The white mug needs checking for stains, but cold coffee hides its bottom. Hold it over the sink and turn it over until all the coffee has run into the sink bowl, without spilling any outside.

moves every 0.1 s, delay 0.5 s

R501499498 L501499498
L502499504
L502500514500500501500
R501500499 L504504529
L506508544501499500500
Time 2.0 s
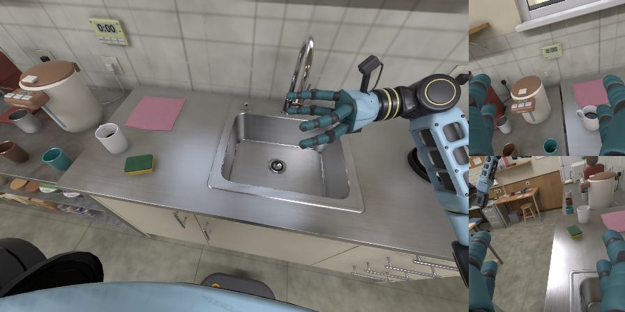C554 R535568320402520500505525597112t519434631i519566631m481566631r481434631e608591254 L346534315512519597595525483112t519566631i519434631m481434631r481566631e383573223

L509514555502498498500
L512522560503497495500e495500518
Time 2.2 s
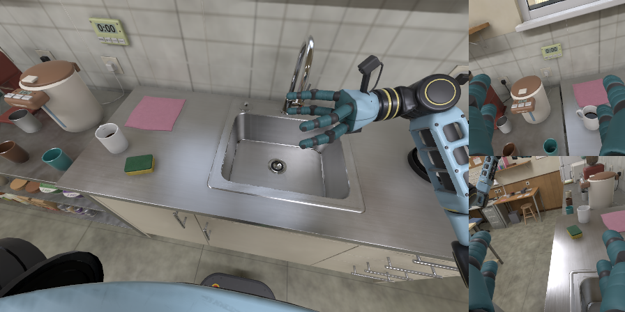C554 R535568320402520500505525597112t519434631i519566631m481566631r481434631e608591255 L346534315512519597595525483112t519566631i519434631m481434631r481566631e383573223

L515531558504496491500e498506515
L518538553505495487500
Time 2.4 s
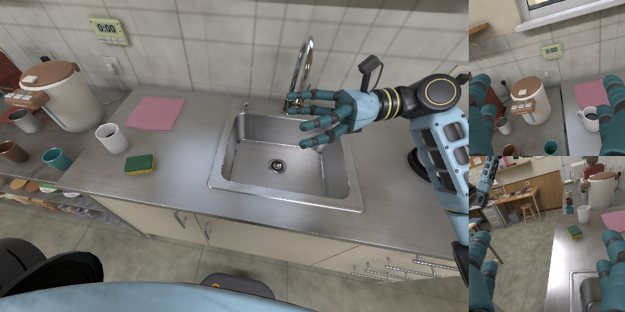C554 R535567320402520500505525597112t519434631i519566631m481566631r481434631e608591255 L346535319512520597595526483112t519566631i519434631m481434631r481566631e382572225

L521547545506493484500
L524554537506492482500
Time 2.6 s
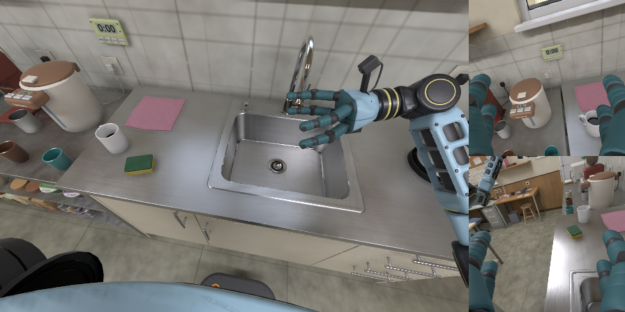C554 R535568321402520500505525597112t519434631i519566631m481566631r481434631e608591255 L347537329511519598595525484112t519566631i519434631m481434631r481566631e381571228

L526559527505492481500
L527562520504492481500
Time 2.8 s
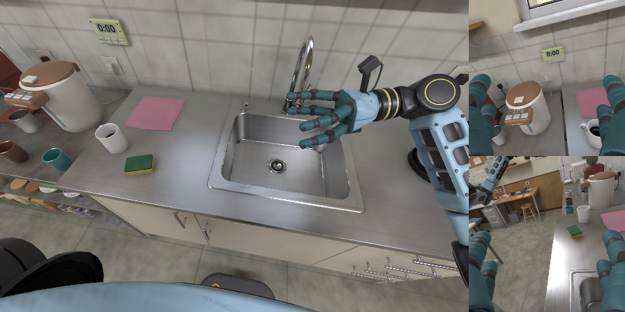C554 R535568320402520500505525597112t519434631i519566631m481566631r481434631e608591254 L350542339510516598597521486112t519566631i519434631m481434631r481566631e381572231

L528564513502493482500e506510492
L529566508500493484500e503502493
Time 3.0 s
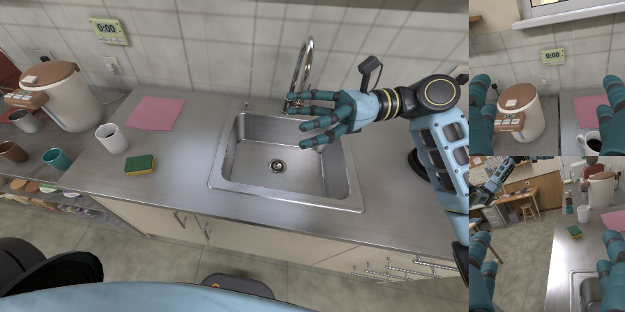C554 R535568320402520500505525597112t519434631i519566631m481566631r481434631e608591254 L353549348508513599599513490112t519566631i519434631m481434631r481566631e381573231

L530565505498493486500e494479496
L531564502496493490500e485456505
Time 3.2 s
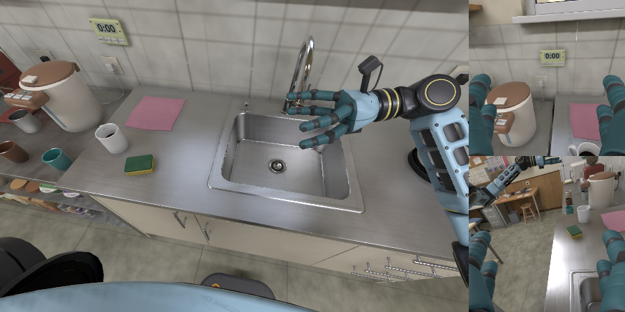C554 R535568320402520500505525597112t519434631i519566631m481566631r481434631e608591254 L357559354504509600600502495112t519566631i519434631m481434631r481566631e382575230

L532563500493494493500e482448517
L532564499490494497500
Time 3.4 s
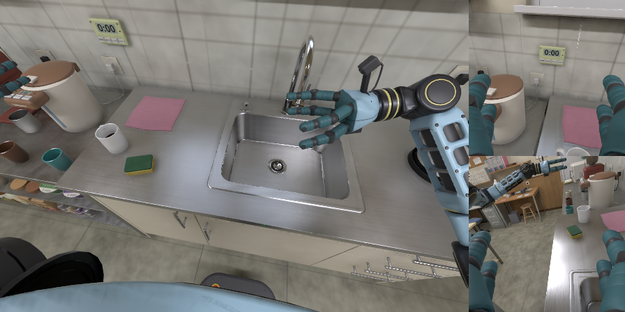C554 R535568320402520500505525597112t519434631i519566631m481566631r481434631e608591254 L361570357501507600600491500112t519566631i519434631m481434631r481566631e383577229

L532564499487494502500
L532562499484494507500
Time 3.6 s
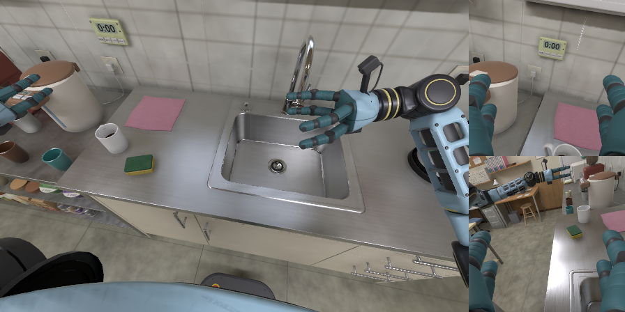C554 R535568320402520500505525597112t519434631i519566631m481566631r481434631e608591254 L366581358497508600598482504112t519566631i519434631m481434631r481566631e382576228

L529555499482495510500
L526546499482496512500
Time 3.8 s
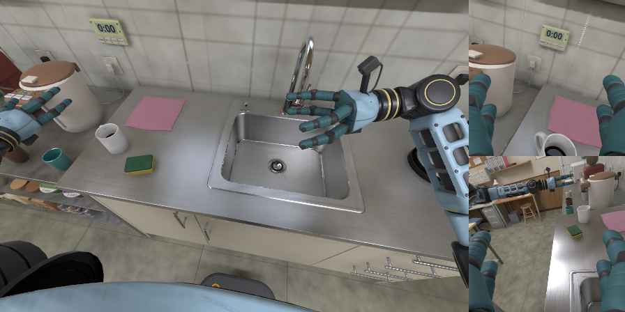C554 R535568320402520500505525597112t519434631i519566631m481566631r481434631e608591254 L371592359494511599597477508112t519566631i519434631m481434631r481566631e379567230

L521535499485497511500
L516523499489498509500
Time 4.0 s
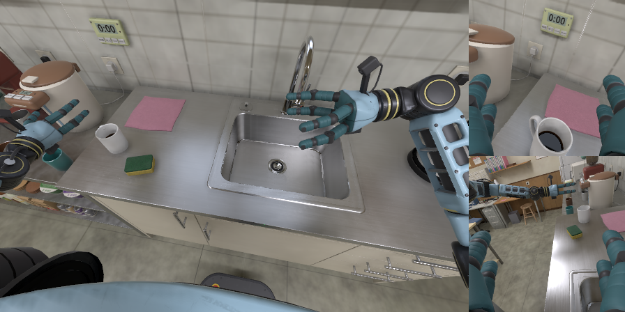C554 R535568320402520500505525597112t519434631i519566631m481566631r481434631e608591254 L377603359491517598597478513112t519566631i519434631m481434631r481566631e377560236

L510513499493499506500
hold
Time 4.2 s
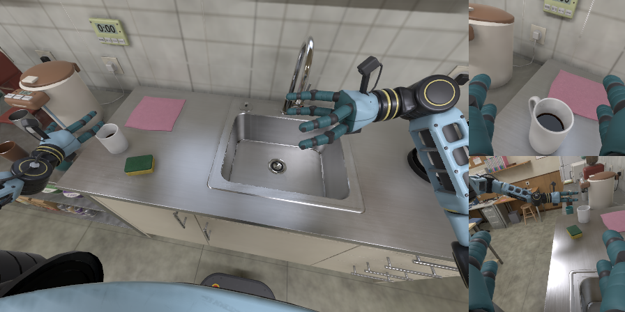C554 R535568320402520500505525597112t519434631i519566631m481566631r481434631e608591254 L382613359486526596597485518112t519566631i519434631m481434631r481566631e376557243

L502501499
hold
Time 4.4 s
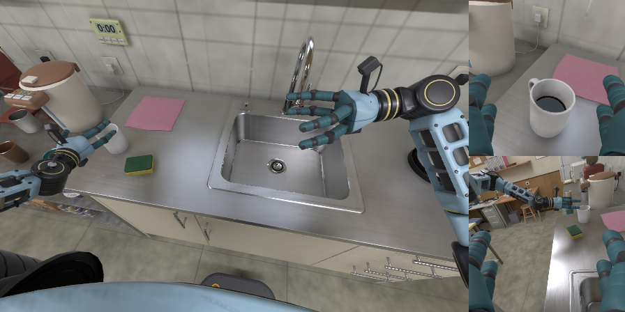C554 R535568320402520500505525597112t519434631i519566631m481566631r481434631e608591254 L385621359482534592598494521112t519566631i519434631m481434631r481566631e376556249

hold
hold
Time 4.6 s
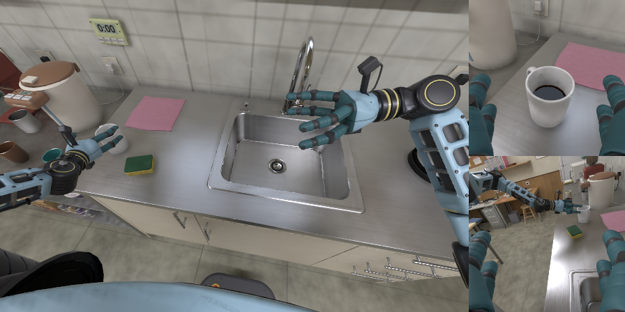C554 R535568320402520500505525597112t519434631i519566631m481566631r481434631e608591254 L387624358480537591598499522112t519566631i519434631m481434631r481566631e376556253

hold
L501498498
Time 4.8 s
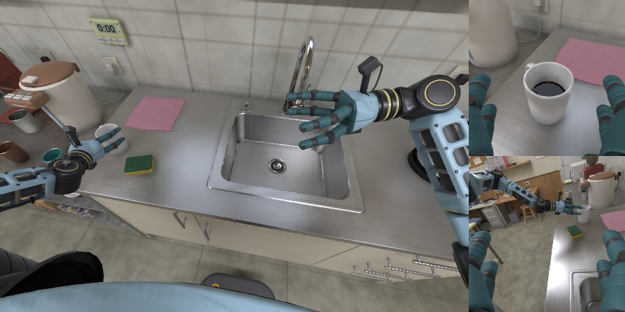C554 R535568320402520500505525597112t519434631i519566631m481566631r481434631e608591254 L388624359480538590598500522112t519566631i519434631m481434631r481566631e376556253

hold
L501498498
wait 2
L500505504
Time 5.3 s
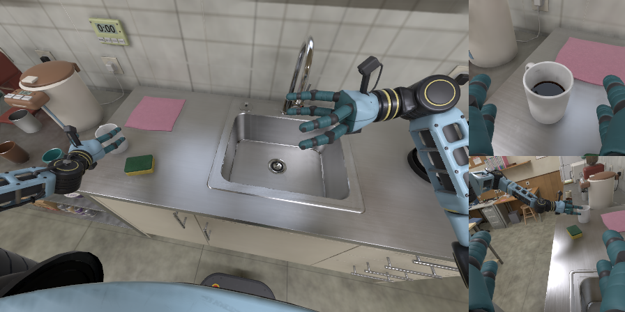C554 R535568320402520500505525597112t519434631i519566631m481566631r481434631e608591254 L388624359480538590598500522112t519566631i519434631m481434631r481566631e376556253

L499513511
L497523519
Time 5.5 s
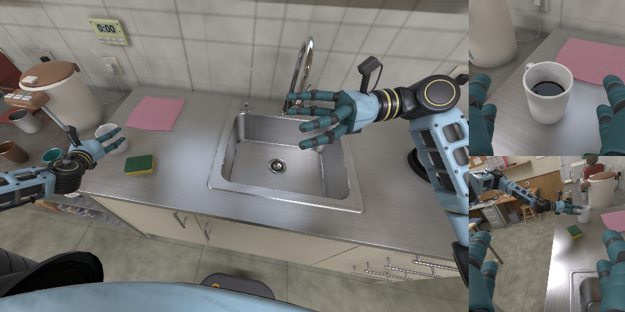C554 R535568320402520500505525597112t519434631i519566631m481566631r481434631e608591254 L388624358480538590598500522112t519566631i519434631m481434631r481566631e376556253

L496530525
L495532526
L496530525e514514538
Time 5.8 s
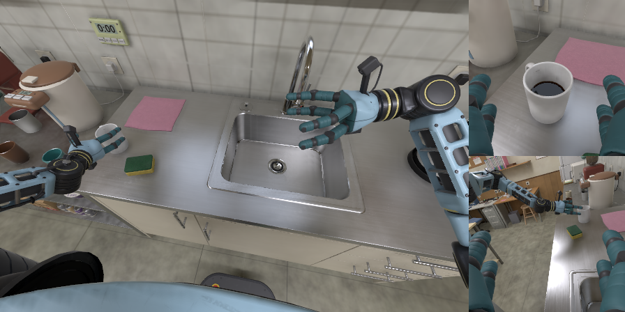C554 R535568320402520500505525597112t519434631i519566631m481566631r481434631e608591254 L388624358480538590598500522112t519566631i519434631m481434631r481566631e376556254

L496524520
L497519515
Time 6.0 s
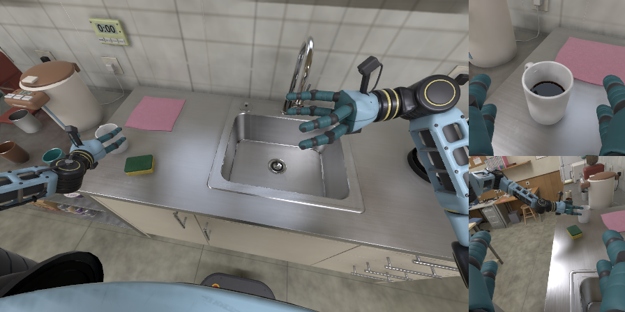C554 R535568320402520500505525597112t519434631i519566631m481566631r481434631e608591254 L387628362480538590598500522112t519566631i519434631m481434631r481566631e377556259

L498510509
hold
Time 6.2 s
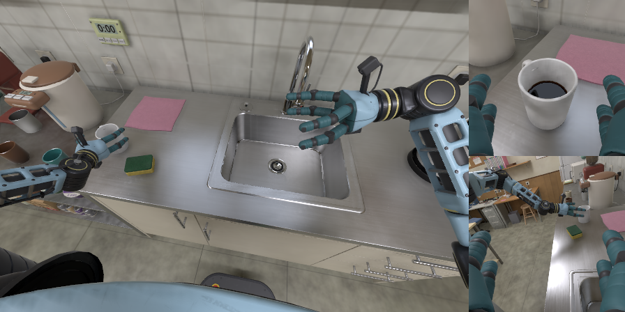C554 R535568320402520500505525597112t519434631i519566631m481566631r481434631e608591254 L387632366480538590598500522112t519566631i519434631m481434631r481566631e379558267

hold
L501500499
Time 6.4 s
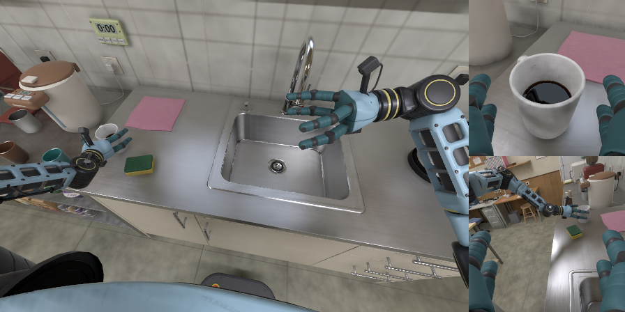C554 R535568320402520500505525597112t519434631i519566631m481566631r481434631e608591254 L386637370480538590598500522112t519566631i519434631m481434631r481566631e382560272

hold
hold
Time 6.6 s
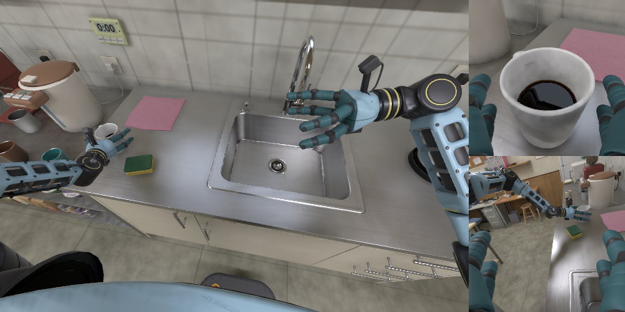C554 R535567320402520500505525597112t519434631i519566631m481566631r481434631e608590254 L385640373480538590598500522112t519566631i519434631m481434631r481566631e383562275

Lt500488500i500512500m500512500r500488500
hold
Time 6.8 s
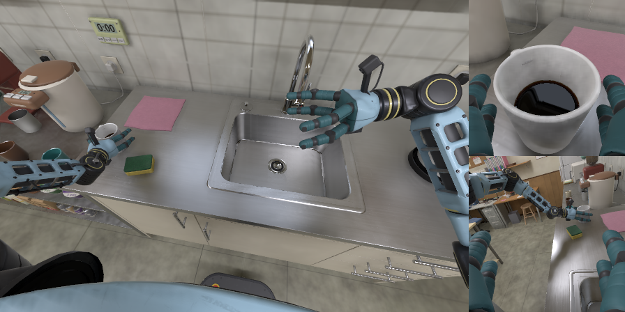C554 R535567320402520500505525597112t519434631i519566631m481566631r481434631e608591254 L385641373480538590598500522112t519566631i519434631m481434631r481566631e383562275

Lt500489500i500511500m500511500r500489500
Lt500489499i500510499m500510499r500490499
Lt500489500i500511500m500511500r500489500
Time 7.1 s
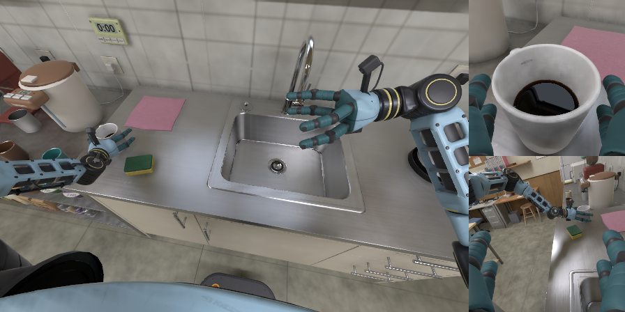C554 R535567320402520500505525597112t519434631i519566631m481566631r481434631e608591254 L385641374480538590598500522112t519566631i519434631m481434631r481566631e383562275

Lt500489500i500511500m500511500r500489500
Lt500488500i500512500m500512500r500488500
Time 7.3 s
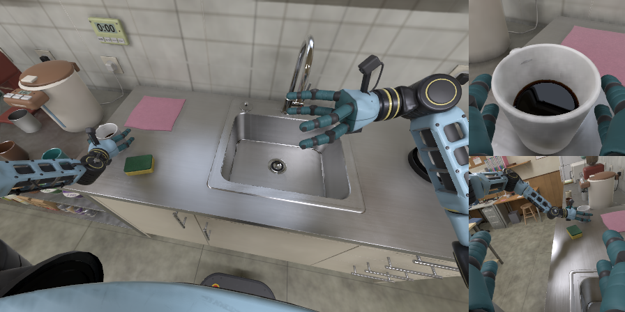C554 R535567320402520500505525597112t519434631i519566631m481566631r481434631e608591254 L385641373480538590598500522098t519557632i519442632m481442632r481558632e383562275

Lt500493500i500511500m500499500r500489500
Lt500496500i500506500m500507500r500494500
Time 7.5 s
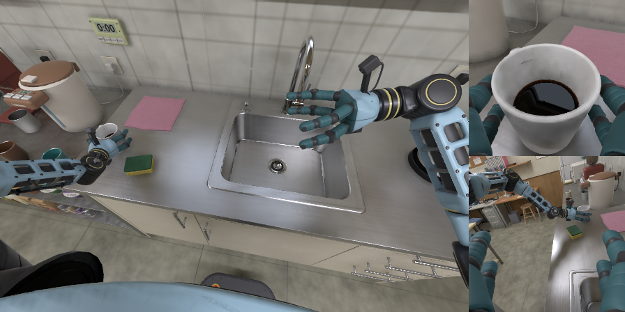C554 R535567320402520500505525597112t519434631i519566631m481566631r481434631e608591254 L385641373480538590598500522088t519551631i519448631m481448631r481552631e383562275

Lt500487499i500521498m500523498r500480498
Lt500478497i500534494m500537494r500467494
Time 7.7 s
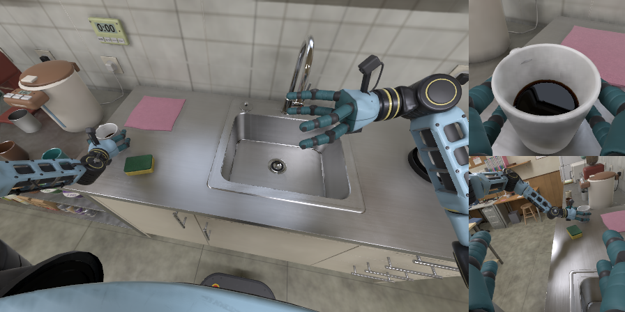C554 R535567320402520500505525597112t519434631i519566631m481566631r481434631e608591254 L385641373480538590598500522071t519543631i519455631m481454631r481545631e383562275

Lt500476495i500537492m500539492r500463492
L501495498t500476496
L501488498
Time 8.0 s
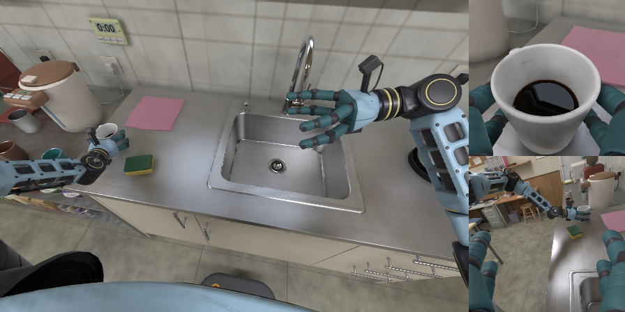C554 R535567320402520500505525597112t519434631i519566631m481566631r481434631e608591254 L385641373480538590598500522067t519541631i519458631m481456631r481543631e383562275

L504478499
L509467499
L517463499500501500500
L525464500500502500500
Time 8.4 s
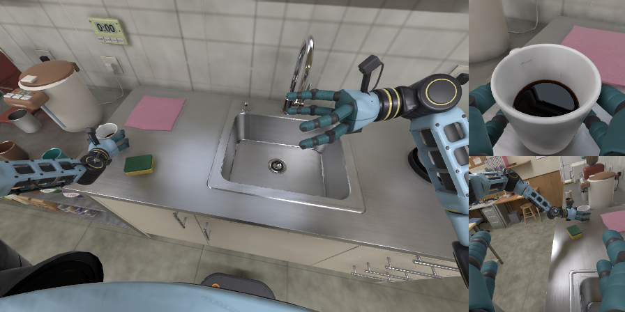C554 R535567320402520500505525597112t519434631i519566631m481566631r481434631e608590254 L385641373480539590598500522067t519541631i519458631m481456631r481542631e383562275

L528472500
L526481501501502500500
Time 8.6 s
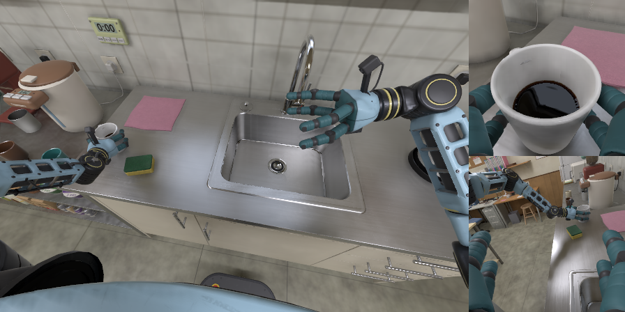C554 R535567320402520500505525597112t519434631i519566631m481566631r481434631e609590253 L386639373480539590598500522067t519541631i519458631m481456631r481542631e383561273

L519489500
hold
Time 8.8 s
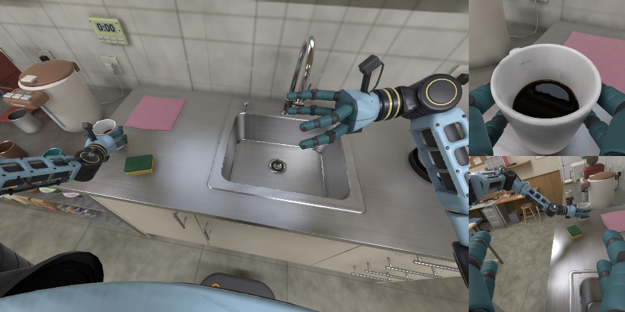C554 R535567320402520500505525597112t519434631i519566631m481566631r481434631e609591254 L388633373480539590598500522067t519541631i519458631m481456631r481542631e381559270

L505496499
hold
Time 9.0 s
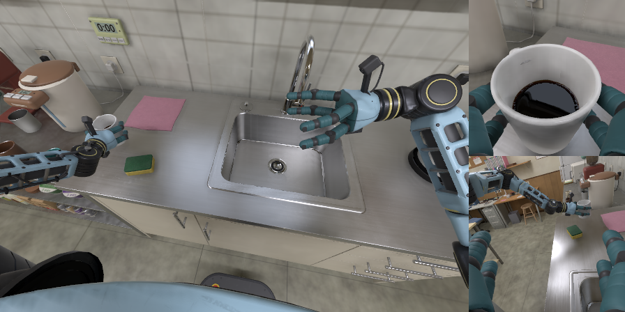C554 R535567320402520500505525597112t519434631i519566631m481566631r481434631e608591254 L392628373481539590598500521067t519541631i519458631m481456631r481542631e380558269

hold
hold
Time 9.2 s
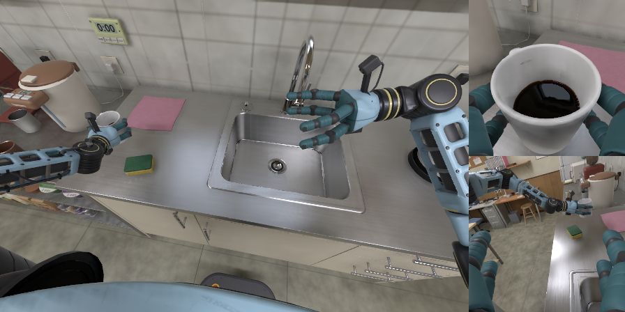C554 R535567320402520500505525597112t519434631i519566631m481566631r481434631e608591254 L396626374481539590598500520067t519541631i519458631m481456631r481542631e380558269

L508496499500501500500
L516494499
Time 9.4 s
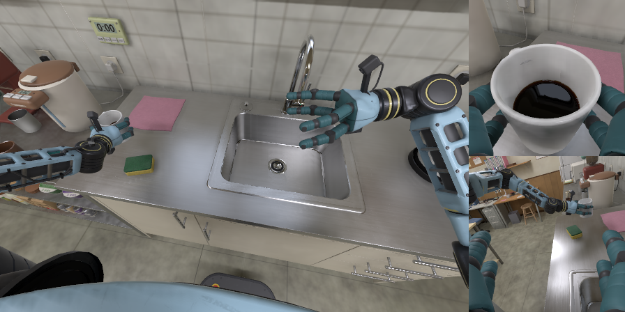C554 R535567320402520500505525597112t519434631i519566631m481566631r481434631e608591254 L397625374482539590598500520067t519541631i519458631m481456631r481542631e380558268

L529492500500502500500
L540491501500502500500
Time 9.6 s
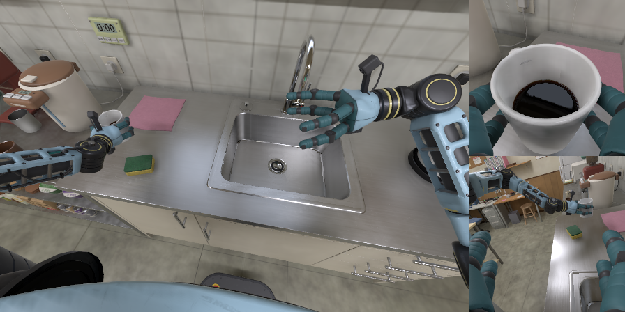C554 R535567320402520500505525597112t519434631i519566631m481566631r481434631e608591254 L397625374482538590598500520067t519541631i519458631m481456631r481542631e380558269

L551492502500503500500
L558493502500504500500
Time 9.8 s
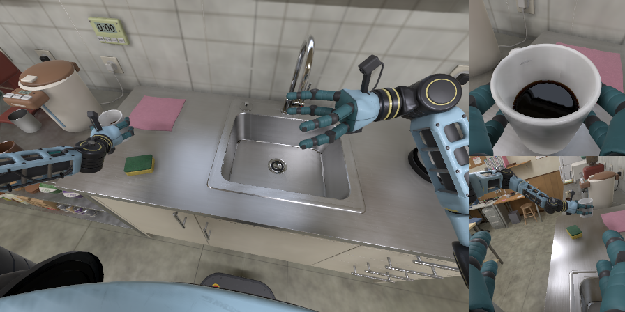C554 R535567320402520500505525597112t519434631i519566631m481566631r481434631e608591254 L397625374482539590598500520067t519541631i519458631m481456631r481542631e380558269

L562494501500504500500e516503531
L563496501500504500500e520503535
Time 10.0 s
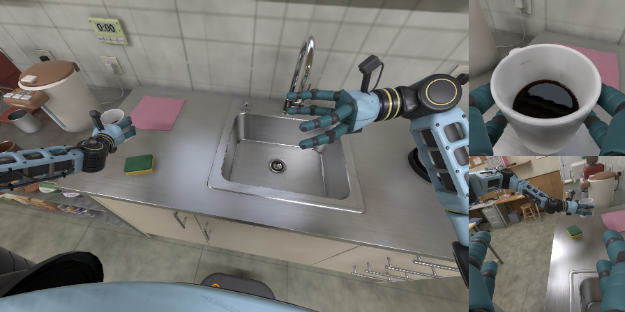C554 R535567320402520500505525597112t519434631i519566631m481566631r481434631e609591254 L401624374483539591598500519067t519541631i519458631m481456631r481542631e381558270

L564497500501504500500
L564498500500504500500
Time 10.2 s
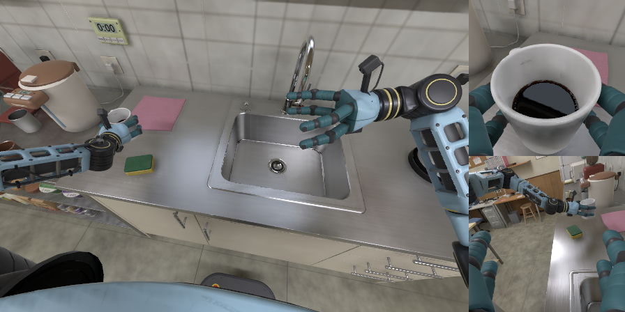C554 R535567320402520500505525597112t519434631i519566631m481566631r481434631e609591254 L409623375484539591598500517067t519541631i519458631m481456631r481542631e382558272

L564498499500505500500
L564499499500505500500
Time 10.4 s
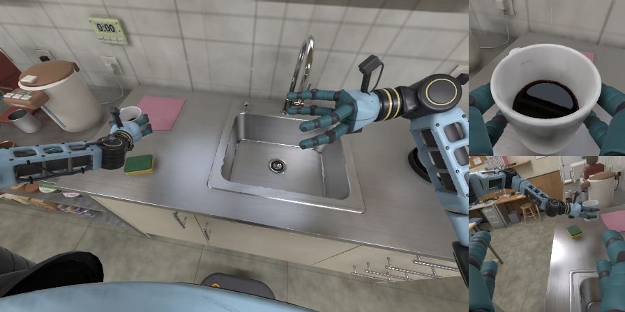C554 R535568320402520500505525597112t519434631i519566631m481566631r481434631e608591254 L419622375486539591599500515067t519541631i519458631m481456631r481542631e384559277

L564501498500504500500
L564501497500504500500
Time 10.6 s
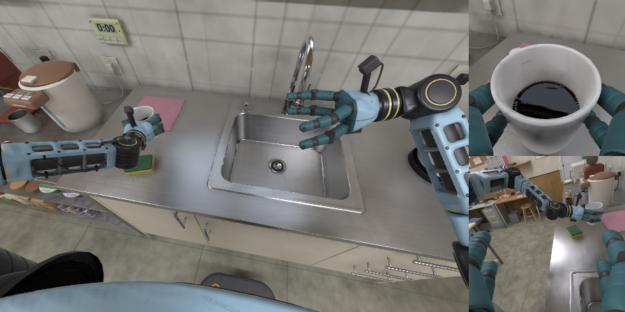C554 R535568320402520500505525597112t519434631i519566631m481566631r481434631e608591254 L430622375488539591599500513067t519541631i519458631m481456631r481542631e388559283

L563501496500504500500
L563501496500504500500
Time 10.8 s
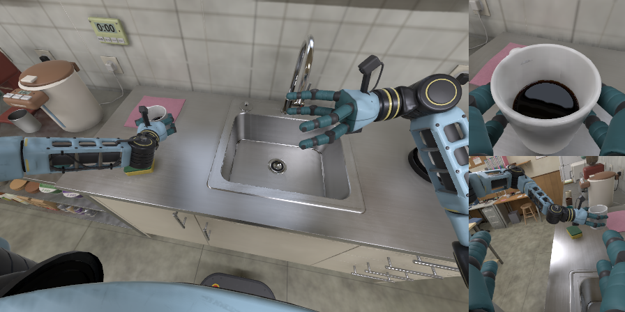C554 R535567320402520500505525597112t519434631i519566631m481566631r481434631e608590254 L441622375490539592599500511067t519541631i519458631m481456631r481542631e392560289

L563501495500504500500e544510525
L563501494500505500500e547509523
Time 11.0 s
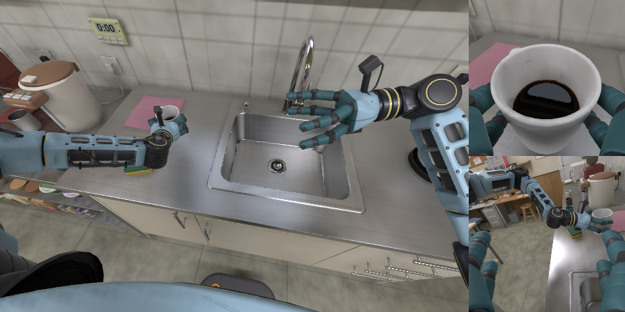C554 R535567320402520500505525597112t519434631i519566631m481566631r481434631e608590254 L452622375492539592600500508067t519541631i519458631m481456631r481542631e398562294

L562502493500505500500
L562502492
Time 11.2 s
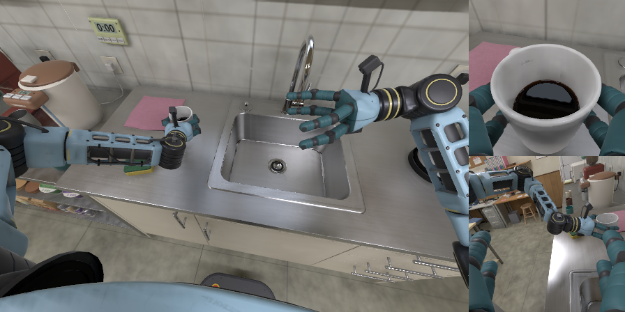C554 R535568320402520500505525597112t519434631i519566631m481566631r481434631e608590253 L463623375494539592600500506067t519541631i519458631m481456631r481542631e404564299

L562503492500504499500
L562502491501504499500
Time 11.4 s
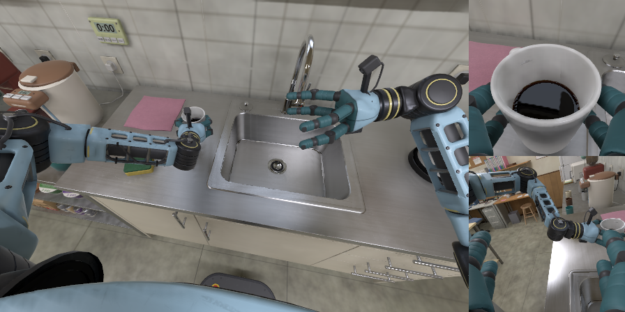C554 R535568320402520500505525597112t519434631i519566631m481566631r481434631e608590253 L474624374496539592600500504067t519541631i519458631m481456631r481542631e411566304

L562503490500505500500
L561503488500505500500
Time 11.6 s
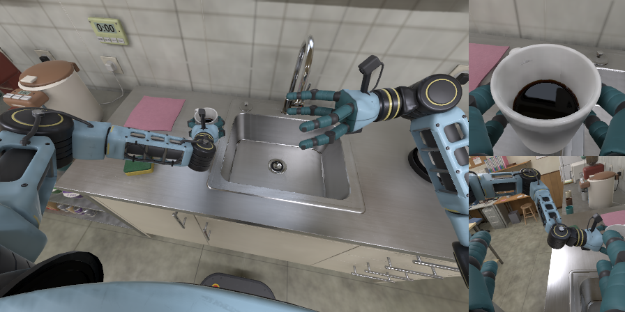C554 R535568320402520500505525597112t519434631i519566631m481566631r481434631e608591253 L484624374499539592600500501067t519541631i519458631m481456631r481542631e419567307

L561503488500504499500
L561503487500504498500
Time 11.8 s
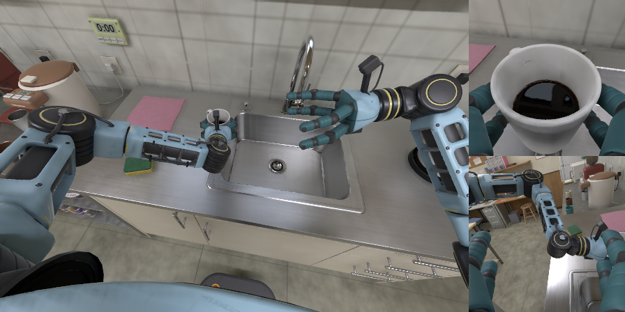C554 R535568320402520500505525597112t519434631i519566631m481566631r481434631e608591253 L495625372500539592600500500067t519541631i519458631m481456631r481542631e427569309

L560503486500502494500
L558504486500500490500
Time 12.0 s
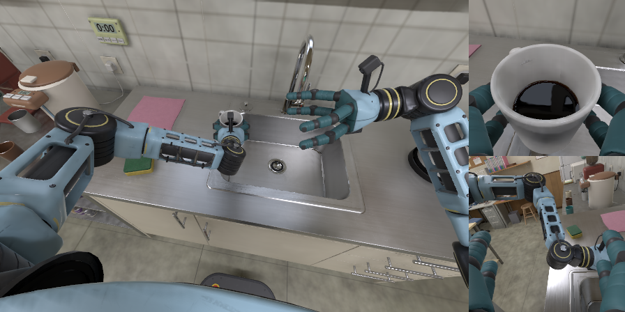C554 R535568320402520500505525597112t519434631i519566631m481566631r481434631e608590253 L506626371503539592600500497067t519541631i519458631m481456631r481542631e436572310

R499499498 L551504486500498485500
L541503488500496481500
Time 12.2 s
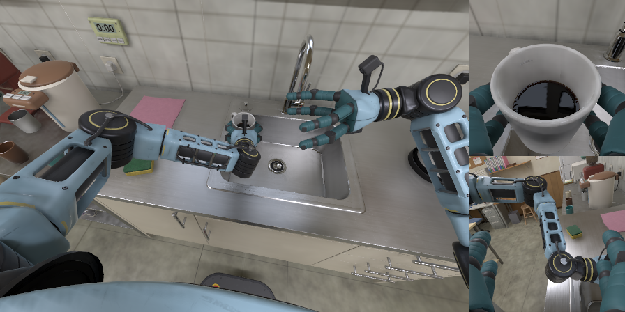C554 R535568320402520500505525597112t519434631i519566631m481566631r481434631e608590253 L519627369505539592600500494067t519541631i519458631m481456631r481542631e445574310

L528501491501494478500
L517500494502493477500
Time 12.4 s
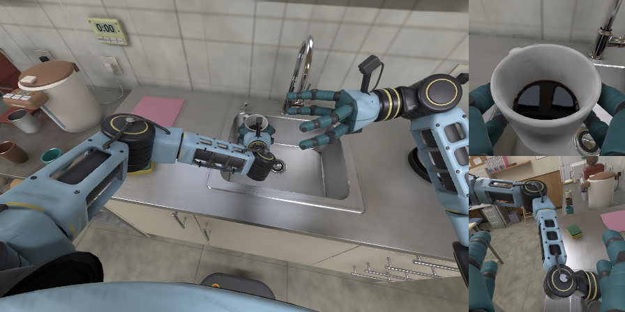C554 R535568320402520500505525597112t519434631i519566631m481566631r481434631e608590253 L527628367507539592600498493067t519541631i519458631m481456631r481542631e453576309

L508500496503493477500
L502499498503493477500
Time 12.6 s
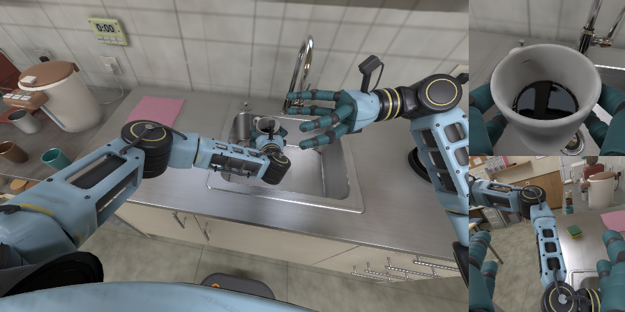C554 R535568320402520500505525597112t519434631i519566631m481566631r481434631e607590253 L537629365508538592599491495067t519541631i519458631m481456631r481542631e461578306

L500499498503493477500
L499499498504493477500
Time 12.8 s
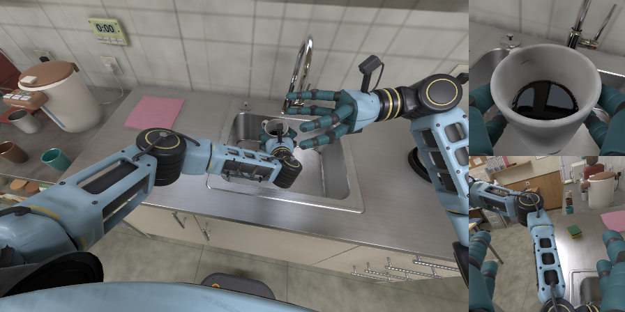C554 R534567320402520500505525597112t519434631i519566631m481566631r481434631e607590253 L543629363510537592598478498067t519541631i519458631m481456631r481542631e466581303

L498499498504493477500
L498499499504494477500
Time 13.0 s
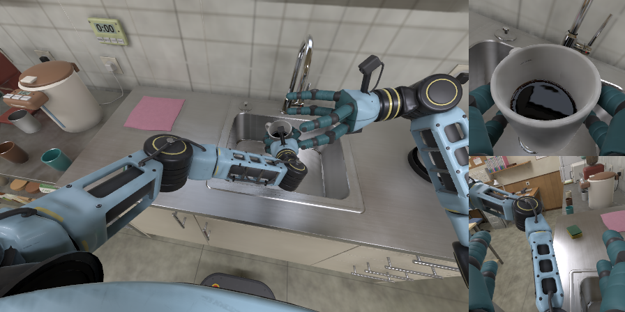C554 R534567320402520500505525597112t519434631i519566631m481566631r481434631e607591254 L545629363511535593594465502067t519541631i519458631m481456631r481542631e468583302

L498499499504494477500
L498499499504495477500
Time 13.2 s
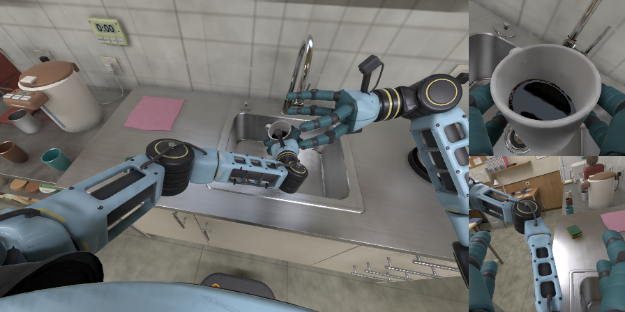C554 R534567320402520500505525597112t519434631i519566631m481566631r481434631e608590253 L545629363511532594588453506067t519541631i519458631m481456631r481542631e468584301

L498499498504495476500
L499499498504495476500
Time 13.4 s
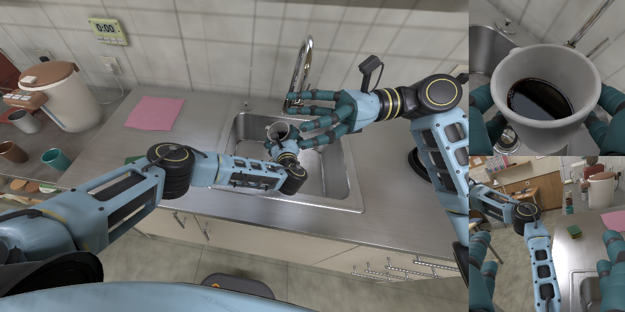C554 R535567320402520500505525597112t519434631i519566631m481566631r481434631e608591253 L546629363511528595580441508067t519541631i519458631m481456631r481542631e468586300

L499499498504496476500
L499499498504496477500
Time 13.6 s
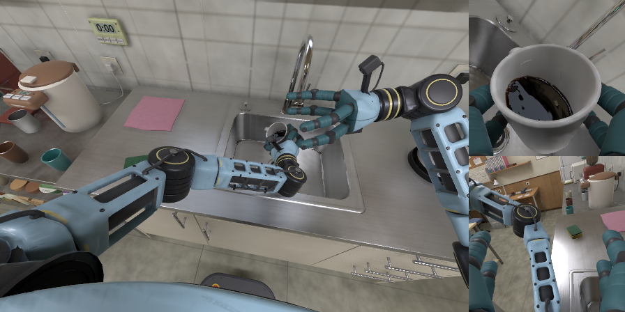C554 R535567320402520500505525597112t519434631i519566631m481566631r481434631e608591253 L545629363512524596568428510066t519541631i519458631m481456631r481542631e468588299

L499499498503497477500
L498499499503497476500
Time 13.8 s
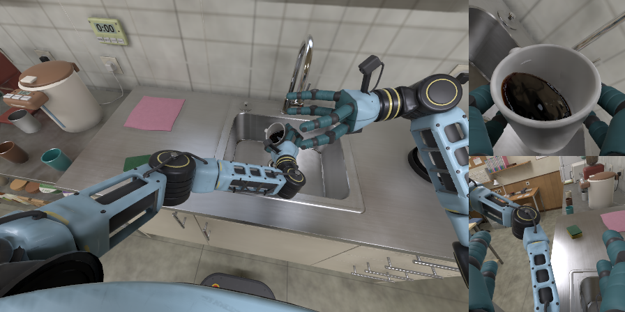C554 R535568320402520500505525597112t519434631i519566631m481566631r481434631e608590253 L545629363512521597560421510066t519540631i519458631m481456631r481542631e468589297

L498499499502497476500
L498499499501497476500
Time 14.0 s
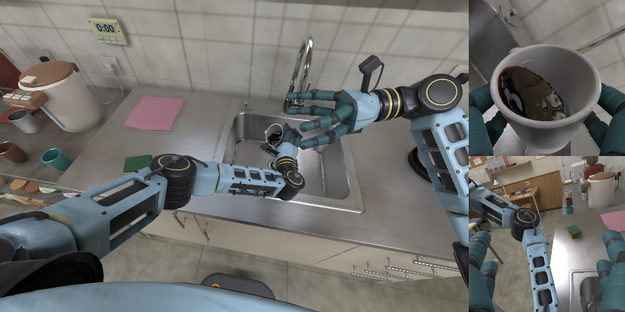C554 R535567320402520500505525597112t519434631i519566631m481566631r481434631e607591253 L545629363512516598544411509066t519540631i519458631m481456631r481542631e469591296

L499498498500497476500e505502496
L499498498499498475500
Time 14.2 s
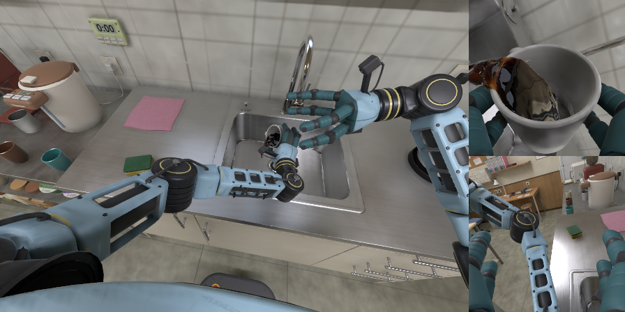C554 R535567320402520500505525597112t519434631i519566631m481566631r481434631e607591254 L545629363512514598535407509066t519540631i519458631m481456631r481542631e469592295

L498498498498498473500
L498499499497497469500
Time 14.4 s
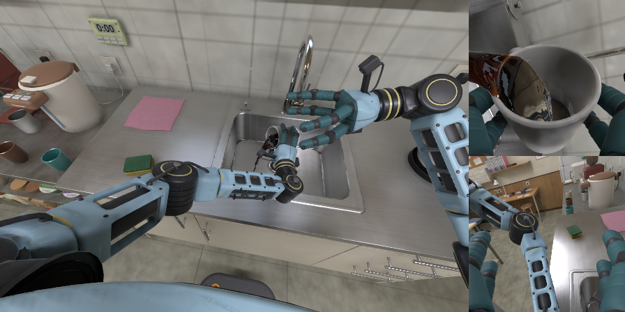C554 R535567320402520500505525597112t519434631i519566631m481566631r481434631e607591254 L545630363512511599521403508066t519540631i519458631m481456631r481542631e470593294

L498499499497496464500
L498499499496496460500
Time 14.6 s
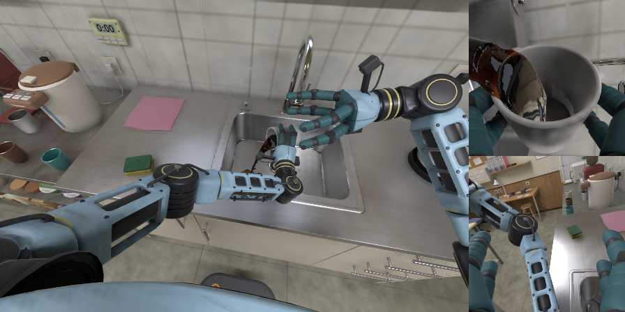C554 R535567320402520500505525597112t519434631i519566631m481566631r481434631e608591254 L545630363512509599506401509066t519540631i519458631m481456631r481542631e470594293

L499498498496496457500
L499498498496497456500
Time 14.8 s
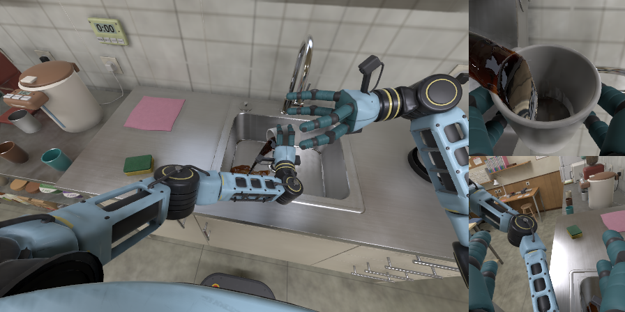C554 R535568320402520500505525597112t519434631i519566631m481566631r481434631e607591254 L546630363512509599491401510066t519540631i519458631m481456631r481542631e470594293

L499499499496497455500
L498499499496497456500
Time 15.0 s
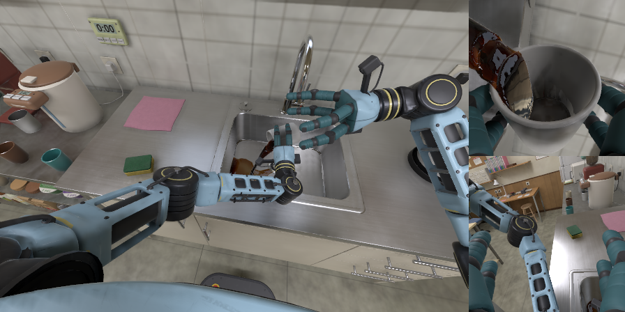C554 R535568320402520500505525597112t519434631i519566631m481566631r481434631e608591254 L545630363511509599471405512066t519540631i519458631m481456631r481542631e470595292

L498499499496496458500
L499498499496497463500e502502497
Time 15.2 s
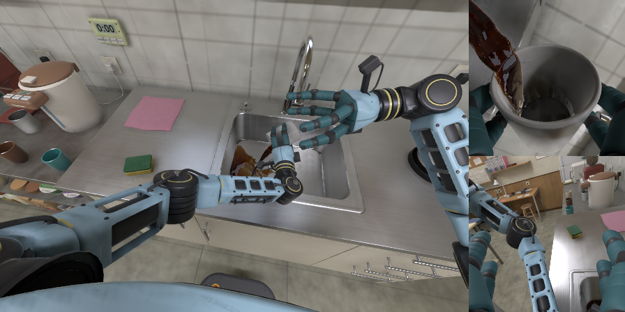C554 R535568320402520500505525597112t519434631i519566631m481566631r481434631e607591254 L545630363511509599448416513066t519540631i519458631m481456631r481542631e470597291

L499498498497498471500
L499498498498499480500
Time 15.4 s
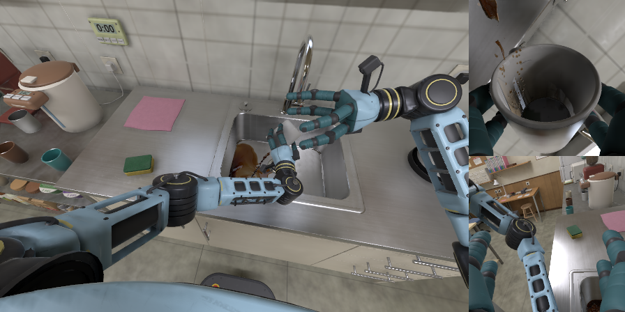C554 R535568320402520500505525597112t519434631i519566631m481566631r481434631e607591254 L546629363512508599427433514066t519540631i519458631m481456631r481542631e470598290

L498499499499499488500
hold
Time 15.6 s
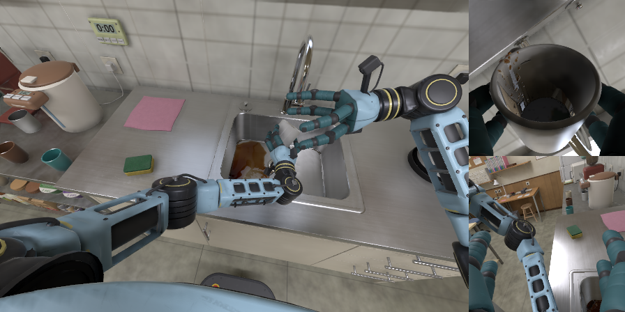C554 R535568320402520500505525597112t519434631i519566631m481566631r481434631e608591254 L545630363512508599412454514066t519540631i519458631m481456631r481542631e469599289

hold
hold
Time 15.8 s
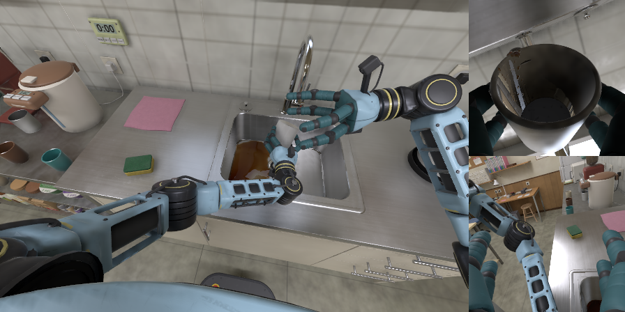C554 R535568320402520500505525597112t519434631i519566631m481566631r481434631e607591254 L546630363512508599405472513066t519540631i519458631m481456631r481542631e469599288

hold
hold
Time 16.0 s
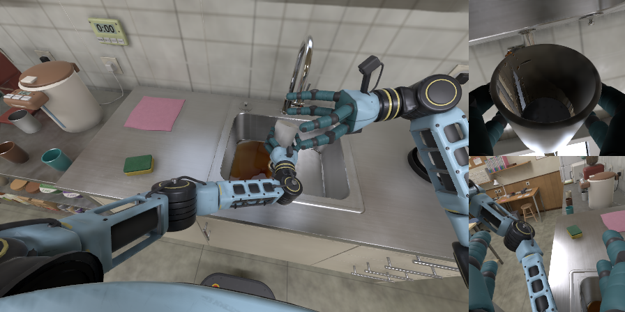C554 R535568320402520500505525597112t519434631i519566631m481566631r481434631e607591254 L545630363512508599402482513066t519540631i519458631m481456631r481542631e469600288

hold
hold
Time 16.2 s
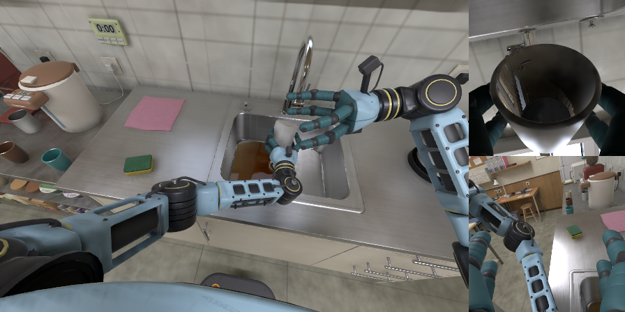C554 R535568320402520500505525597112t519434631i519566631m481566631r481434631e608591254 L545630363512508599402483513066t519540631i519458631m481456631r481542631e469600288

hold
hold
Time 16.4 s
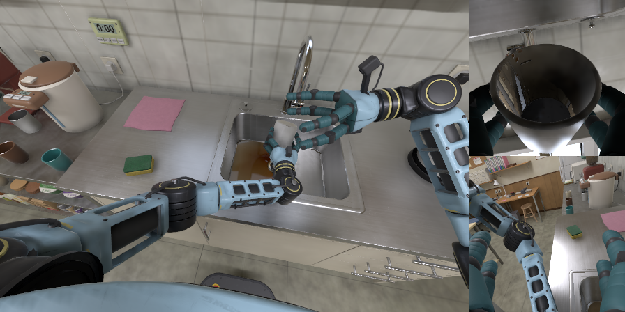C554 R535568320402520500505525597112t519434631i519566631m481566631r481434631e607591254 L545630363512508599402483513066t519540631i519458631m481456631r481542631e469600288

hold
L497498498
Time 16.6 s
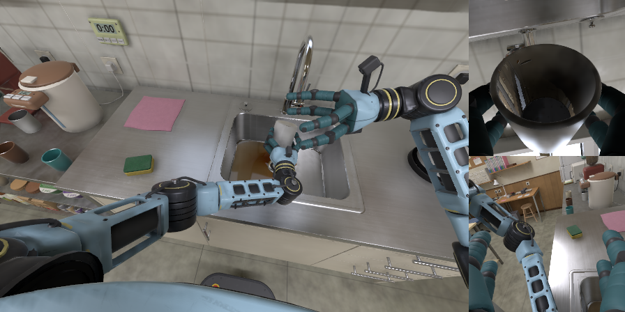C554 R535568320402520500505525597112t519434631i519566631m481566631r481434631e607591254 L545630363512508599402483513066t519540631i519458631m481456631r481542631e469600288

hold
hold
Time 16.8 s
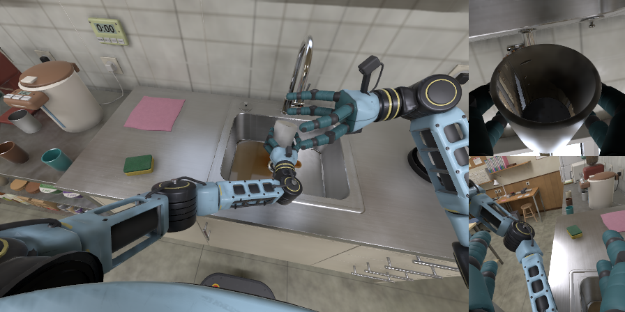C554 R535568320402520500505525597112t519434631i519566631m481566631r481434631e607591254 L545630363512508599402483513066t519540631i519458631m481456631r481542631e469600288

hold
L498499499
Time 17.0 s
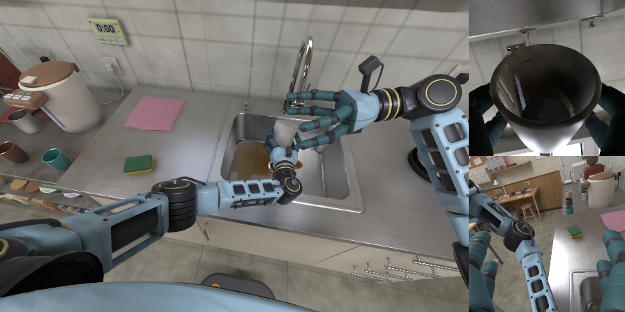C554 R535568320402520500505525597112t519434631i519566631m481566631r481434631e607591254 L545630363512508599402483513066t519540631i519458631m481456631r481542631e469600288

hold
hold
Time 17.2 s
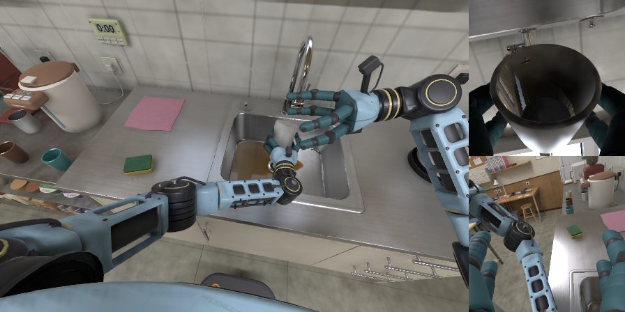C554 R535568320402520500505525597112t519434631i519566631m481566631r481434631e607591254 L545630363512508599402483513066t519540631i519458631m481456631r481542631e469600288

hold
hold
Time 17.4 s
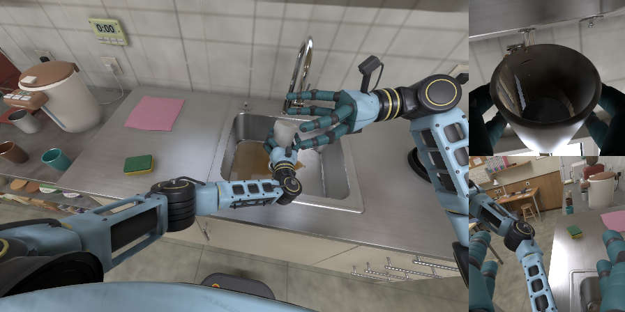C554 R535568320402520500505525597112t519434631i519566631m481566631r481434631e608591254 L545630363512508599402483513066t519540631i519458631m481456631r481542631e469600288

hold
hold
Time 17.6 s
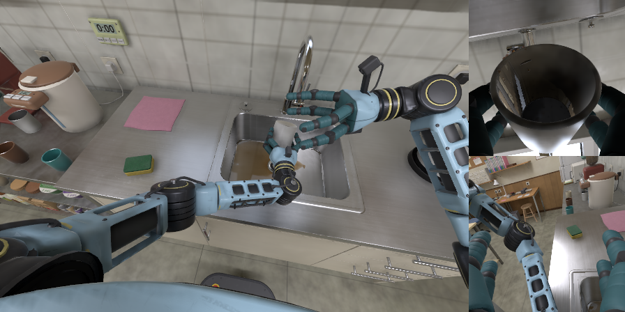C554 R535568320402520500505525597112t519434631i519566631m481566631r481434631e607591254 L545630363512508599402483513066t519540631i519458631m481456631r481542631e469600288

hold
hold
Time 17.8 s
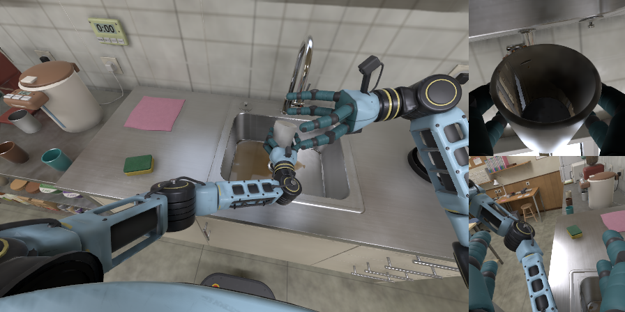C554 R535568320402520500505525597112t519434631i519566631m481566631r481434631e607591254 L545630363512508599402483513066t519540631i519458631m481456631r481542631e469600288

hold
hold
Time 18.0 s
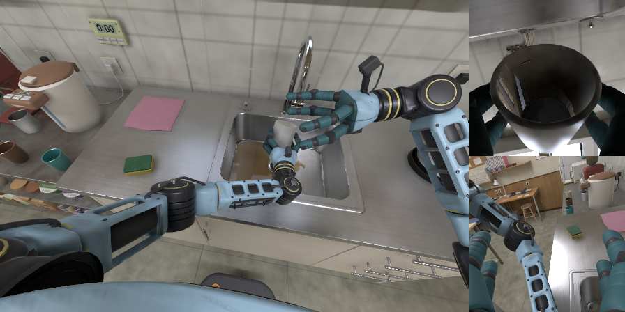C554 R535568320402520500505525597112t519434631i519566631m481566631r481434631e607591254 L545630363512508599402483513066t519540631i519458631m481456631r481542631e469600288

hold
L499498499501500506500
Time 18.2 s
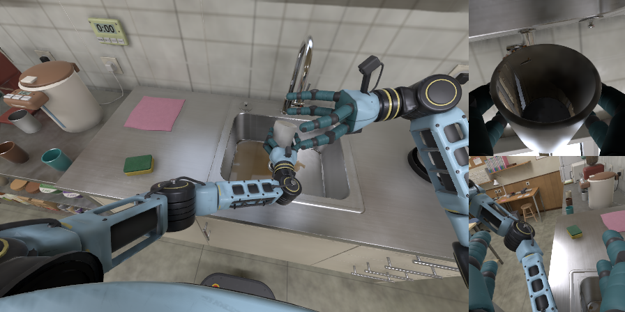C554 R535568320402520500505525597112t519434631i519566631m481566631r481434631e607591254 L545630363512508599402483513066t519540631i519458631m481456631r481542631e469600288

L499499499501501513500
L499499499502502524500
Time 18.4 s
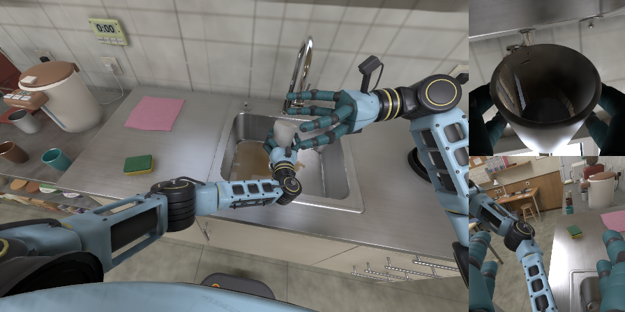C554 R535568320402520500505525597112t519434631i519566631m481566631r481434631e607591254 L545630363512508599402483513066t519540631i519458631m481456631r481542631e469600288

L498499499504503534500
L498498499505504545500
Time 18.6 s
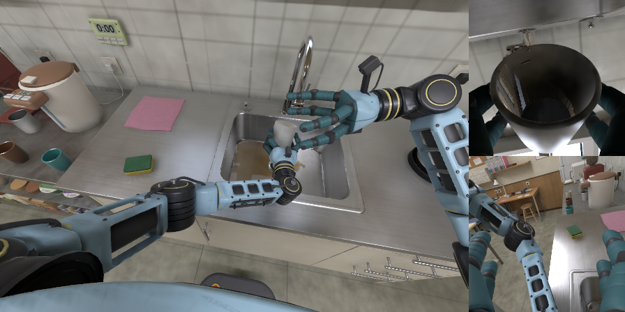C554 R535568320402520500505525597112t519434631i519566631m481566631r481434631e607591254 L545630363512508599402483513066t519540631i519458631m481456631r481542631e469600288

L498498499506504553500
L499498499506505557500e503490509
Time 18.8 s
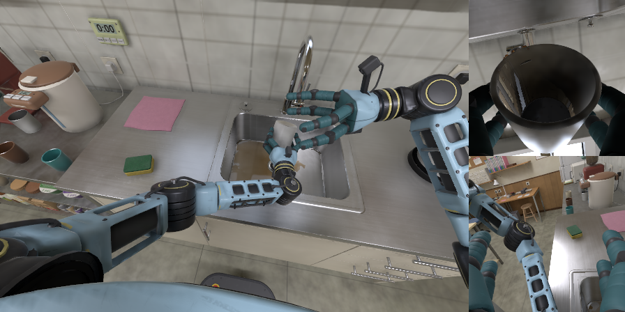C554 R535568320402520500505525597112t519434631i519566631m481566631r481434631e607591254 L545630363511508599404476513066t519540631i519458631m481456631r481542631e469600288

L499498499506505559500
L498498499506505559500
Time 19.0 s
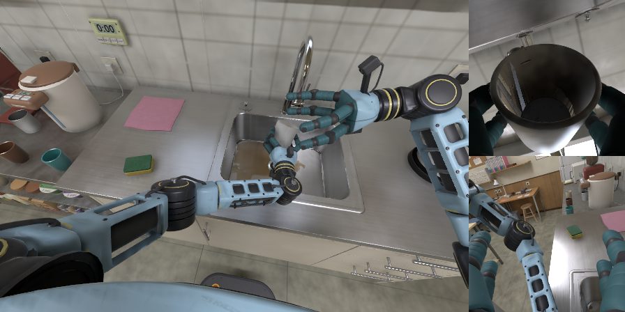C554 R535568320402520500505525597112t519434631i519566631m481566631r481434631e607591254 L545630363512509599410459514066t519540631i519458631m481456631r481542631e469599289

L498499499506505559500
L498498499506505559500
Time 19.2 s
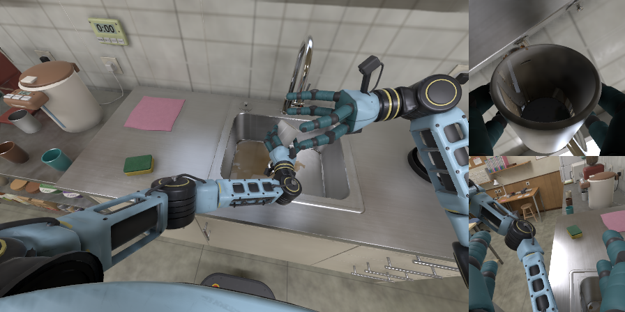C554 R535568320402520500505525597112t519434631i519566631m481566631r481434631e608591254 L545630363512508599427433514066t519540631i519458631m481456631r481542631e469598290

L499499499506505559500
L499498499507505559500
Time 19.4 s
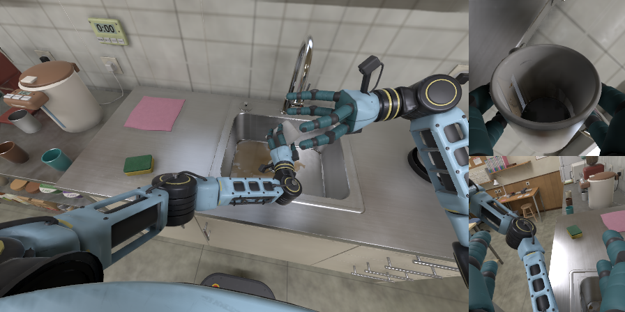C554 R535568320402520500505525597112t519434631i519566631m481566631r481434631e607591254 L545630363512508599455412513066t519540631i519458631m481456631r481542631e469596291

L499498499506505558500e507488507
L498498499506504552500
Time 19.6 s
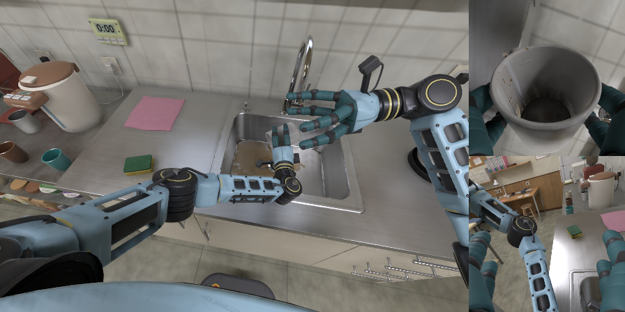C554 R535568320402520500505525597112t519434631i519566631m481566631r481434631e607591254 L545630363512508599489401510066t519540631i519458631m481456631r481542631e469595293

L495498500504503545500
L476496504501502533500
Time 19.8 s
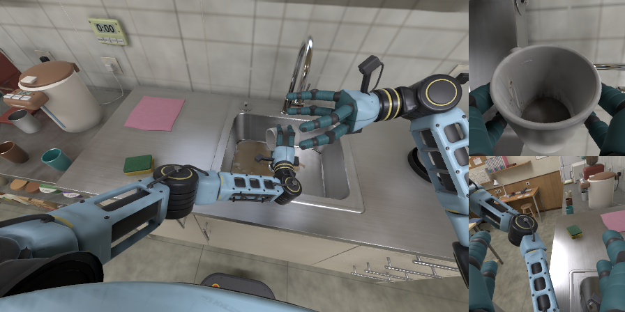C554 R535568320402520500505525597112t519434631i519566631m481566631r481434631e608591254 L545630363512509599524403506066t519540631i519458631m481456631r481542631e470593294

L454493509497500522500
L437492513495498515500
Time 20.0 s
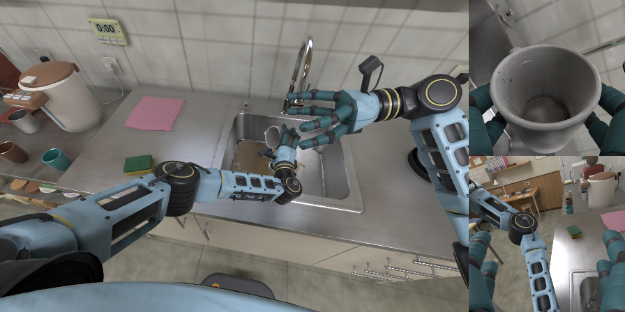C554 R535568320402520500505525597112t519434631i519566631m481566631r481434631e608591254 L545630363512508599556417500066t519540631i519458631m481456631r481542631e471591295

L430491514494497511500e440481524
L429490513494497510500
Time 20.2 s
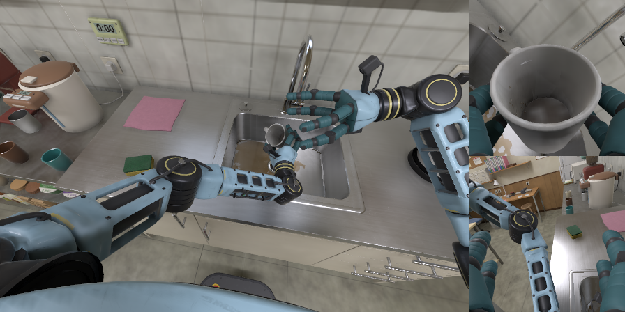C554 R535568320402520500505525597112t519434631i519566631m481566631r481434631e607591254 L545630363511508599577437497066t519540631i519458631m481456631r481542631e471590296

L429490512494497510500
L429491510495497510500
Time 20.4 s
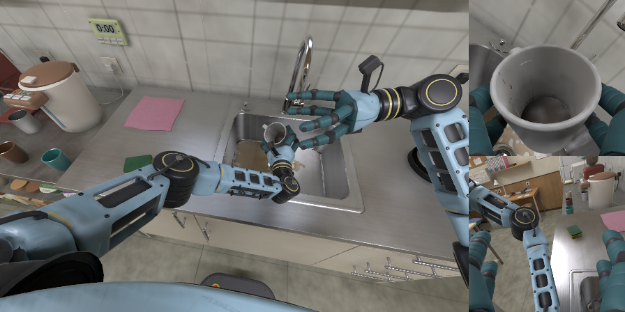C554 R534568320402520500505525597112t519434631i519566631m481566631r481434631e607591254 L538629364510511599586450496066t519540631i519458631m481456631r481542631e465588300

L429492509495497509500
L429492508495497509500
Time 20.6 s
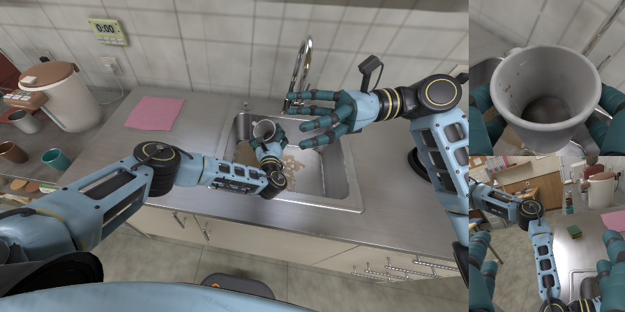C554 R534568320402520500505525597112t519434631i519566631m481566631r481434631e608591253 L527628367508515599590457499066t519540631i519458631m481456631r481542631e455585304

L428492507494497508500
L428493506495497508500
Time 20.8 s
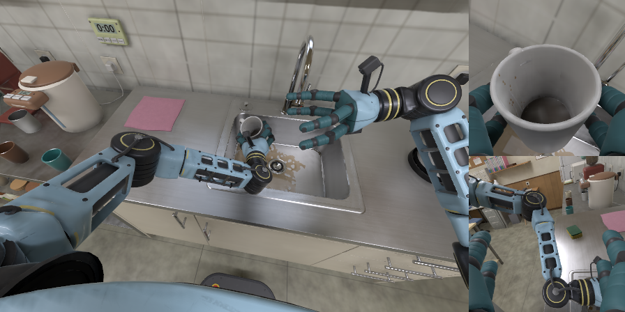C554 R535568320402520500505525597112t519434631i519566631m481566631r481434631e608591253 L513627369505520598593464502066t519540631i519458631m481456631r481542631e444581307

L428493505495497507500
L429493504495498507500
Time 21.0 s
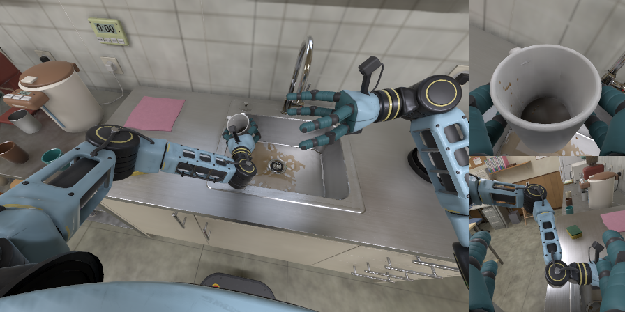C554 R535568320402520500505525597112t519434631i519566631m481566631r481434631e608591253 L504626371503522597595468504066t519540631i519458631m481456631r481542631e434578308

L429494503495498507500e453478477
L429494501495498507500e457480474
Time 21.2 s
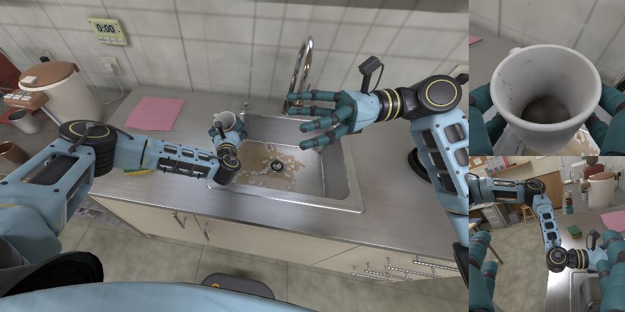C554 R535568320402520500505525597112t519434631i519566631m481566631r481434631e608591253 L492625372501526597596474506066t519540631i519458631m481456631r481542631e425574307

L429494500495497506500e460481471
L429495499496497505500
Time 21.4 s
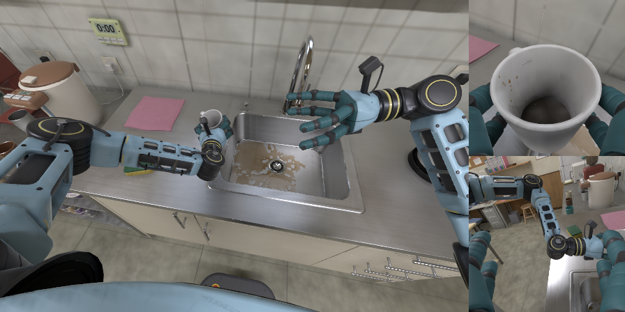C554 R535568320402520500505525597112t519434631i519566631m481566631r481434631e608591253 L479624373498529596597479508066t519540631i519458631m481456631r481542631e415571305

L429496499496497505500
L430497498496497505500
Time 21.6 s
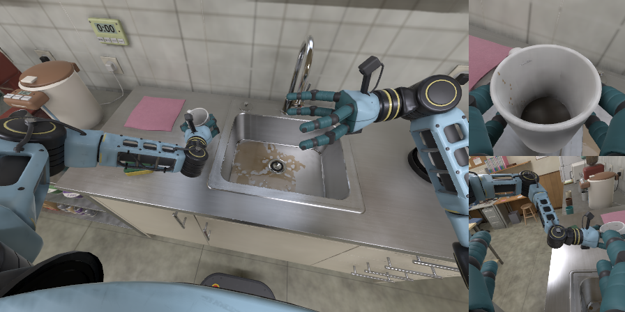C554 R535568320402520500505525597112t519434631i519566631m481566631r481434631e608591253 L467623374496532595598483510066t519540631i519458631m481456631r481542631e407567301

L430497497496497505500
L430499496497497505500
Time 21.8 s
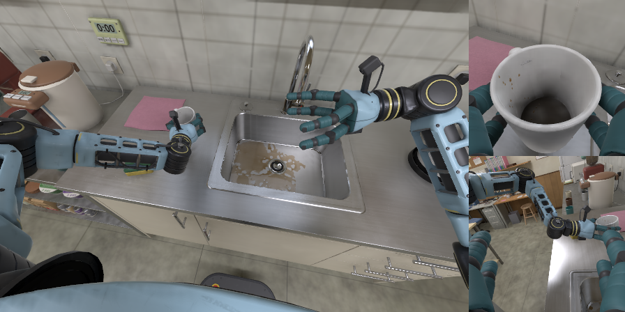C554 R535568320402520500505525597112t519434631i519566631m481566631r481434631e608591253 L455622375494534594599487511066t519540631i519458631m481456631r481542631e399563296

L430500495497497504500
L430503494498497504500
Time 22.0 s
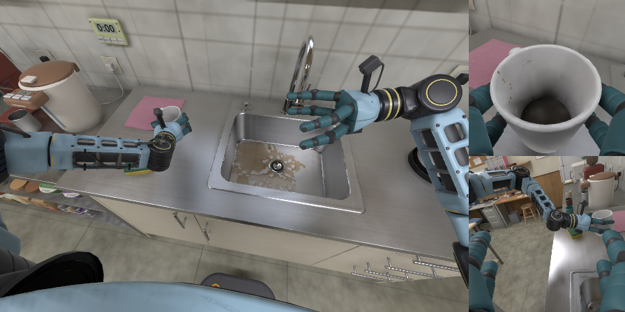C554 R535568320402520500505525597112t519434631i519566631m481566631r481434631e608591253 L443622375491537593599490513066t519540631i519458631m481456631r481542631e393561290

L431506494498497503500
L432512494498496502500
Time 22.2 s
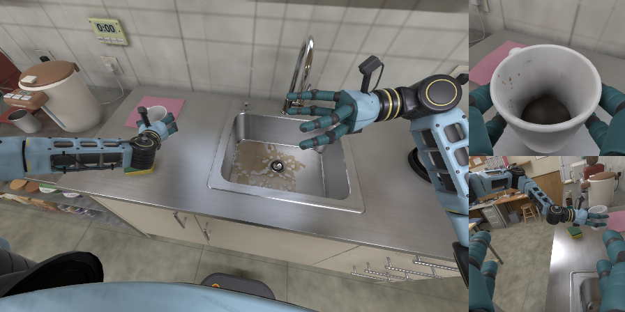C554 R535568320402520500505525597112t519434631i519566631m481566631r481434631e608591253 L431622375489539592599494515066t519540631i519458631m481456631r481542631e388559283

L437519494499496501500
L449527494
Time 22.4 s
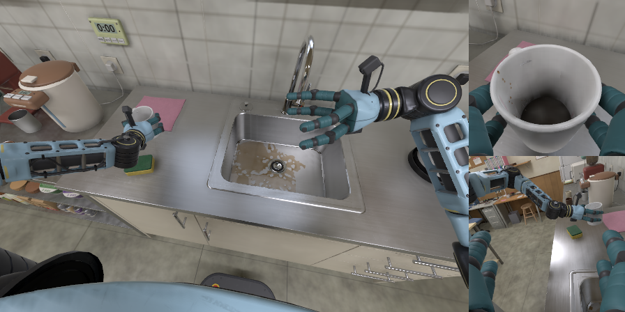C554 R535568320402520500505525597112t519434631i519566631m481566631r481434631e608591254 L419622375486540591599497516066t519540631i519458631m481456631r481542631e384558277

L463533495500497501500
L479531497
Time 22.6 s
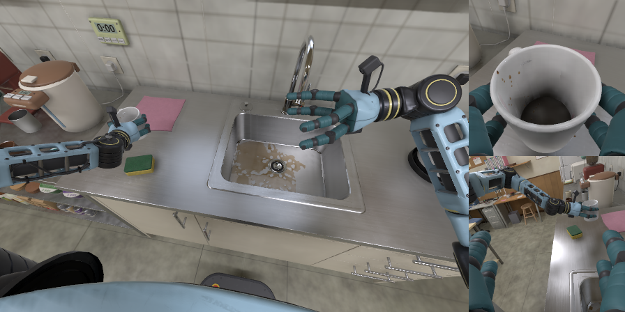C554 R535568320402520500505525597112t519434631i519566631m481566631r481434631e608591254 L407623374484541590598499518066t519540631i519458631m481456631r481542631e381558271

L490525498
L497518498
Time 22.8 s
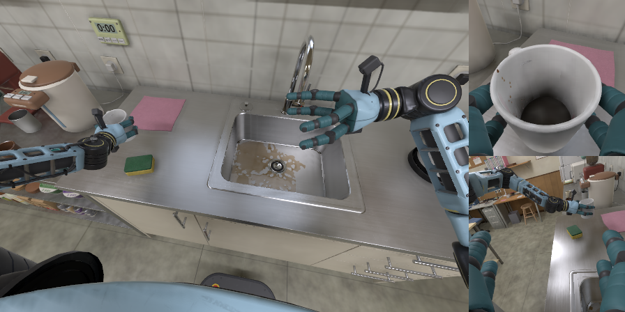C554 R535568320402520500505525597112t519434631i519566631m481566631r481434631e608591254 L395626374482542589598499520066t519540631i519458631m481456631r481542631e380557269

L500512498
L502507498
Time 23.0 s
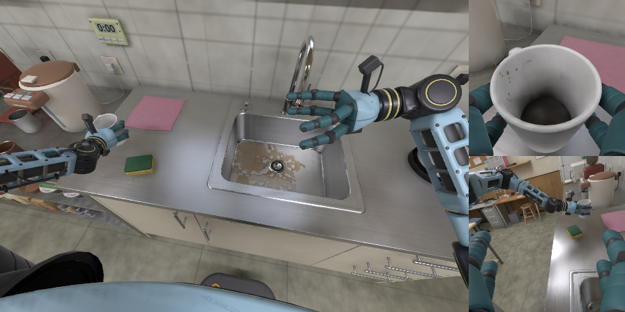C554 R535568320402520500505525597112t519434631i519566631m481566631r481434631e609591254 L388632373481542589598500521066t519540631i519458631m481456631r481542631e381558269

hold
hold
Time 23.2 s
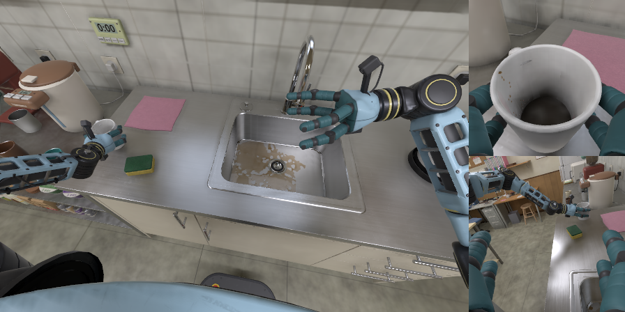C554 R535568320402520500505525597112t519434631i519566631m481566631r481434631e609591254 L385637373480542589598500522066t519540631i519458631m481456631r481542631e382560272

hold
hold
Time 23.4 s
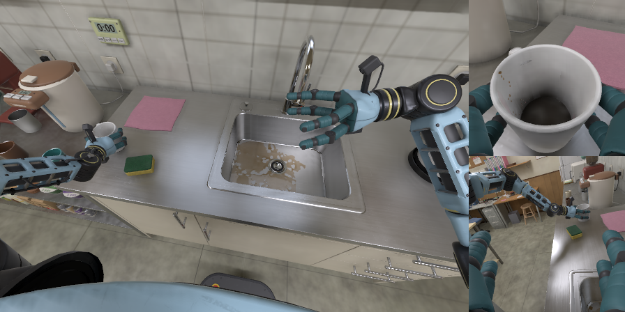C554 R535568320402520500505525597112t519434631i519566631m481566631r481434631e608591253 L385640373480541589597500522066t519540631i519458631m481456631r481542631e383561273

hold
hold
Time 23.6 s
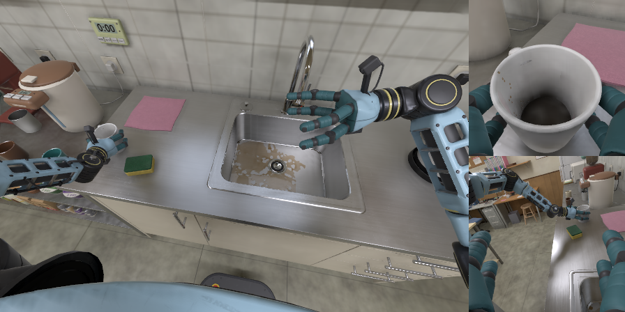C554 R535568320402520500505525597112t519434631i519566631m481566631r481434631e609591254 L385641373480541589597500522066t519540631i519458631m481456631r481542631e383562274

L503499498
hold
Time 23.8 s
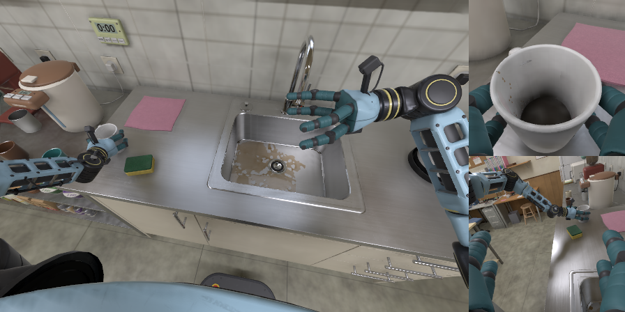C554 R535568320402520500505525597112t519434631i519566631m481566631r481434631e608591254 L385641373479542589597500523066t519540631i519458631m481456631r481542631e383562274

hold
hold
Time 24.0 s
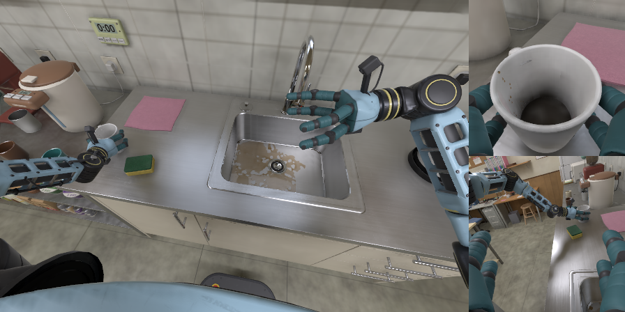C554 R535568320402520500505525597112t519434631i519566631m481566631r481434631e608591254 L385641373479542589597500523066t519540631i519458631m481456631r481542631e383562274

Lt500479498i500532494m500534494r500468494
L501499498t500491500i500515499m500516499r500485499
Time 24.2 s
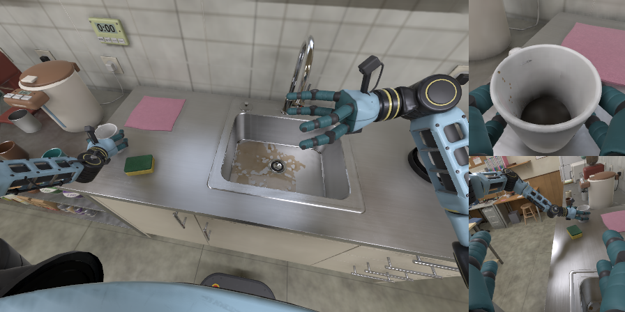C554 R535568320402520500505525597112t519434631i519566631m481566631r481434631e608591254 L385641373479542589597500523066t519540631i519458631m481456631r481542631e383562274

Lt500501500i500499500m500499500r500501500
Lt500502500i500497500m500497500r500503500
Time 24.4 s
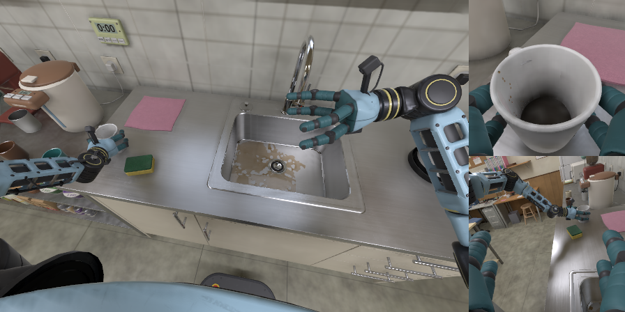C554 R535568320402520500505525597112t519434631i519566631m481566631r481434631e608591254 L385641373479542589597500523066t519540631i519458631m481456631r481542631e383562274

Lt500504500i500496500m500496500r500504500
L501498498t500514500i500488500m500488500r500512500
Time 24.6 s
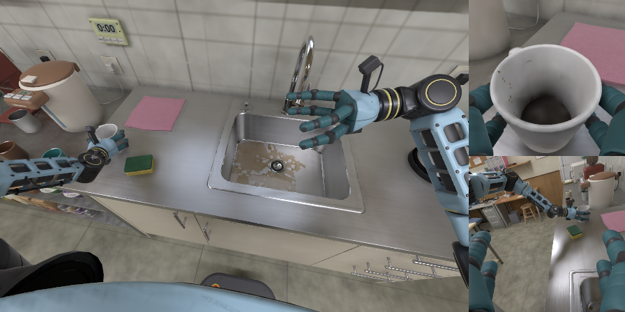C554 R535568320402520500505525597112t519434631i519566631m481566631r481434631e608591254 L385641373479542589597500523066t519541631i519458631m481456631r481542631e383562274

L503493493t500525499i500479499m500482500r500519500
L504487487t500519500i500482500m500483500r500518500
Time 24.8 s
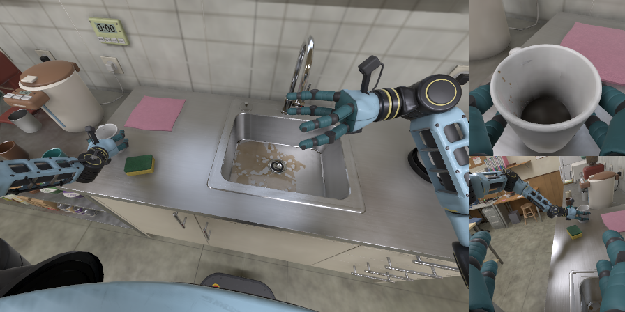C554 R535568320402520500505525597112t519434631i519566631m481566631r481434631e608591254 L385641373480542589597500522069t519542631i519457631m481455631r481543631e383562274

L505476478m500490500
L507467470500501500500
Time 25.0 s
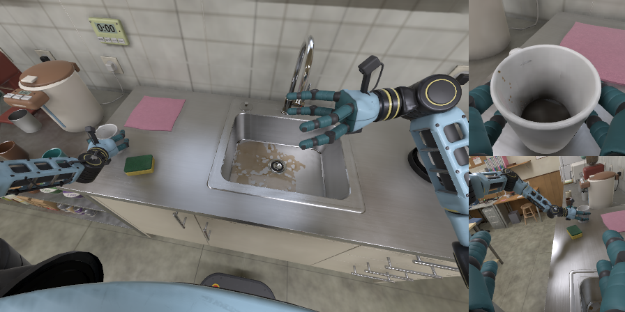C554 R535568320402520500505525597112t519434631i519566631m481566631r481434631e608591254 L385641373480542589597500522073t519544631i519455631m481453631r481545631e383562274

L509459464
L510455461e489486444
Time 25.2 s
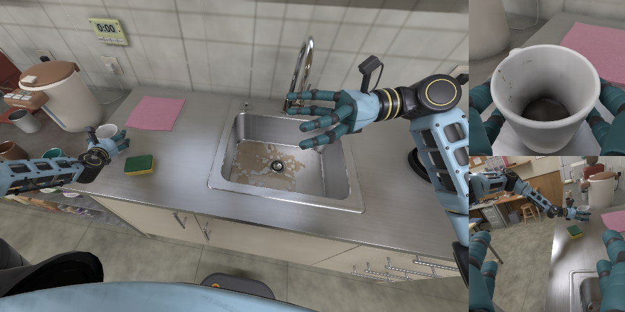C554 R535568320402520500505525597112t519434631i519566631m481566631r481434631e608591254 L385641372479542589597500523095t519557631i519445631m481444631r481555632e383561273

L510455462e493488445
Re500499501 L510458465e497487451
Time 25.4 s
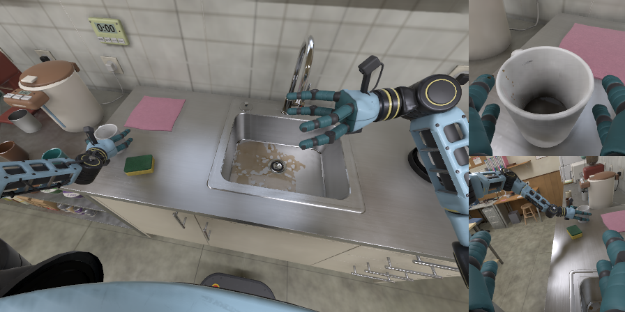C554 R535568320402520500505525597112t519434631i519566631m481566631r481434631e608591254 L386638369479542588597500523112t519566631i519435631m481435631r481565631e381560269

L508466472e500486462
L506475480e501487475
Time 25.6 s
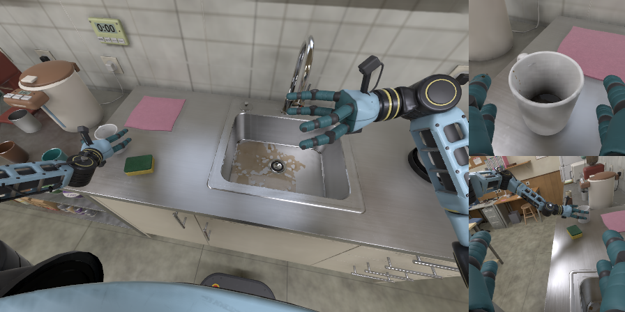C554 R535568320402520500505525597112t519434631i519566631m481566631r481434631e608591254 L387631364480542588597500522112t519566631i519434631m481434631r481566631e378557262

L504485489
hold
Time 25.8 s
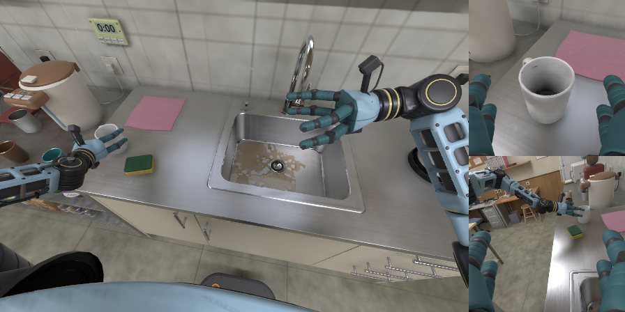C554 R535567320402520500505525597112t519434631i519566631m481566631r481434631e608591254 L389622356480542588597500522112t519566631i519434631m481434631r481566631e376554252

hold
hold
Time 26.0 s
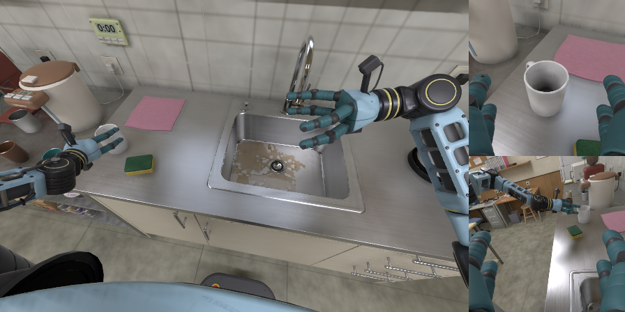C554 R535568320402520500505525597112t519434631i519566631m481566631r481434631e608591254 L390617352480542588598500522112t519566631i519434631m481434631r481566631e376552245

L500499498
hold
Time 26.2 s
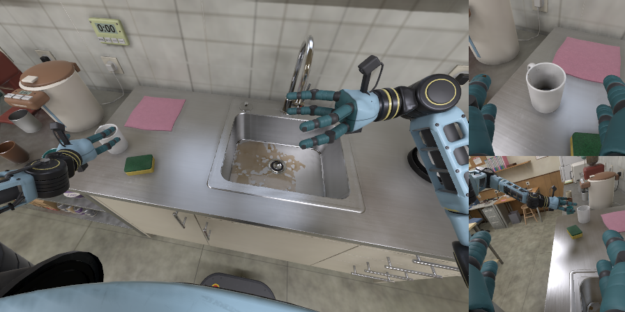C554 R535568320402520500505525597112t519434631i519566631m481566631r481434631e608590254 L391614350480542589598500522112t519566631i519434631m481434631r481566631e376550242

hold
hold
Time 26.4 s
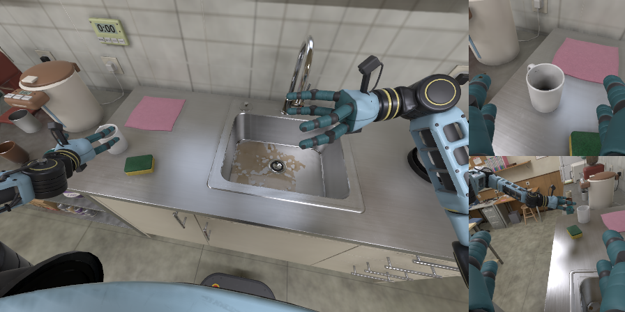C554 R535568320402520500505525597112t519434631i519566631m481566631r481434631e608590254 L391614349480542589598500522112t519566631i519434631m481434631r481566631e376550241

hold
hold
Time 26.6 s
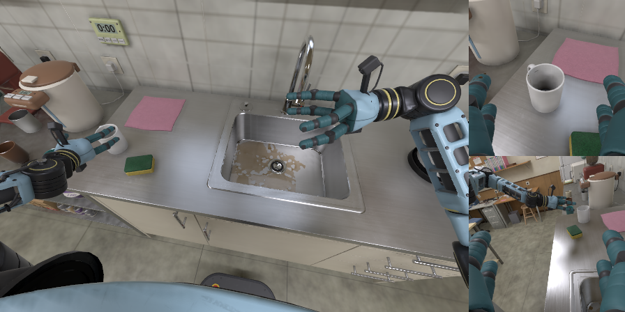C554 R535568320402520500505525597112t519434631i519566631m481566631r481434631e608590254 L391614349480542589598500522112t519566631i519434631m481434631r481566631e376550241

hold
hold
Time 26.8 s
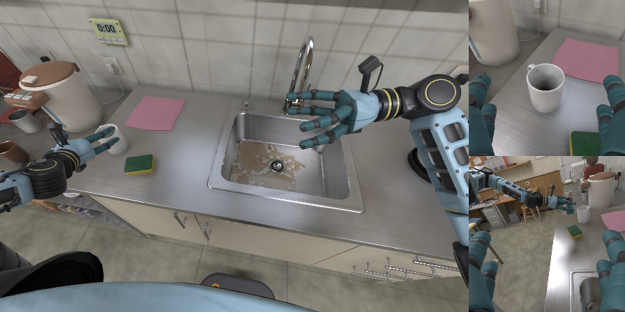C554 R535568320402520500505525597112t519434631i519566631m481566631r481434631e608590254 L391614349480542589598500522112t519566631i519434631m481434631r481566631e376550241

hold
hold
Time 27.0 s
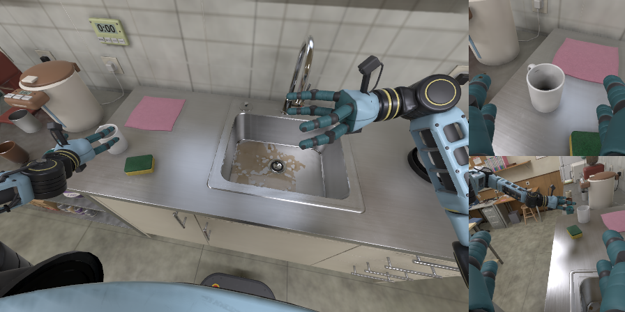C554 R535568320402520500505525597112t519434631i519566631m481566631r481434631e608590254 L391614349480542589598500522112t519566631i519434631m481434631r481566631e376550241

hold
hold
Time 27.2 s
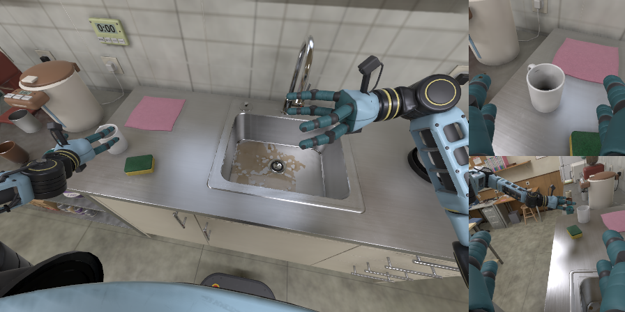C554 R535568320402520500505525597112t519434631i519566631m481566631r481434631e608590254 L391614349480542589598500522112t519566631i519434631m481434631r481566631e376550241

hold
hold
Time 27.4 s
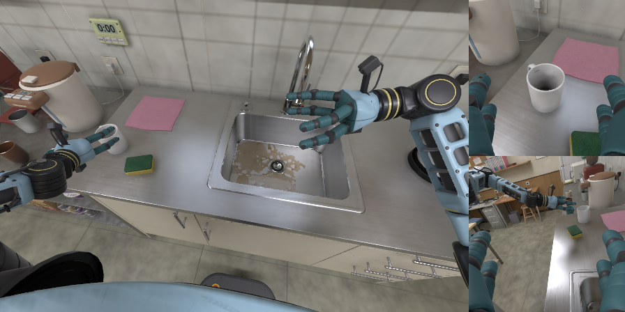C554 R535568320402520500505525597112t519434631i519566631m481566631r481434631e608590254 L391614349480542589598500522112t519566631i519434631m481434631r481566631e376550241

hold
hold
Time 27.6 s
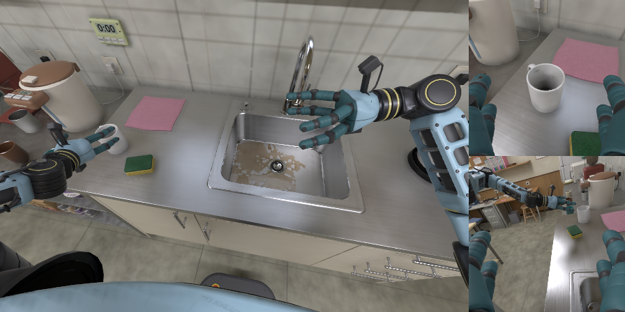C554 R535568320402520500505525597112t519434631i519566631m481566631r481434631e608590254 L391614349480542589598500522112t519566631i519434631m481434631r481566631e376550241

hold
hold
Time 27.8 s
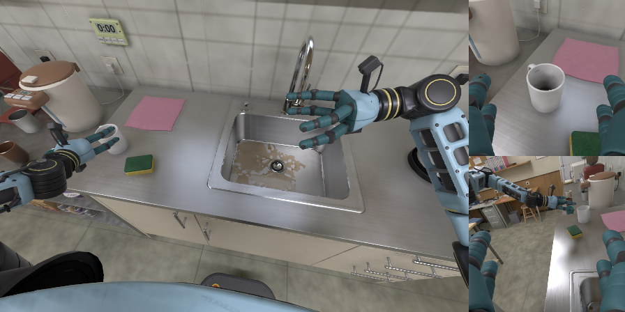C554 R535568320402520500505525597112t519434631i519566631m481566631r481434631e608590254 L391614349480542589598500522112t519566631i519434631m481434631r481566631e376550241

done
